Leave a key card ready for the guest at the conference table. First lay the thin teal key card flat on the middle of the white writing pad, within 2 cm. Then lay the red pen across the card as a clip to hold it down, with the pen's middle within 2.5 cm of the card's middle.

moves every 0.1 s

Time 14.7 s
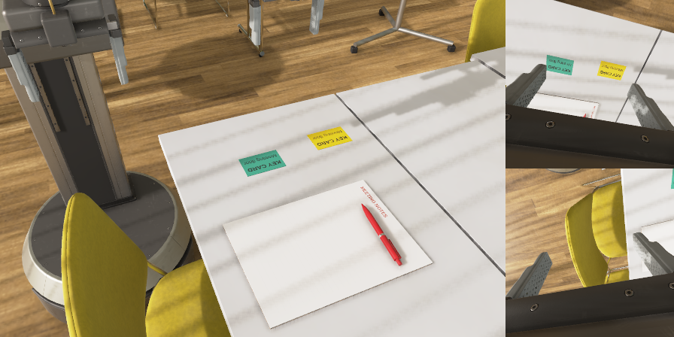C544 R440584381500600500593500537110e376506385 L517596442500600500593500537110e517506502

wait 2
L501500501
L502501503499500501500
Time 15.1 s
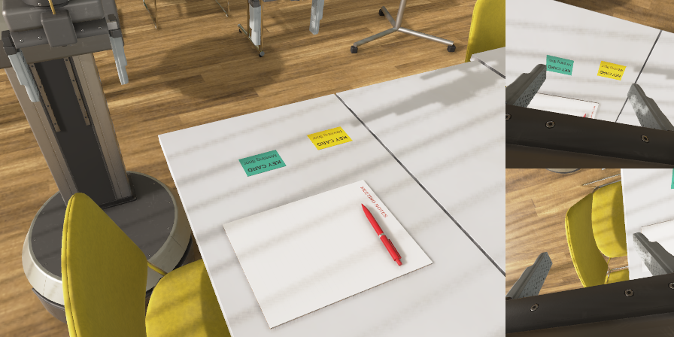C544 R440584381500600500593500537110e376506385 L517596442500600500593500537110e517506502

L504503505498499501500
L506504507497499501500
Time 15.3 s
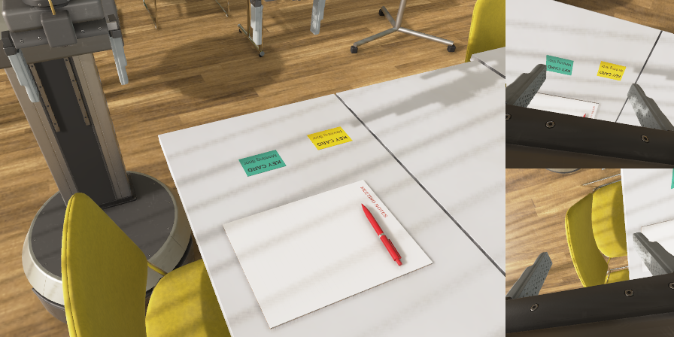C544 R440584381500600500593500537110e376506385 L518596443499600499593501537110e518508505

L507506509497499502500e503510518
L507507510496500503500
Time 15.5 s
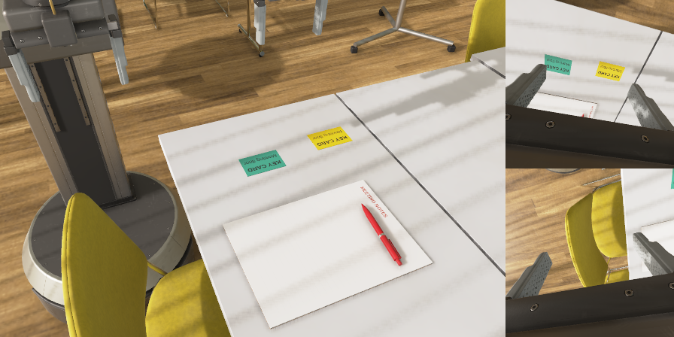C544 R440584381500600500593500537110e376506385 L519598445498600497592503538110e518510508

L507510511495500503500
L507513511495501504500
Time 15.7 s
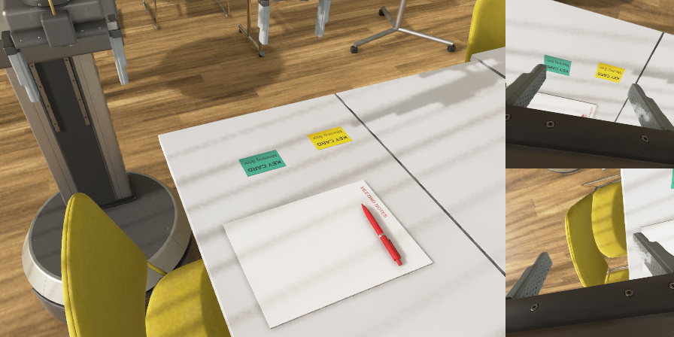C544 R440584381500600500593500537110e376506385 L521599447496600493592507538110e520514513

L506516511495501504500
L504519510495502505500
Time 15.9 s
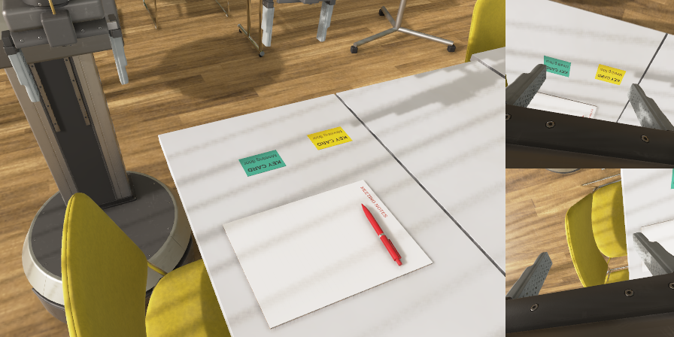C544 R440584381500600500593500537110e376506385 L522602449492599490592511537110e521519517

L501523508494504505500
L498525504493505506500e510538519
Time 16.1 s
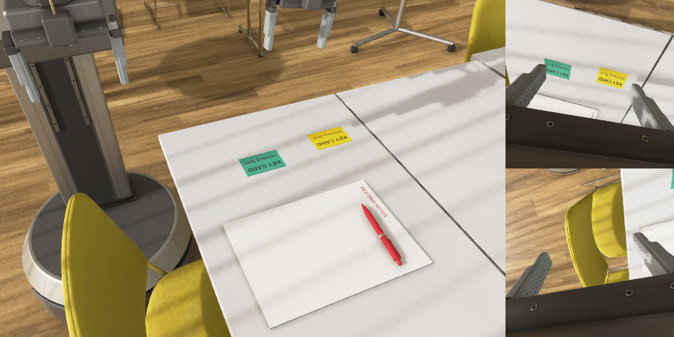C544 R440584381500600500593500537110e376506385 L522607451488598486593516534110e523526522

L495527501493507506500e512543515
L492529496493508506500e513545509
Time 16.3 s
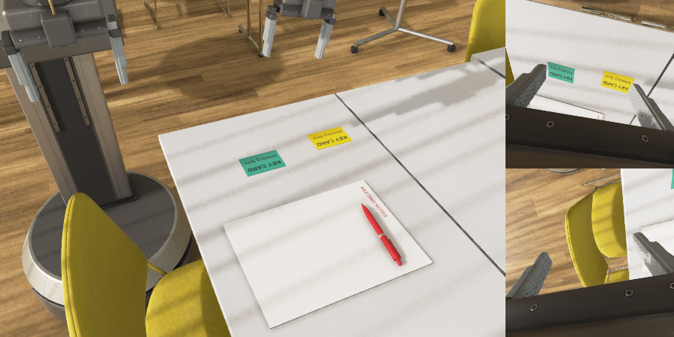C544 R440584381500600500593500537110e376506385 L522612452483597481593522529110e525534525

L488531492493511506500e513545503
L485531487493513506500e514546496
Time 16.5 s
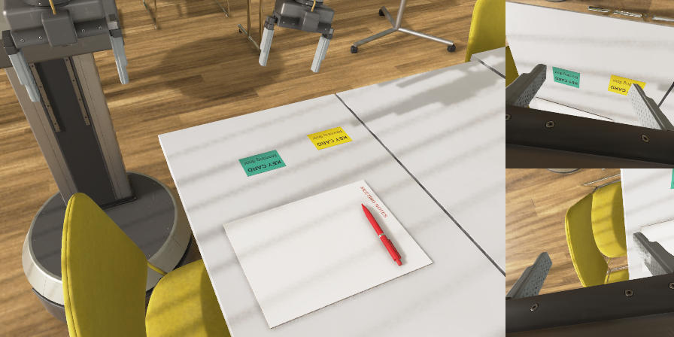C544 R440584381500600500593500537110e376506385 L519619450477595478594527521110e528543526

L482530483494515505500e515544488
L479528479494517504500e516544482
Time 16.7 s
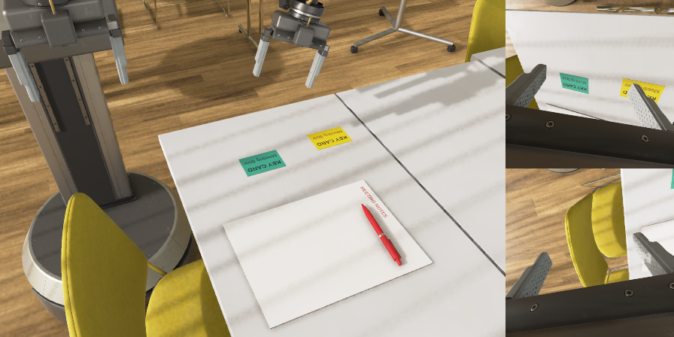C544 R440584381500600500593500537110e376506385 L516625447471593476594532510110e531552524

L477526476494519503500e515539476
L476522474493520501500e514532470
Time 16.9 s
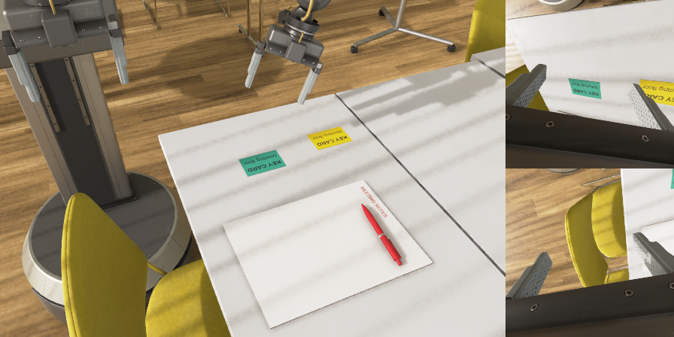C544 R440584381500600500593500537110e376506385 L512630442466591476594534496110e534561520

L475520473494521500500e513529466
Re499499499 L476515472494523498500e512521462
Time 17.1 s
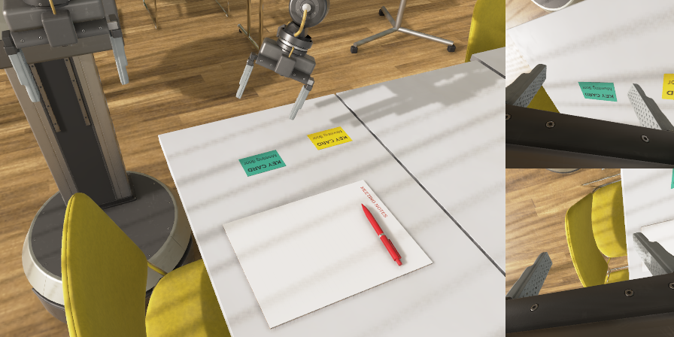C544 R440584381500600500593500537110e376506385 L506634437462590478592534480110e537567513

L478514474495524496500e511515459
L481510474495525494500e510506456
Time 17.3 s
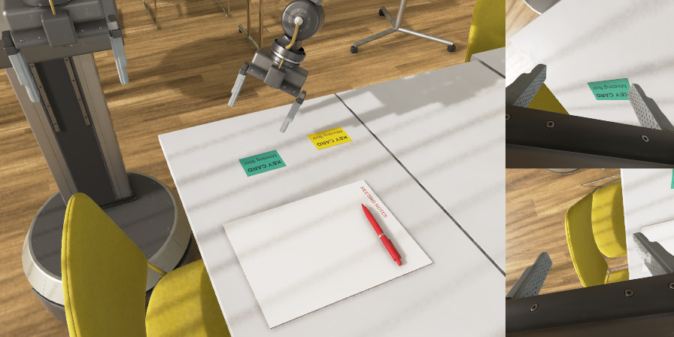C544 R440584381500600500593500537110e376506385 L502637432461590481588531465110e539570505

L484508476497525493500e508500453
L489504479497523492500e506495457
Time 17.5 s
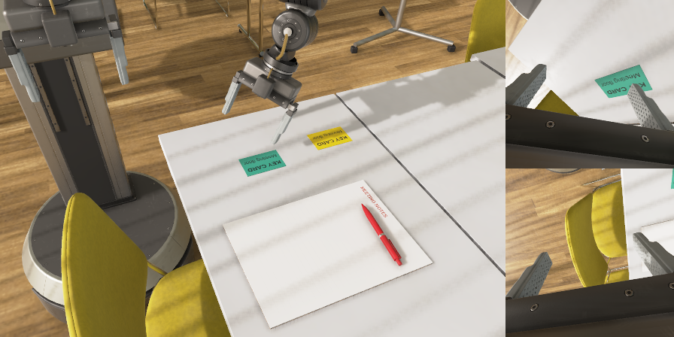C544 R440584381500600500593500537110e376506385 L499639427462591485582526449110e540570496

L493502482498522490500e504490458
L497500485498522489500e502485462
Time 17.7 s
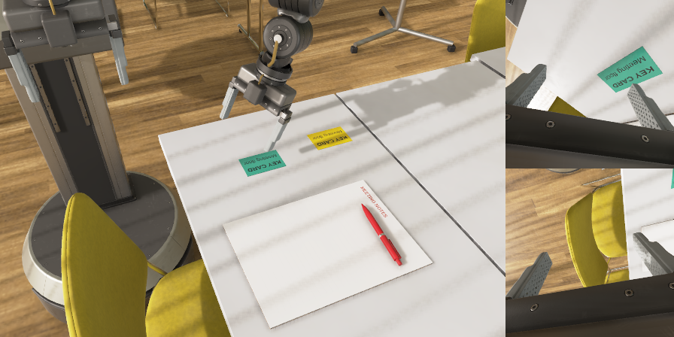C544 R440584381500600500593500537110e376506385 L497640423466593489574520436110e541568487

L501498486499521489500e498480462
L504496487499519489500e498478468
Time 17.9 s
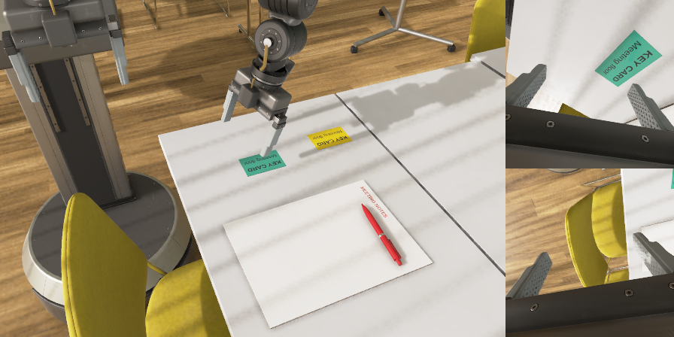C544 R440584381500600500593500537110e376506385 L497640420472596493565514425110e541565480

L507494489500517488500e496476469
L510494492500515488500e495476475
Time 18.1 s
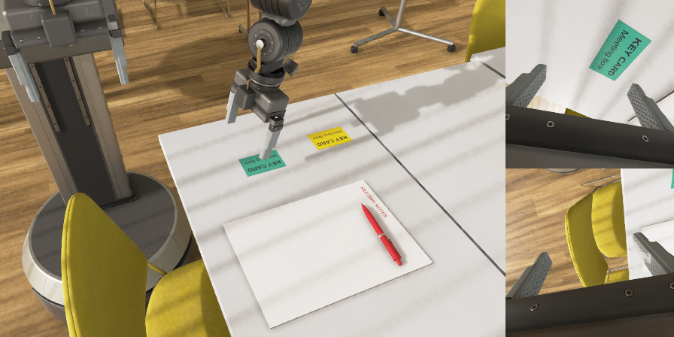C544 R440584381500600500593500537110e376506385 L498639418479598496556509418110e540560474

L512492493501513489500e494477477
L512492494501511490500e494480481
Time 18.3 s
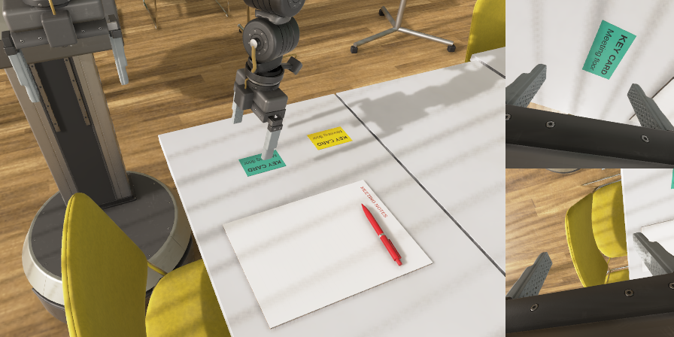C544 R440584381500600500593500537110e376506385 L501637416486599498549505413110e539555469

L511492495501510491500e494480484
L510492497500508492500e494482489
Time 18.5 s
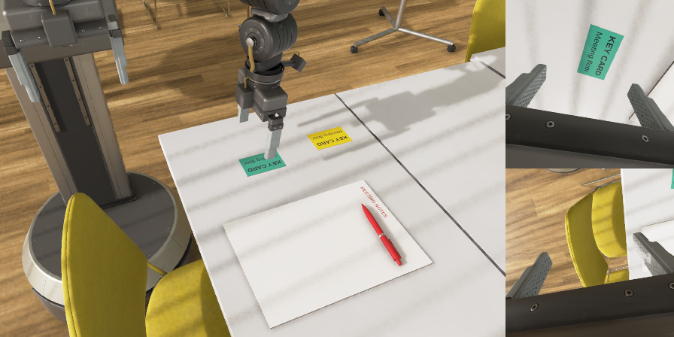C544 R440584381500600500593500537110e376506385 L503636415492600499542502409110e538551466

L509493498500506493500e495484492
L507495499501505495500
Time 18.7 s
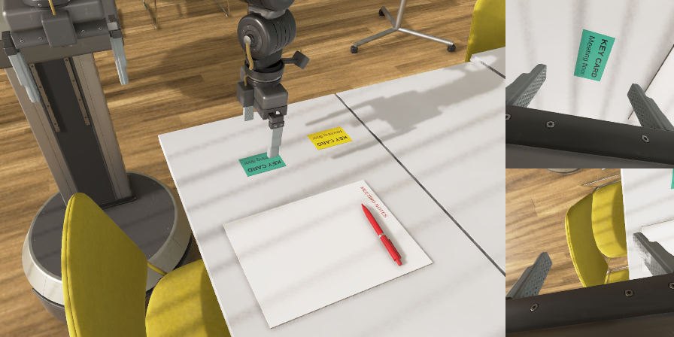C544 R440584381500600500593500537110e376506385 L505634415497600499538500408110e537548465

L505497499501503497500
L502498499
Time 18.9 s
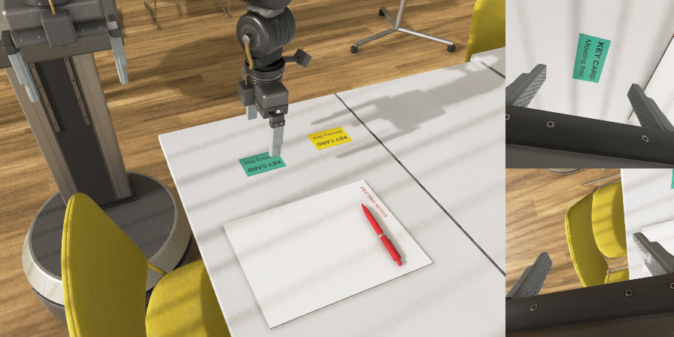C544 R440584381500600500593500537110e376506385 L506633414500600500536500407110e536547464

hold
hold
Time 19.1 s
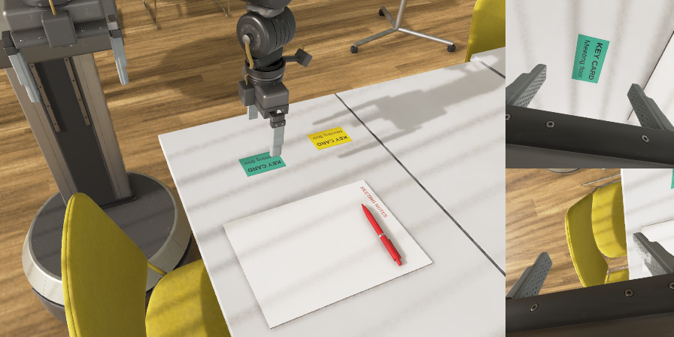C544 R440584381500600500593500537110e376506385 L506633414500600500536500407110e536547464

L500501500500500500460
L499506500500500500460e499498498
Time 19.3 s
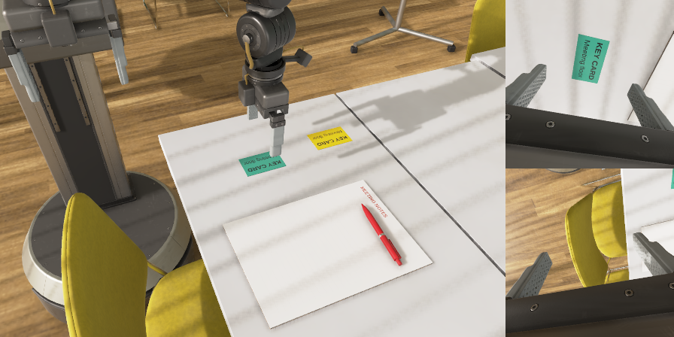C544 R440584381500600500593500537110e376506385 L506633414500600500536500407103e536547464

L499514500500500500460e500501497
L499524501500499500472e501509495
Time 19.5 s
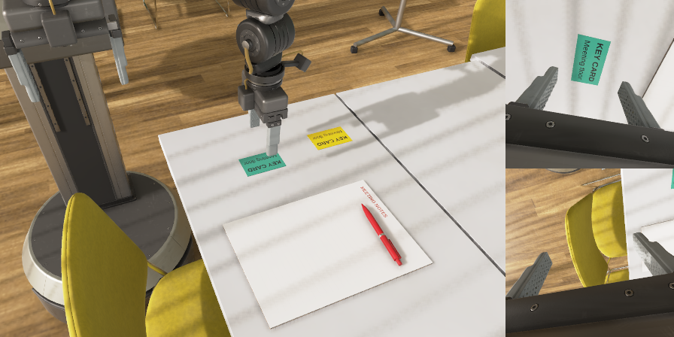C544 R440584381500600500593500537110e376506385 L506637414500600500536500407074e536547463

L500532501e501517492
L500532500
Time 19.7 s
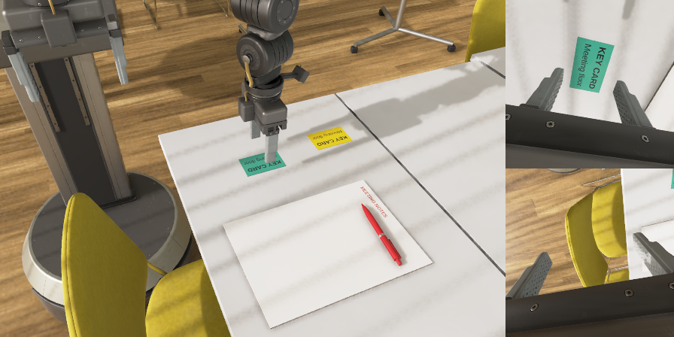C544 R440584381500600500593500537110e376506385 L506644414500600500537500407068e536550461

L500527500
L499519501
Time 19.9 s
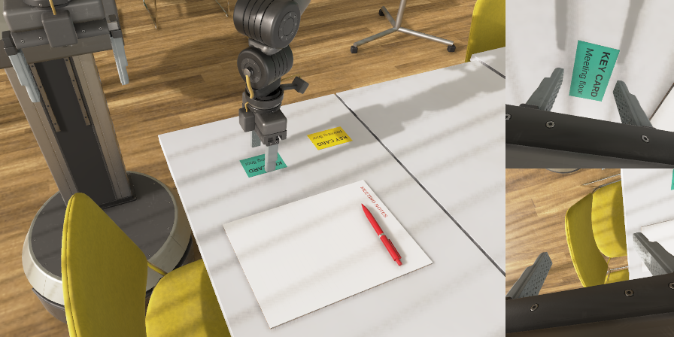C544 R440584381500600500593500537110e376506385 L506649414500600501537501407068e536553460

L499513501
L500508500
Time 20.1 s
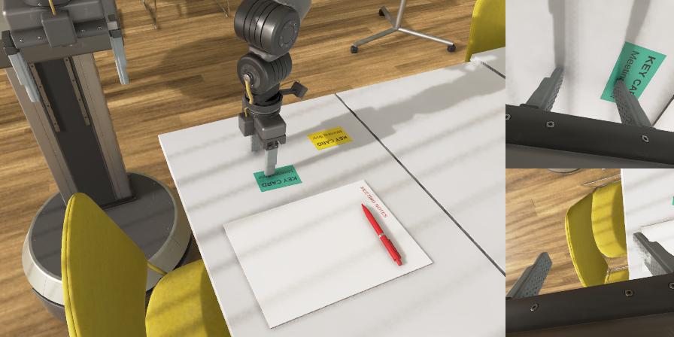C544 R440584381500600500593500537110e376506385 L506651415500600500537500407068e537555459

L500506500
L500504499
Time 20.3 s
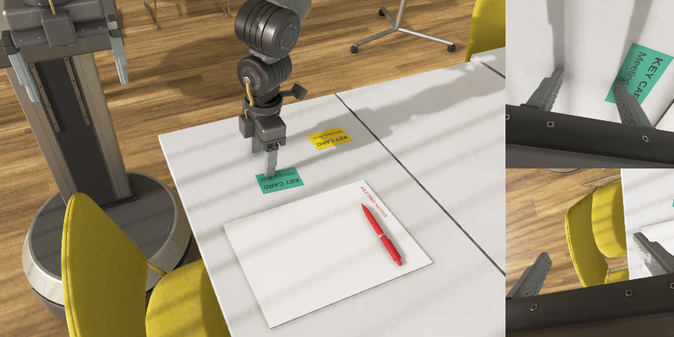C544 R440584381500600500593500537110e376506385 L506652415500600500537500407068e537555459

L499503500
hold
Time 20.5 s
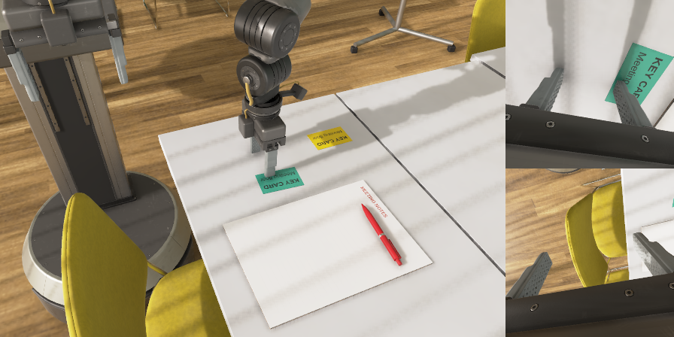C544 R440584381500600500593500537110e376506385 L506652415500600499537499407068e537556459

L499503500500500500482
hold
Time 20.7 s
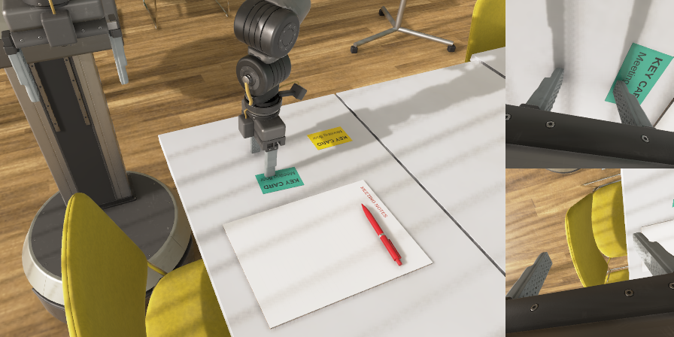C544 R440584381500600500593500537110e376506385 L506652414501600499537499407068e537556459

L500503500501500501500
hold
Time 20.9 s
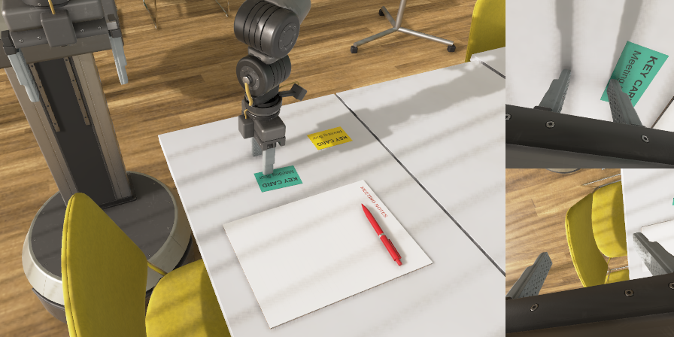C544 R440584381500600500593500537110e376506385 L506652414500600499537499407050e537556459

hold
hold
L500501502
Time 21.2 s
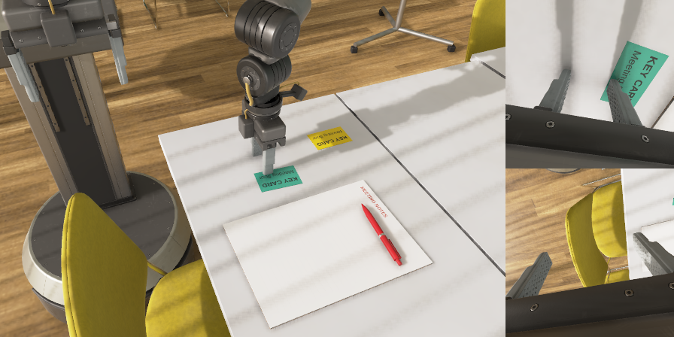C544 R440584381500600500593500537110e376506385 L506652414500600499537499407050e537556459

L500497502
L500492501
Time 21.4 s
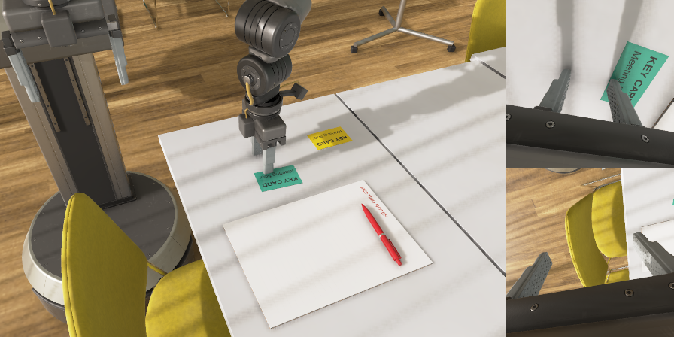C544 R440584381500600500593500537110e376506385 L506651415500600500537500407050e537556460

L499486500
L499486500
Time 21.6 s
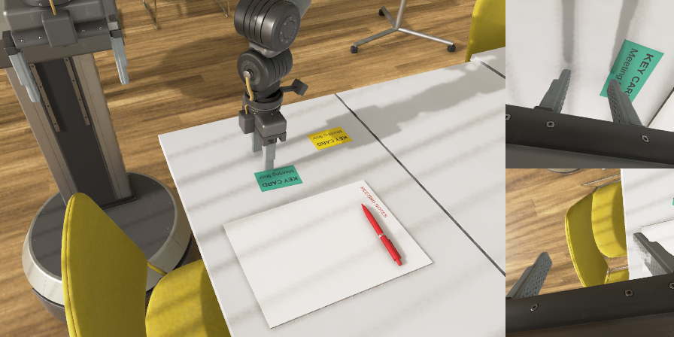C544 R440584381500600500593500537110e376506385 L506648415500600500537500407050e537554460

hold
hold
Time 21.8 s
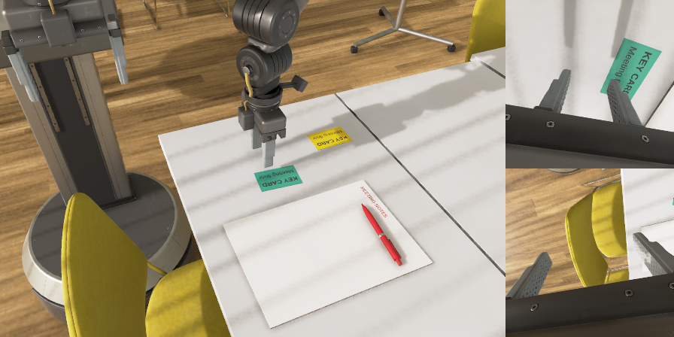C544 R440584381500600500593500537110e376506385 L506647415500600500537500407050e537553461

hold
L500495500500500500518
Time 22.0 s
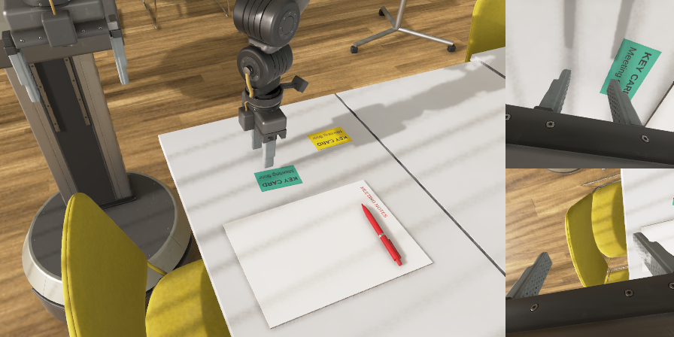C544 R440584381500600500593500537110e376506385 L506647415500600500537500407050e537553460

L501489498500502500500
L506485491500504500500
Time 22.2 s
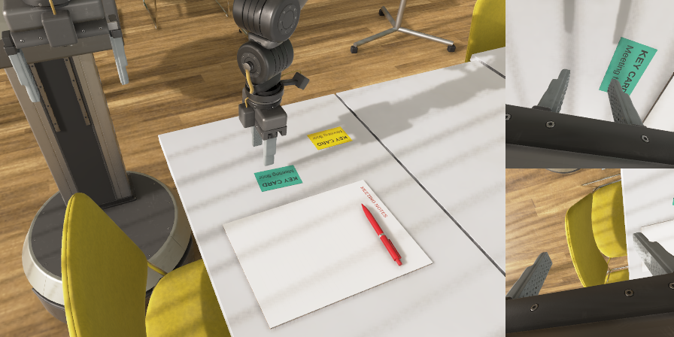C544 R440584381500600500593500537110e376506385 L506645414500600500535500406060e537552461

L511486483500505500500e496489493
L515491478500505500500e495490489
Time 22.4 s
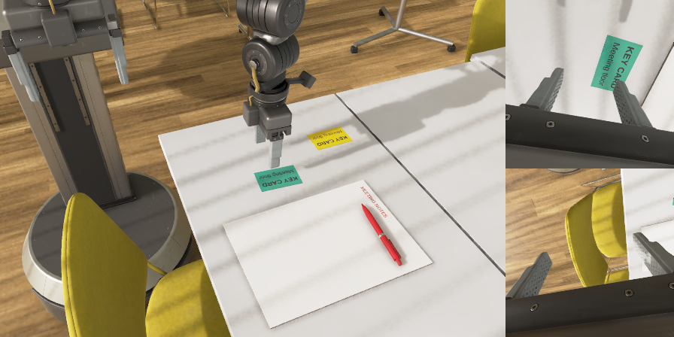C544 R440584381500600500593500537110e376506385 L509642410500600500532500405068e536550460

L515496477500504499500
L513499482500503499500
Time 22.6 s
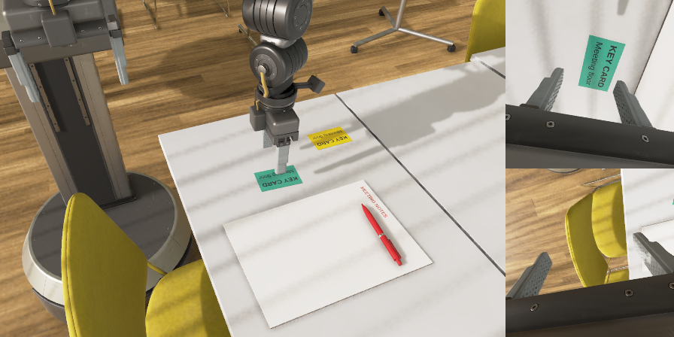C544 R440584381500600500593500537110e376506385 L512641405500600500529500404068e535549457

L508500488500503500500
L504500494
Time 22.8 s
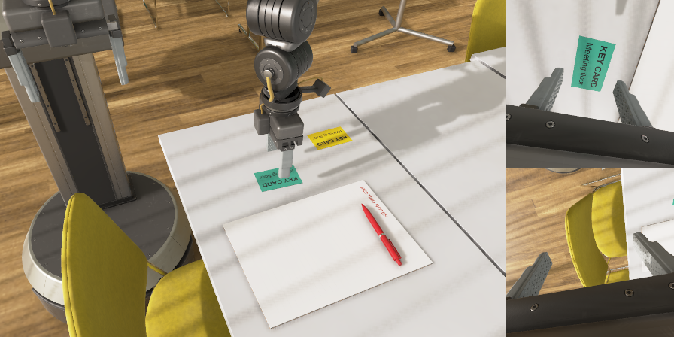C544 R440584381500600500593500537110e376506385 L513641403500600500527500404068e534549456

hold
L500500500
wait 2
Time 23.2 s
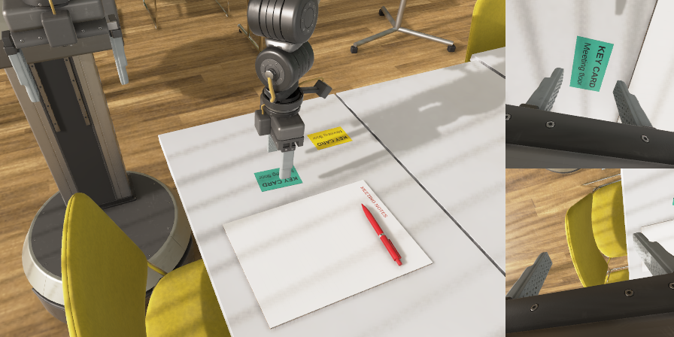C544 R440584381500600500593500537110e376506385 L514641403500600500527500404068e534549455

L500506501
L501513501500499500500
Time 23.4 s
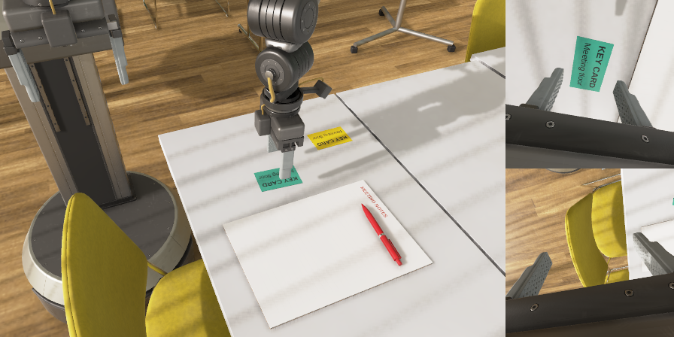C544 R440584381500600500593500537110e376506385 L514642403500600500527500404068e534549455

L501519500
L500520499500498500500
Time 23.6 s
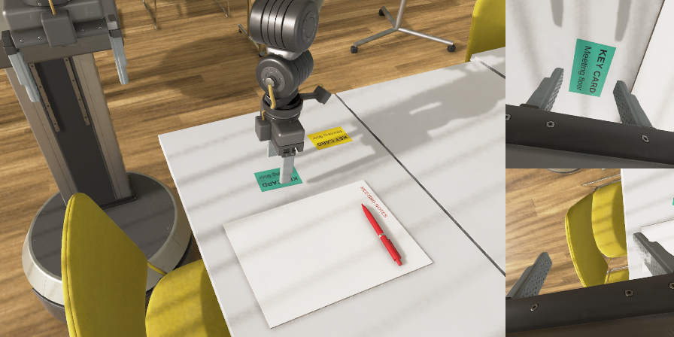C544 R440584381500600500593500537110e376506385 L514646403500600500528500404068e535552455

L500517500
L500513500
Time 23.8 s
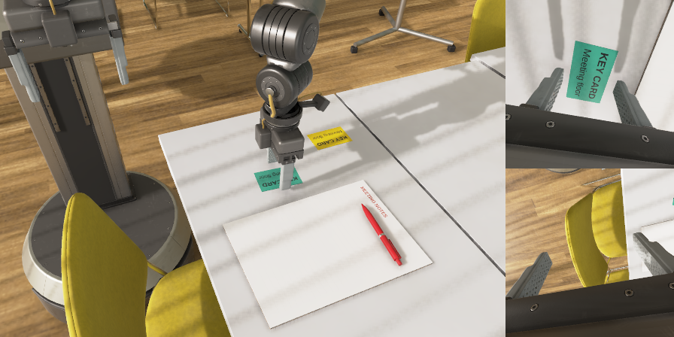C544 R440584381500600500593500537110e376506385 L514650403500600501529501404068e535554454

L500508500
L500505500
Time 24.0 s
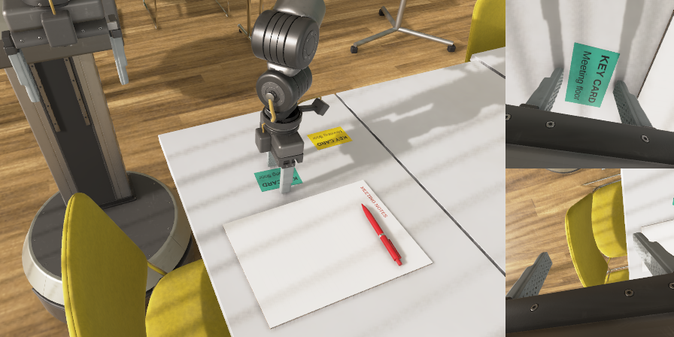C544 R440584381500600500593500537110e376506385 L514652403500600500529500404068e535555453

L499503500
L499503500
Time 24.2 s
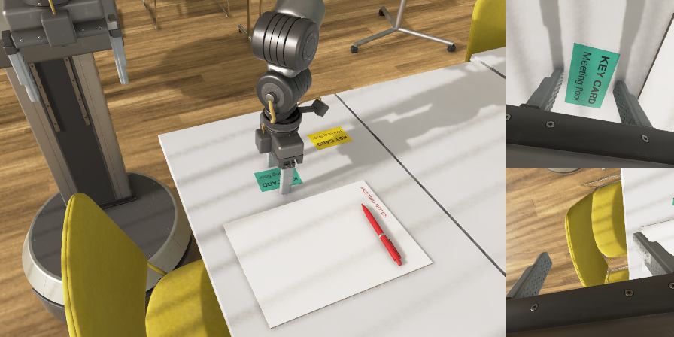C544 R440584381500600500593500537110e376506385 L514652403500600500529500404068e535555453

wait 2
L499503500500500500482
hold
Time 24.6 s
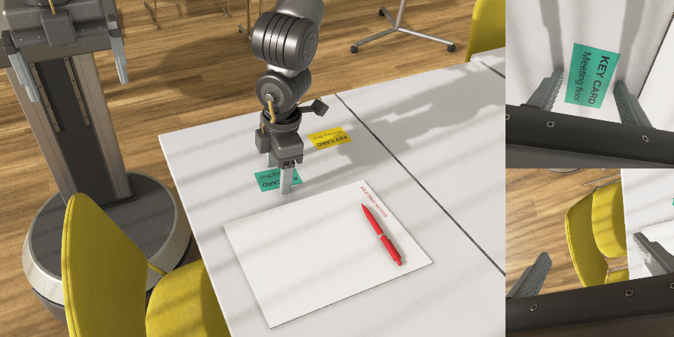C544 R440584381500600500593500537110e376506385 L514652403500600500529500404068e535555453

hold
L500503501
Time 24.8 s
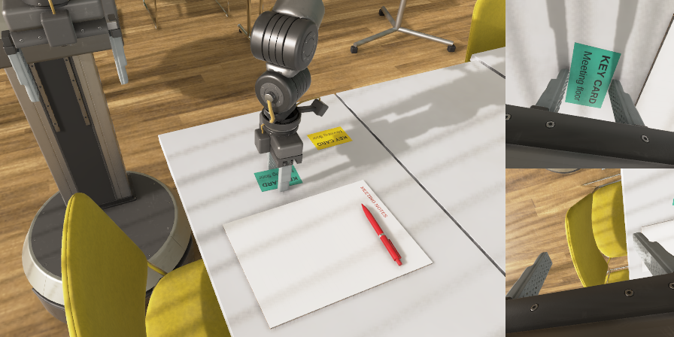C544 R440584381500600500593500537110e376506385 L514652403500600500529500404053e535555453

hold
hold
L500501500
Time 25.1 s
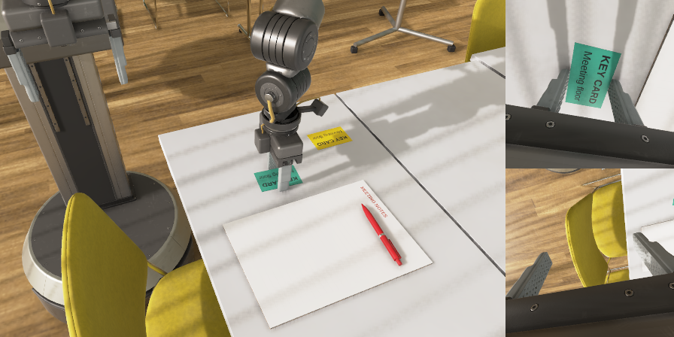C544 R440584381500600500593500537110e376506385 L514652403500600500529500404053e535555453

L500497500
L500492500
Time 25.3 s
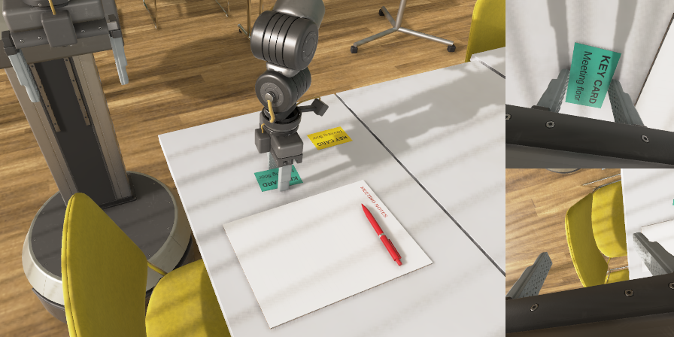C544 R440584381500600500593500537110e376506385 L514651403500600500529500404053e535555453

L500486500
L500486500
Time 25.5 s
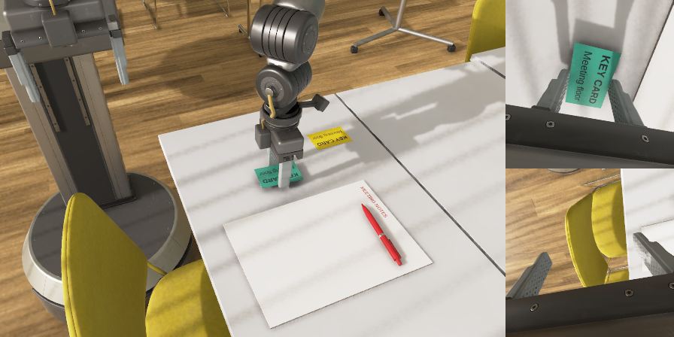C544 R440584381500600500593500537110e376506385 L514648403500600500529500404053e535554454

hold
L500498500
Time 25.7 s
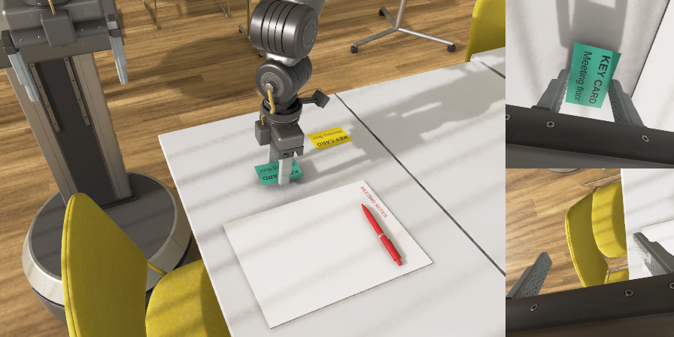C544 R440584381500600500593500537110e376506385 L514647403500600500529500404053e535553454

L500500500
hold
L500499499
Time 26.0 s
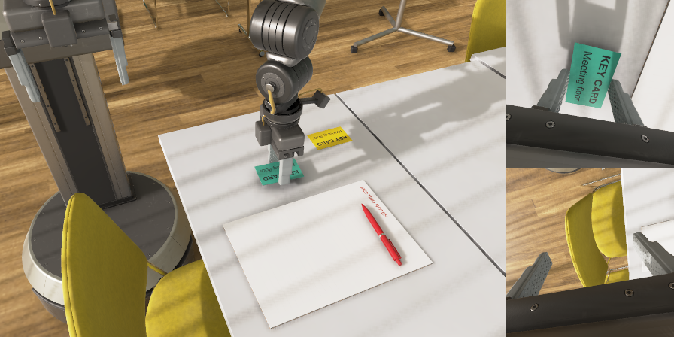C544 R440584381500600500593500537110e376506385 L514647403500600500529500404053e535553454

L502499493
L506500485500499500500
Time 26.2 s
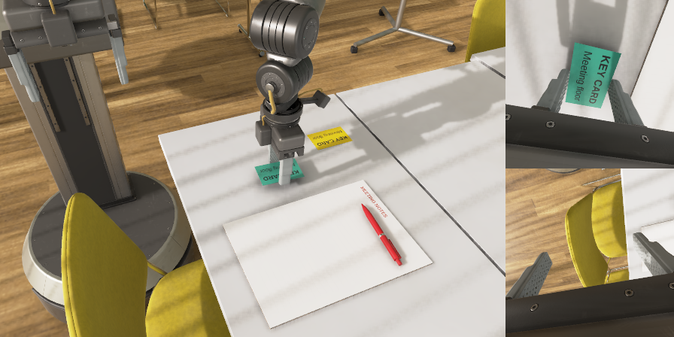C544 R440584381500600500593500537110e376506385 L514647402500600500529500404053e534553454

L511501473e492496480
L516500463500498500500
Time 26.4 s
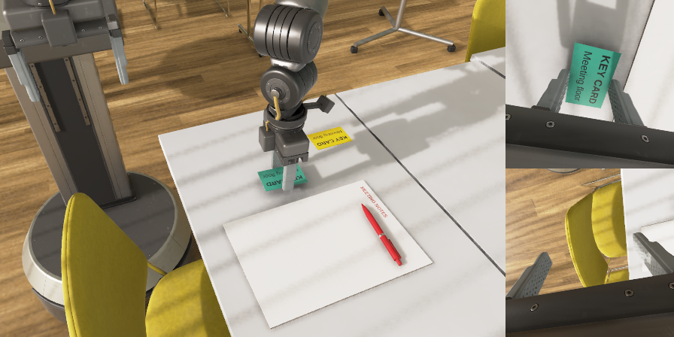C544 R440584381500600500593500537110e376506385 L516647398500600500530500405053e533553450

L520499454500497499500
L522500449500496499500
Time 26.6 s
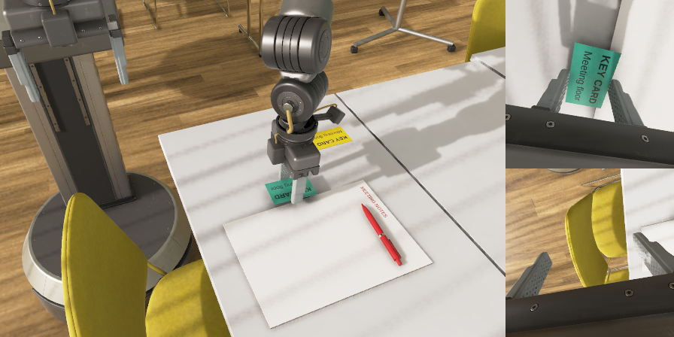C544 R440584381500600500593500537110e376506385 L520647389500600501532501405053e530552443

L522500447499497499500
L522500449499497500500
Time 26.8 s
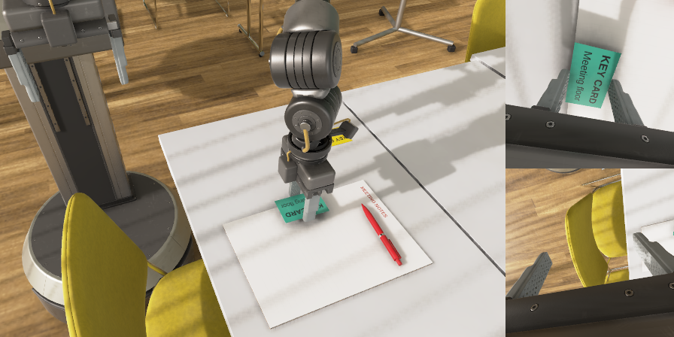C544 R440584381500600500593500537110e376506385 L525647378500600501534501406053e525554434

L518501458499497500500
L514504467
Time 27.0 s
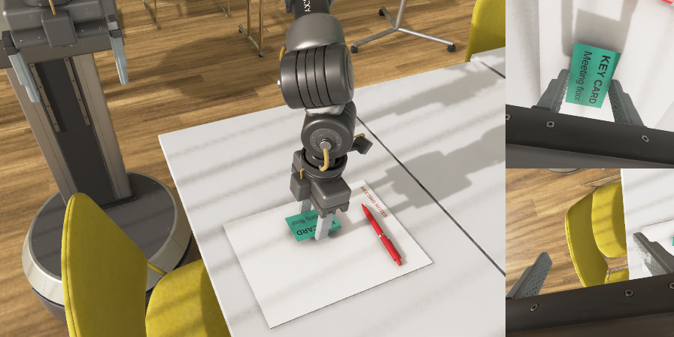C544 R440584381500600500593500537110e376506385 L528647369499600500536501407053e519556426

L509506479500499499500
L506507488500499499500
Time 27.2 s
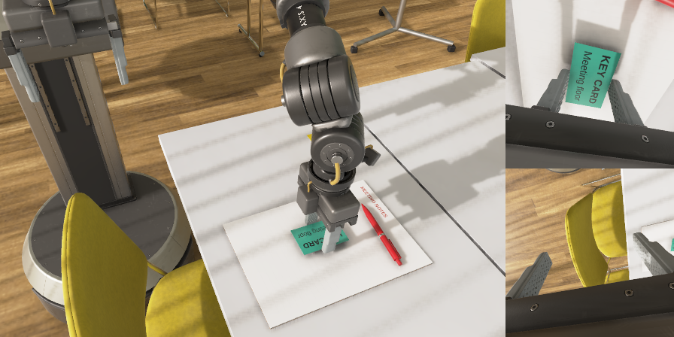C544 R440584381500600500593500537110e376506385 L530649364499600500537501407053e515558420

L503507495
L501506499
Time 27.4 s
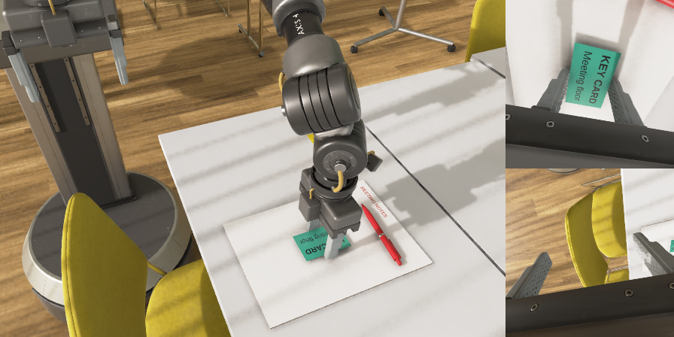C544 R440584381500600500593500537110e376506385 L531650363500600500537500407053e513560419

L500503500
hold
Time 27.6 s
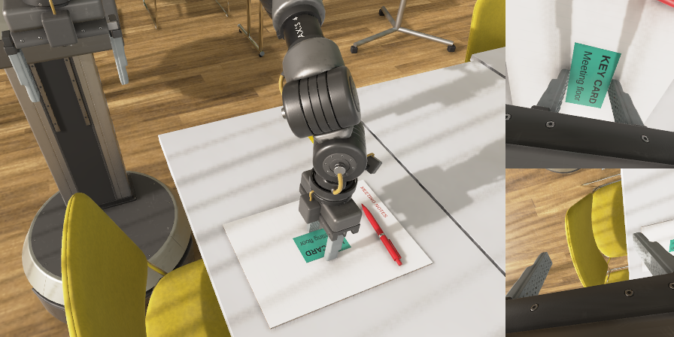C544 R440584381500600500593500537110e376506385 L531651363500600500537500407053e513560419

hold
hold
L500500500500500500514
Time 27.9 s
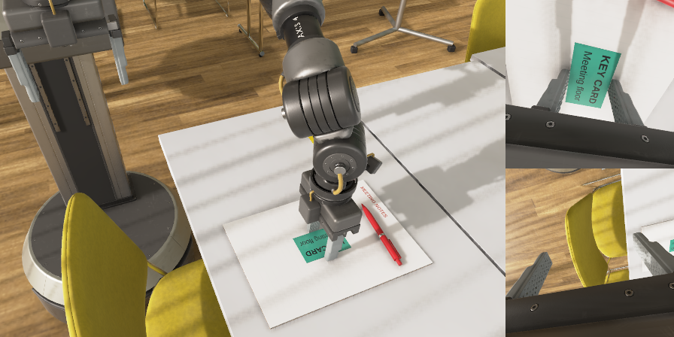C544 R440584381500600500593500537110e376506385 L531651363500600500537500407053e513560418

L500500500500500500508
hold
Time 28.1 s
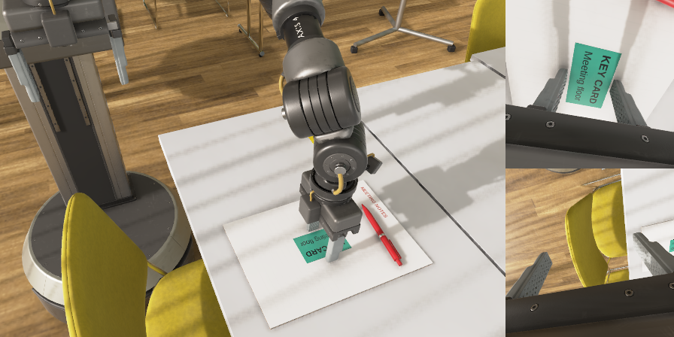C544 R440584381500600500593500537110e376506385 L531651363500600500537500407062e513560418

hold
L500496500
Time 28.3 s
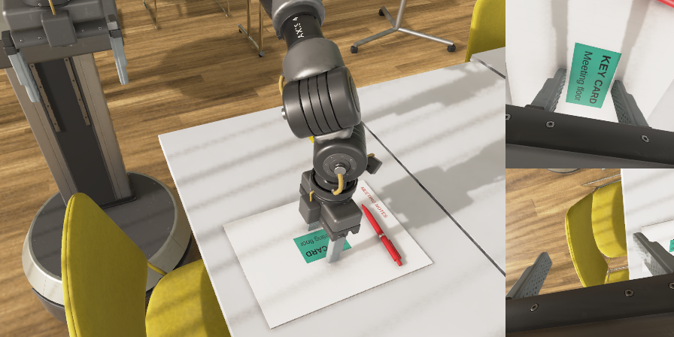C544 R440584381500600500593500537110e376506385 L531651363500600500537500407061e513560418

L500490500
L502484501499494500500
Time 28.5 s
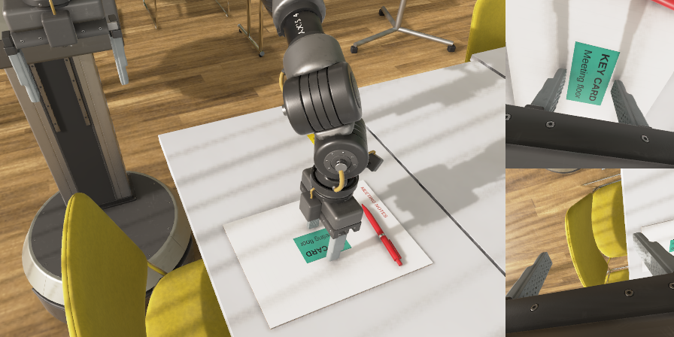C544 R440584381500600500593500537110e376506385 L531649363500600500538500407061e513559419

L504482502498483501500
L510483503497473501469e509492511
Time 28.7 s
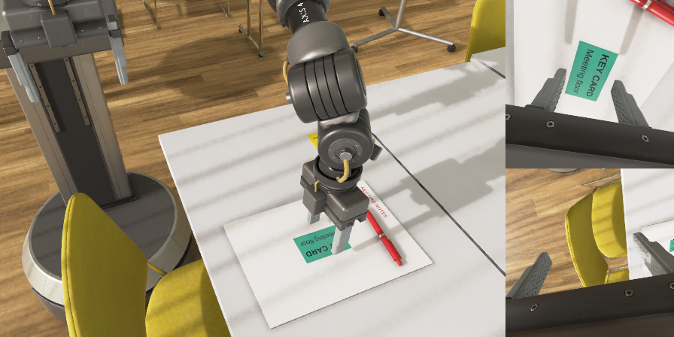C544 R440584381500600500593500537110e376506385 L532645363500600498551499414061e515557420

L515488504497467502500e509496511
L520492504496464502500
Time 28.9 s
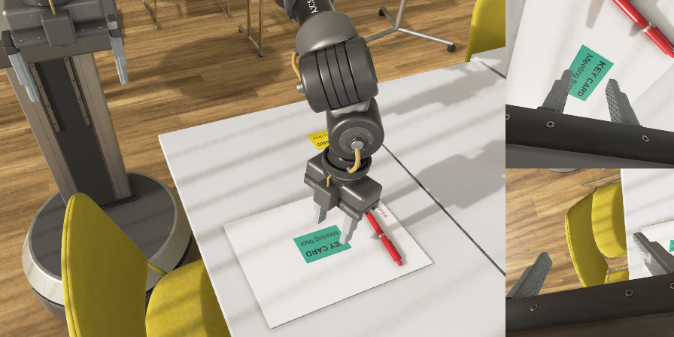C544 R440584381500600500593500537110e376506385 L536643364499600496570498428039e517556423

L522495505496464502500
L523498506496464502500
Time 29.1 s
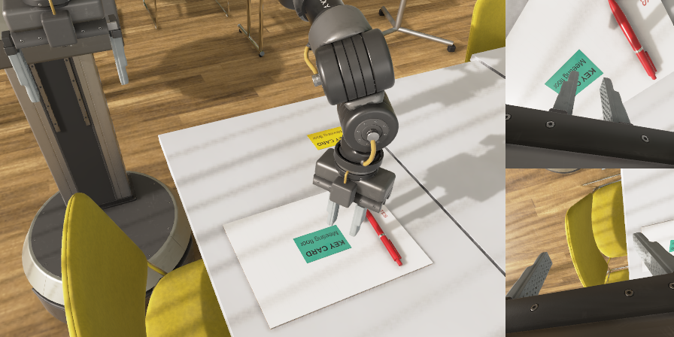C544 R440584381500600500593500537110e376506385 L540642365499600493585497448030e519557425

L523499506496464502500
L524500506496464502500
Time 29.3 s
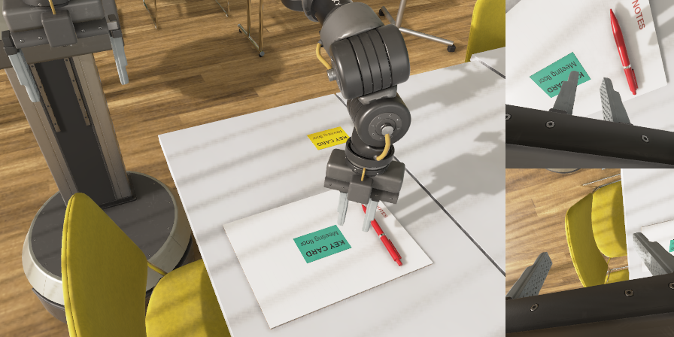C544 R440584381500600500593500537110e376506385 L545642366500599490596497471030e521559428

L524499506496464502500
L522500506497466502500
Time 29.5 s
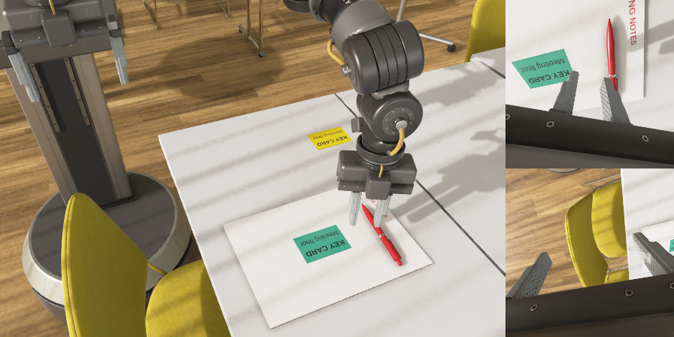C544 R440584381500600500593500537110e376506385 L550642367501599487600498496030e523561430

L519500505497470501500
L515500504498476501500
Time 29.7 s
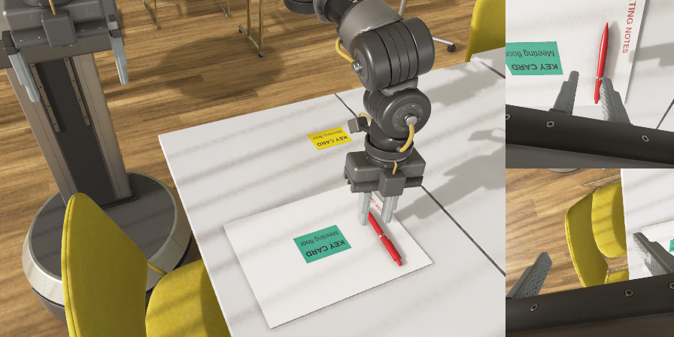C544 R440584381500600500593500537110e376506385 L554642368503599486599499517030e524562431

L511500503498484500500
L506499501499490500500
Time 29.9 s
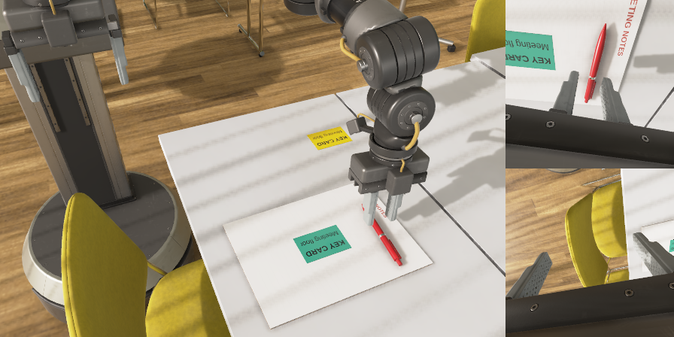C544 R440584381500600500593500537110e376506385 L556642369504599485596500527030e524563432

hold
L500500500
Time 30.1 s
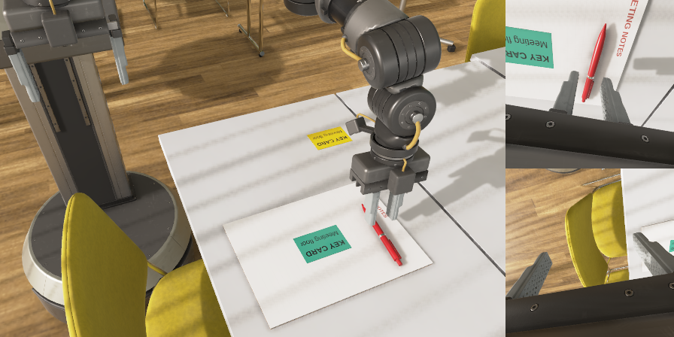C544 R440584381500600500593500537110e376506385 L556642369505599485596500529030e524563432

L500500500
hold
L500500500
L502504498
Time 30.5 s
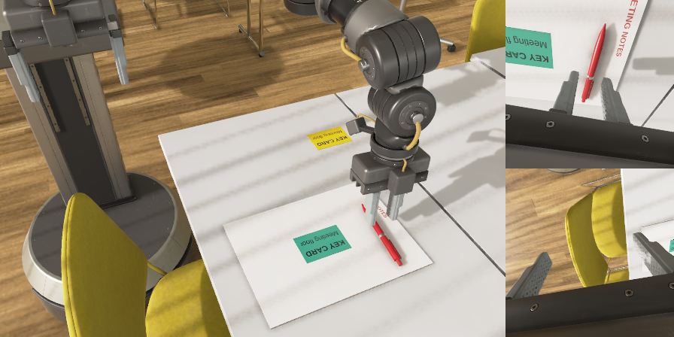C544 R440584381500600500593500537110e376506385 L556642369505599485596500528030e524563432

L504509497
L504514496
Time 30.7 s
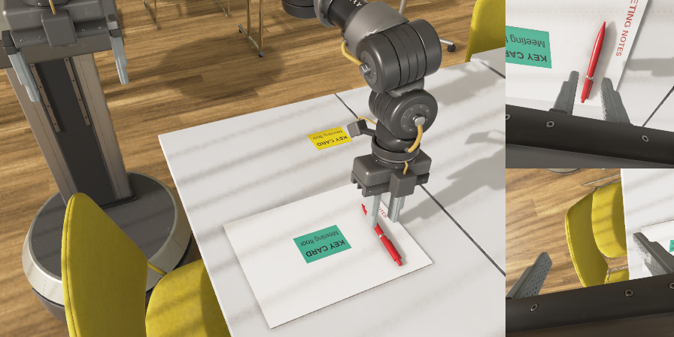C544 R440584381500600500593500537110e376506385 L557643368504599485596500528030e523564430

L503516497500499500500
L502513498
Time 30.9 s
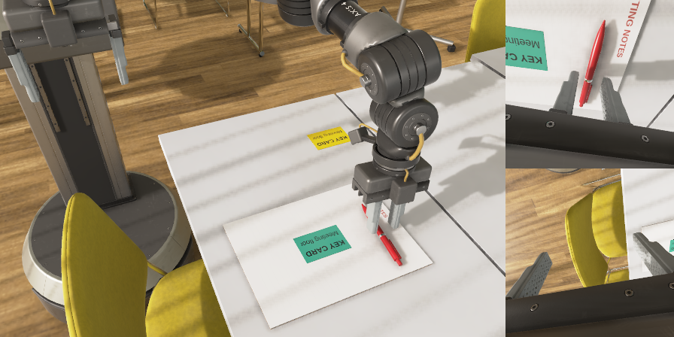C544 R440584381500600500593500537110e376506385 L557647367504599485596500529030e522566428

L501510499
L500507500
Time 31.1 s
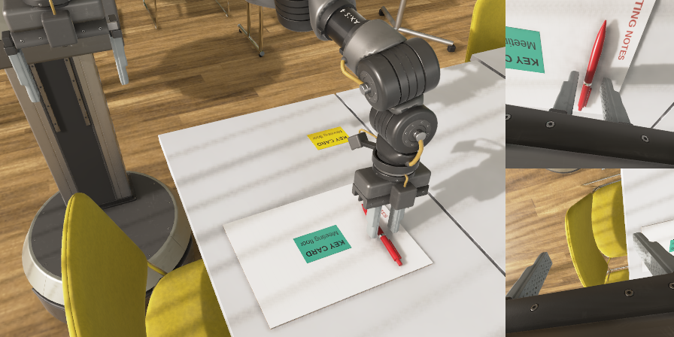C544 R440584381500600500593500537110e376506385 L558649367504599485596500529030e521568427

L500504500
L500502500
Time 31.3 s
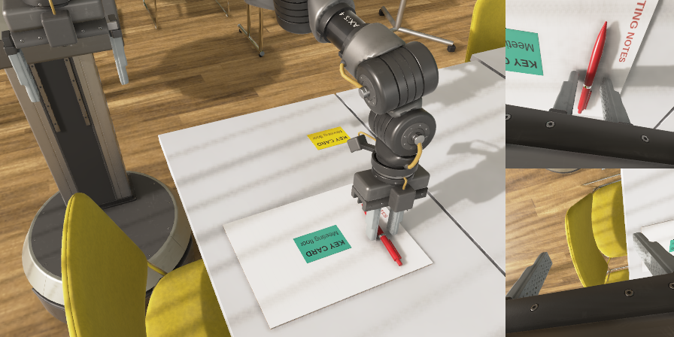C544 R440584381500600500593500537110e376506385 L558650367504599485596500529030e521569427

hold
hold
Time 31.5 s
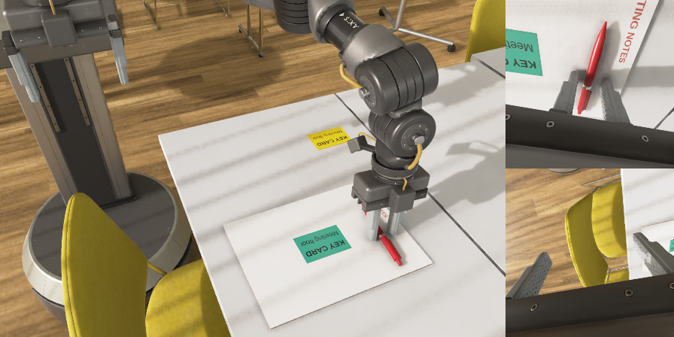C544 R440584381500600500593500537110e376506385 L558650367505599485596500529030e521569427

L500499500500500500478
hold
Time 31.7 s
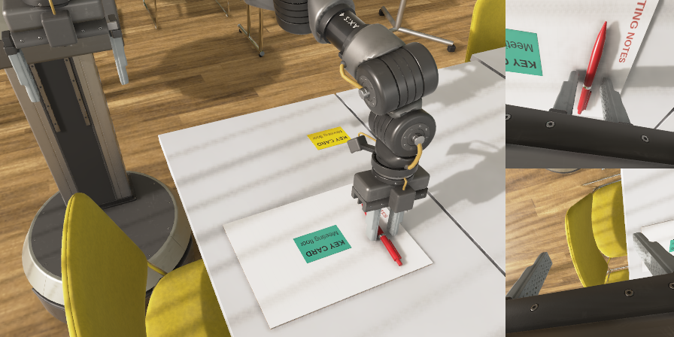C544 R440584381500600500593500537110e376506385 L558650367505599485596500529027e521569427

hold
L499500500
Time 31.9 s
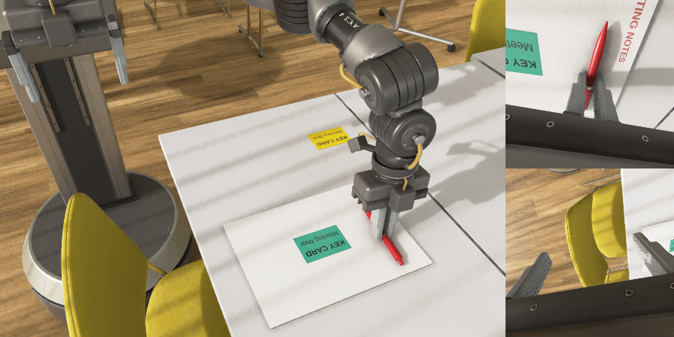C544 R440584381500600500593500537110e376506385 L558650367504599485596500529011e521569427

hold
hold
L500499500500500500496
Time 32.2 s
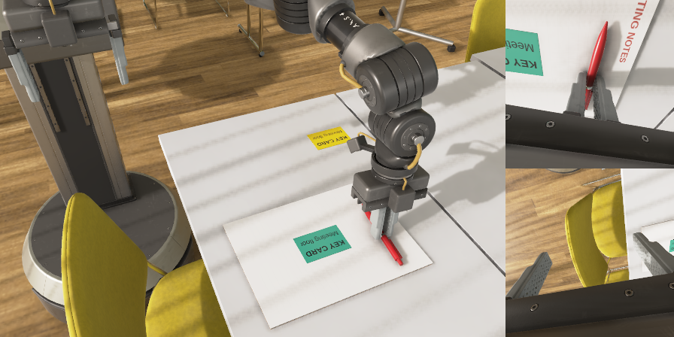C544 R440584381500600500593500537110e376506385 L558650367504599485596500529011e521569427

L500496500
L500492500
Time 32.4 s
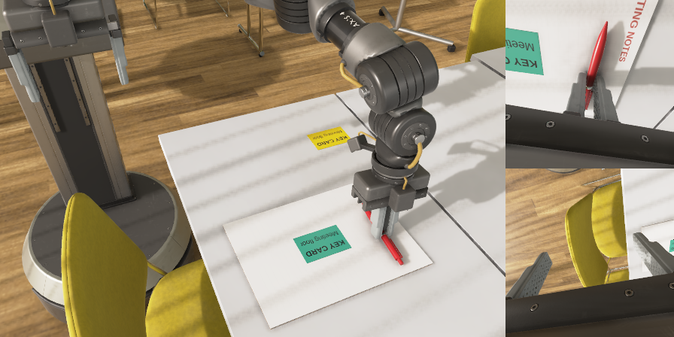C544 R440584381500600500593500537110e376506385 L558649367504599485596500529011e521568427

L500487500
L500485500
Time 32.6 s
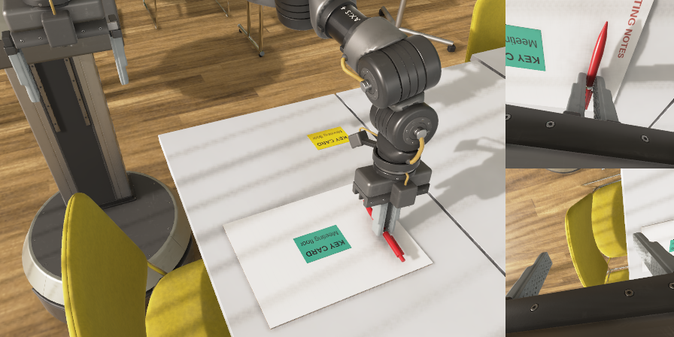C544 R440584381500600500593500537110e376506385 L558647367505599485596500529011e522567427

L500489501
hold
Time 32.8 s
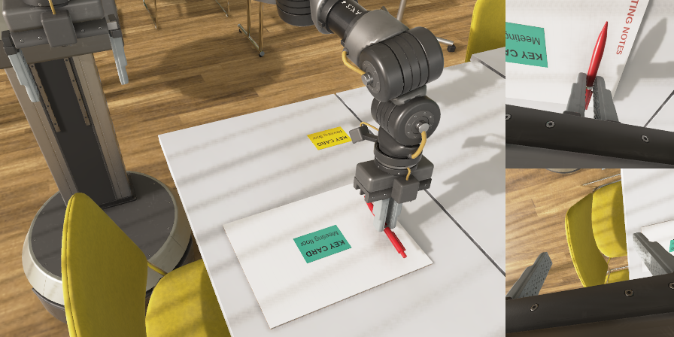C544 R440584381500600500593500537110e376506385 L558645367505599485596500529011e522566428

L499499500
hold
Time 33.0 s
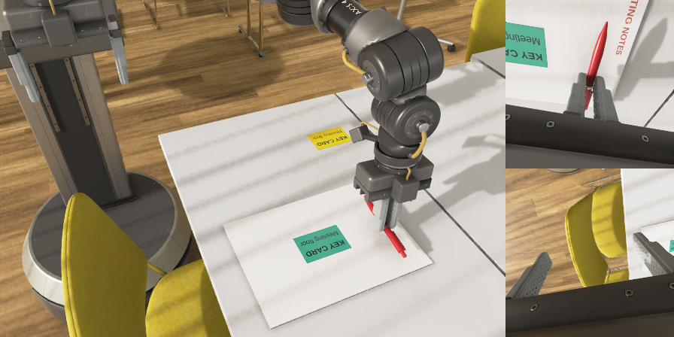C544 R440584381500600500593500537110e376506385 L558645367504599485596500529011e522565428

hold
L494499499
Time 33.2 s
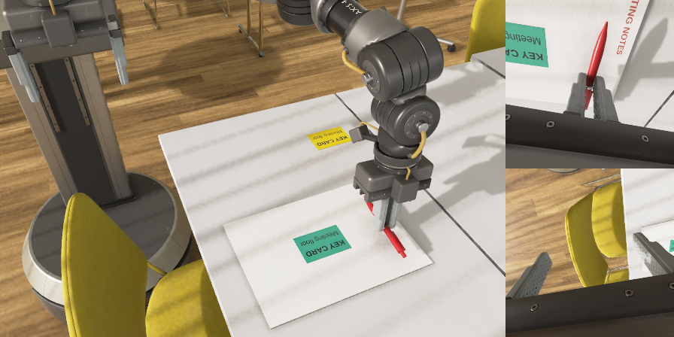C544 R440584381500600500593500537110e376506385 L557645367505599485596500529011e522565428

L486500497500499500500e507495508
Re500500499 L474500495500498500500
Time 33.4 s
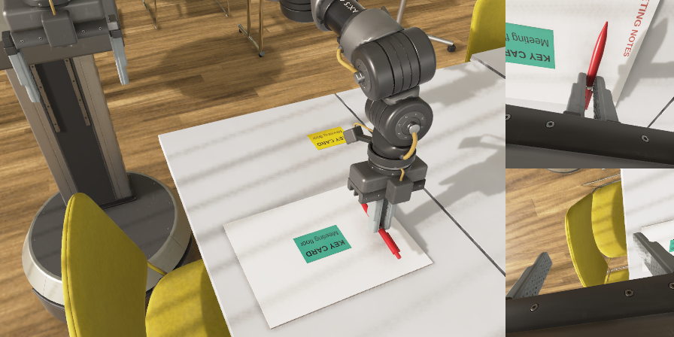C544 R440585381500600500593500537110e376506385 L554645366505599485595500530011e523565429

L464500494500497500500
L456499492499496500500
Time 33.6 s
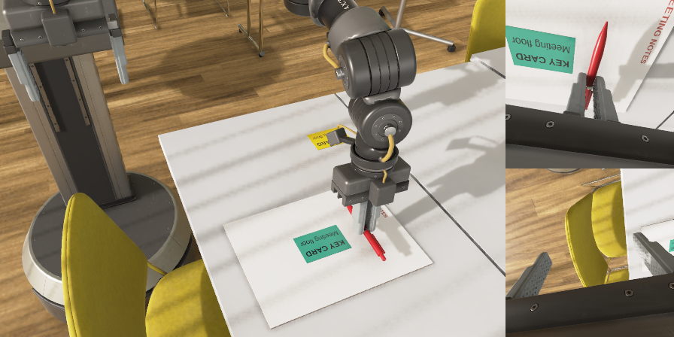C544 R440584381500600500593500537110e376506385 L546645365506599485595500532011e524563431

L454502492500495500500
L462505493500496501500e499500498
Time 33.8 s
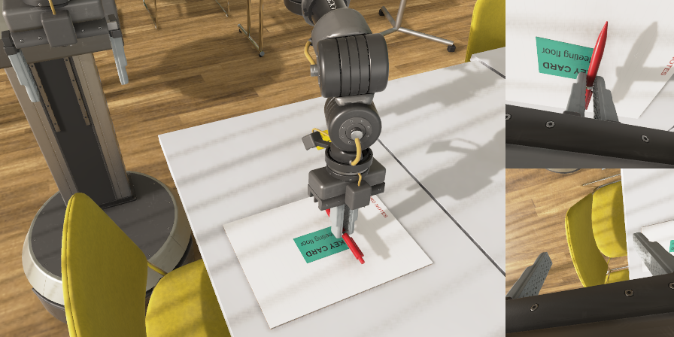C544 R440584381500600500593500537110e376506385 L537645363506599485593499536011e525564432

L472508494500498501500
L484510497500499501500
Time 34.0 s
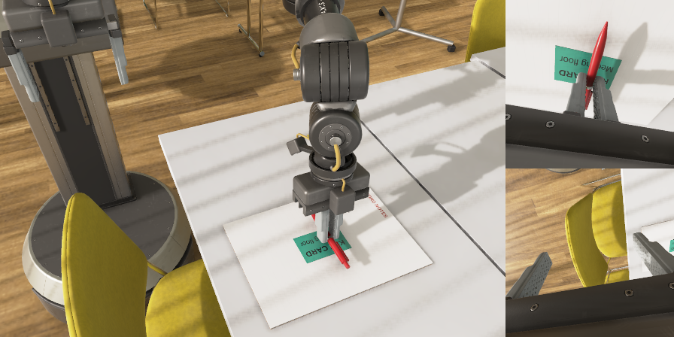C544 R440584381500600500593500537110e376506385 L532647362506599485593500537011e524563431

L492510499
L498508500
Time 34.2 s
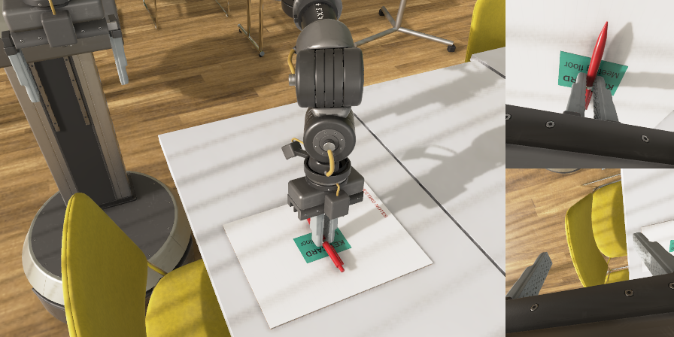C544 R440584381500600500593500537110e376506385 L531649362506599485593500537011e524565431

L499505500
hold
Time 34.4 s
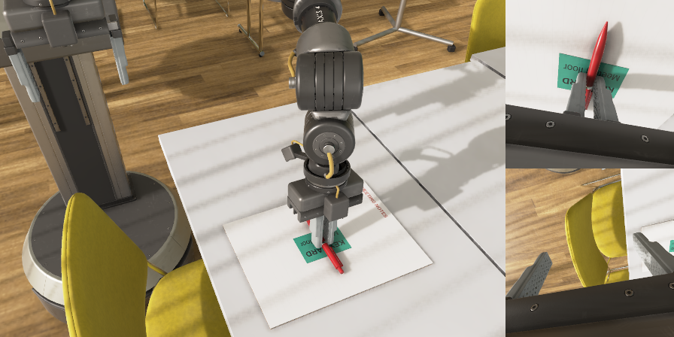C544 R440584381500600500593500537110e376506385 L531650362505599485593500537011e524566431

L500501500
hold
hold
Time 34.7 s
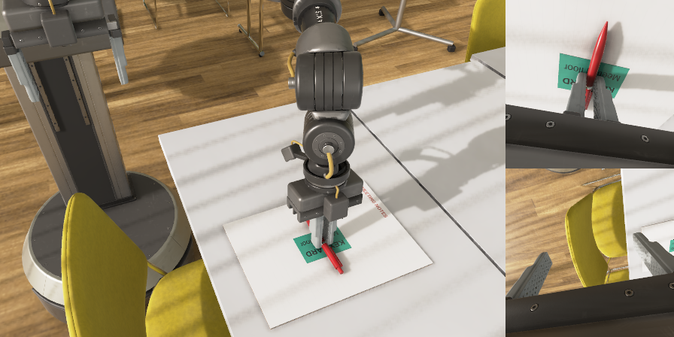C544 R440584381500600500593500537110e376506385 L531650362505599485593500537011e524566431

hold
L500500500500499499515
hold
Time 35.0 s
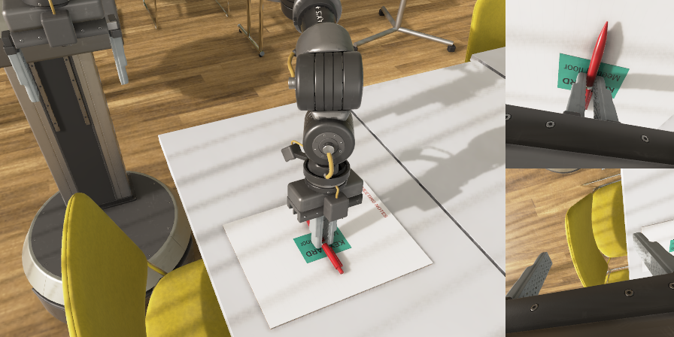C544 R440584381500600500593500537110e376506385 L531650362506599485593500537011e524566431

L500501500500500500500
hold
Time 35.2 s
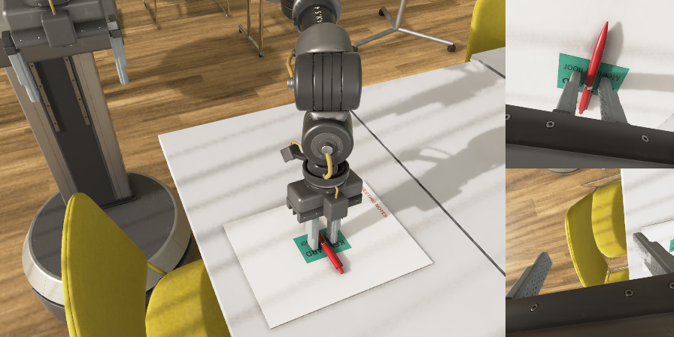C544 R440584381500600500593500537110e376506385 L531650362506599486593500538026e524566431

hold
hold
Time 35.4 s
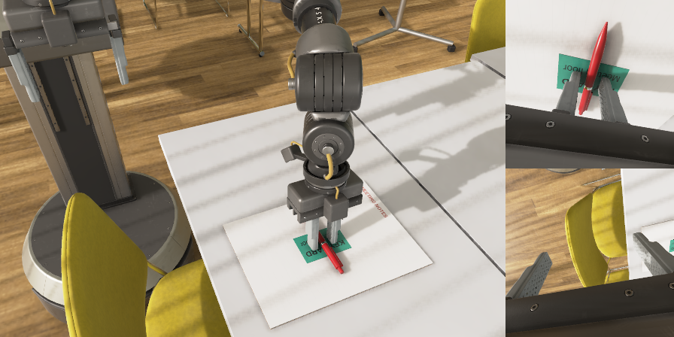C544 R440584381500600500593500537110e376506385 L531650362506599486593500538026e524566431

L500496500
L500490500
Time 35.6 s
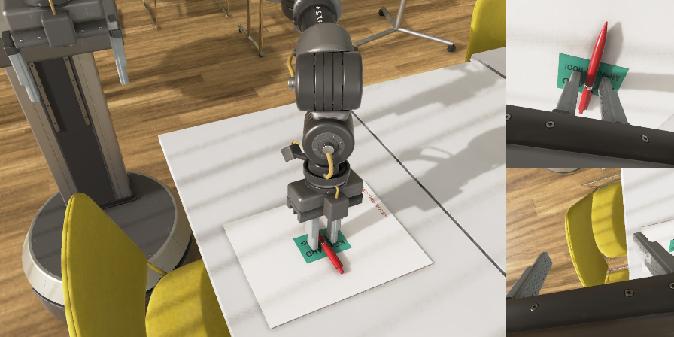C544 R440584381500600500593500537110e376506385 L531649362506599485593500537026e524566431

L500480500
L499469500e500478502
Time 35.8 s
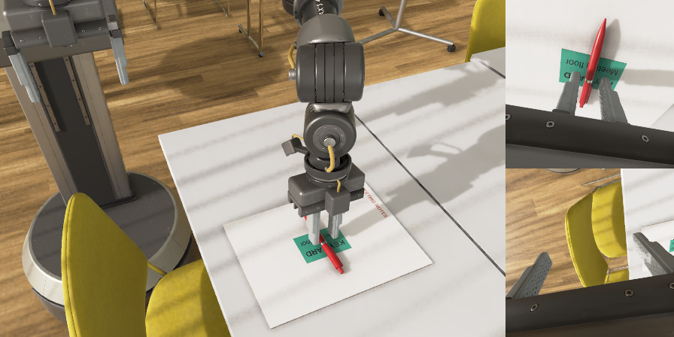C544 R440584381500600500593500537110e376506385 L531645362506599485593500537026e524564431

L499463500500500500540e498467502
L499462500500500500540e496464501
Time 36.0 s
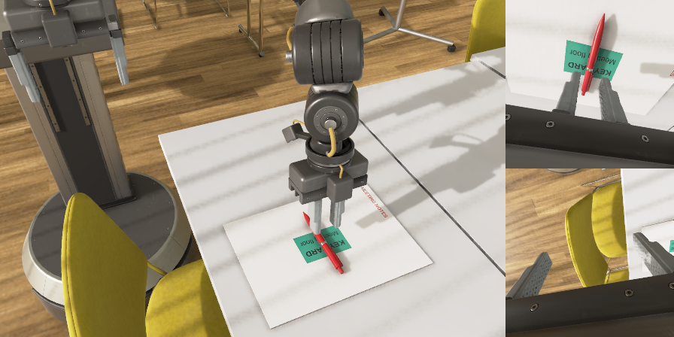C544 R440584381500600500593500537110e376506385 L531637362506599485593500538026e524558432

L500467500500500500540e496472501
L500476500500500500537e497482500
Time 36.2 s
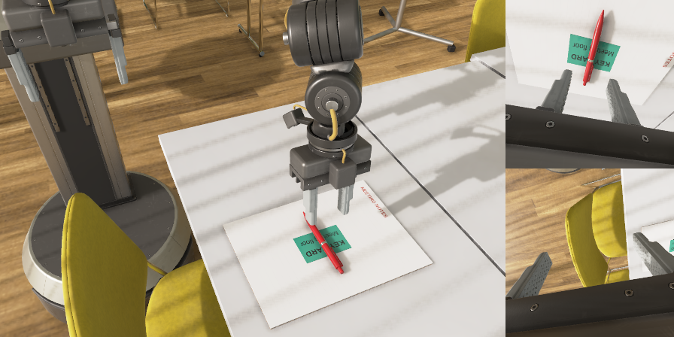C544 R440584381500600500593500537110e376506385 L531631362506599485593500537054e523551432

L500487501e498489500
hold
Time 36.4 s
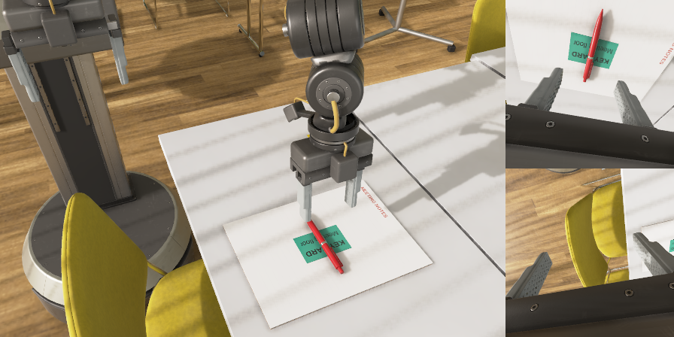C544 R440584381500600500593500537110e376506385 L531629363506599485593500538070e523549432

hold
hold
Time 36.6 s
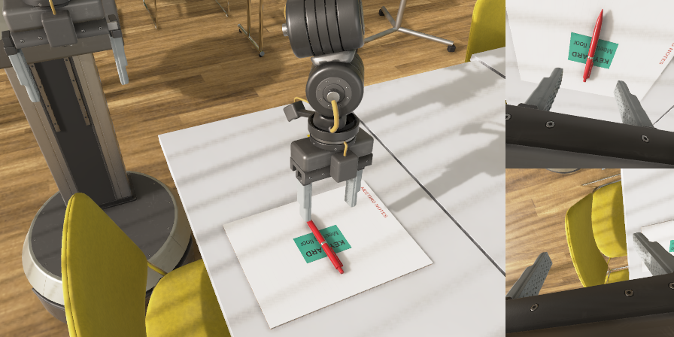C544 R440584381500600500593500537110e376506385 L531629363506599485593500538070e523549432

hold
hold
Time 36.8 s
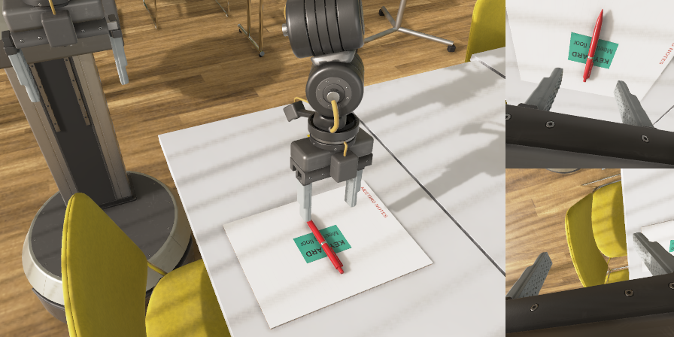C544 R440584381500600500593500537110e376506385 L531629363506599485593500538070e523549432

hold
hold
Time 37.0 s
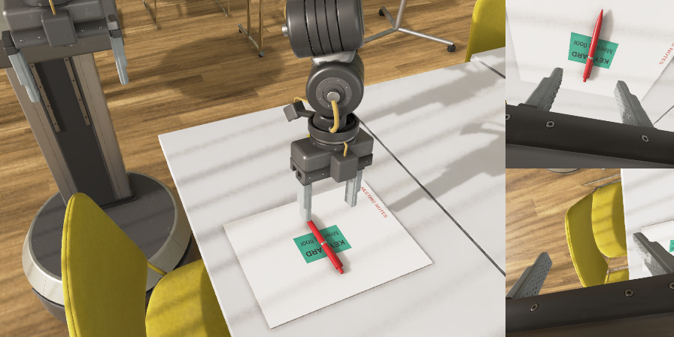C544 R440584381500600500593500537110e376506385 L531629363506599485593500538070e523549432

hold
hold
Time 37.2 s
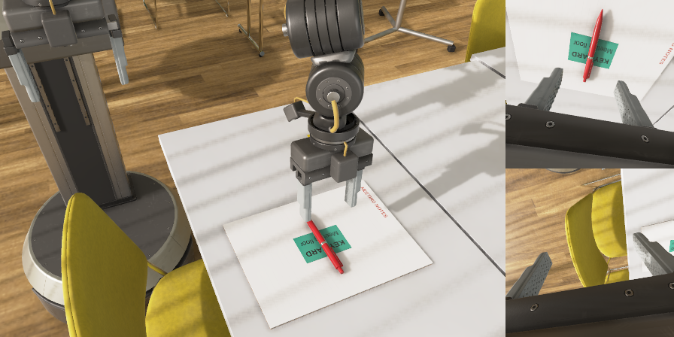C544 R440584381500600500593500537110e376506385 L531629363506599485593500537070e523549432

done
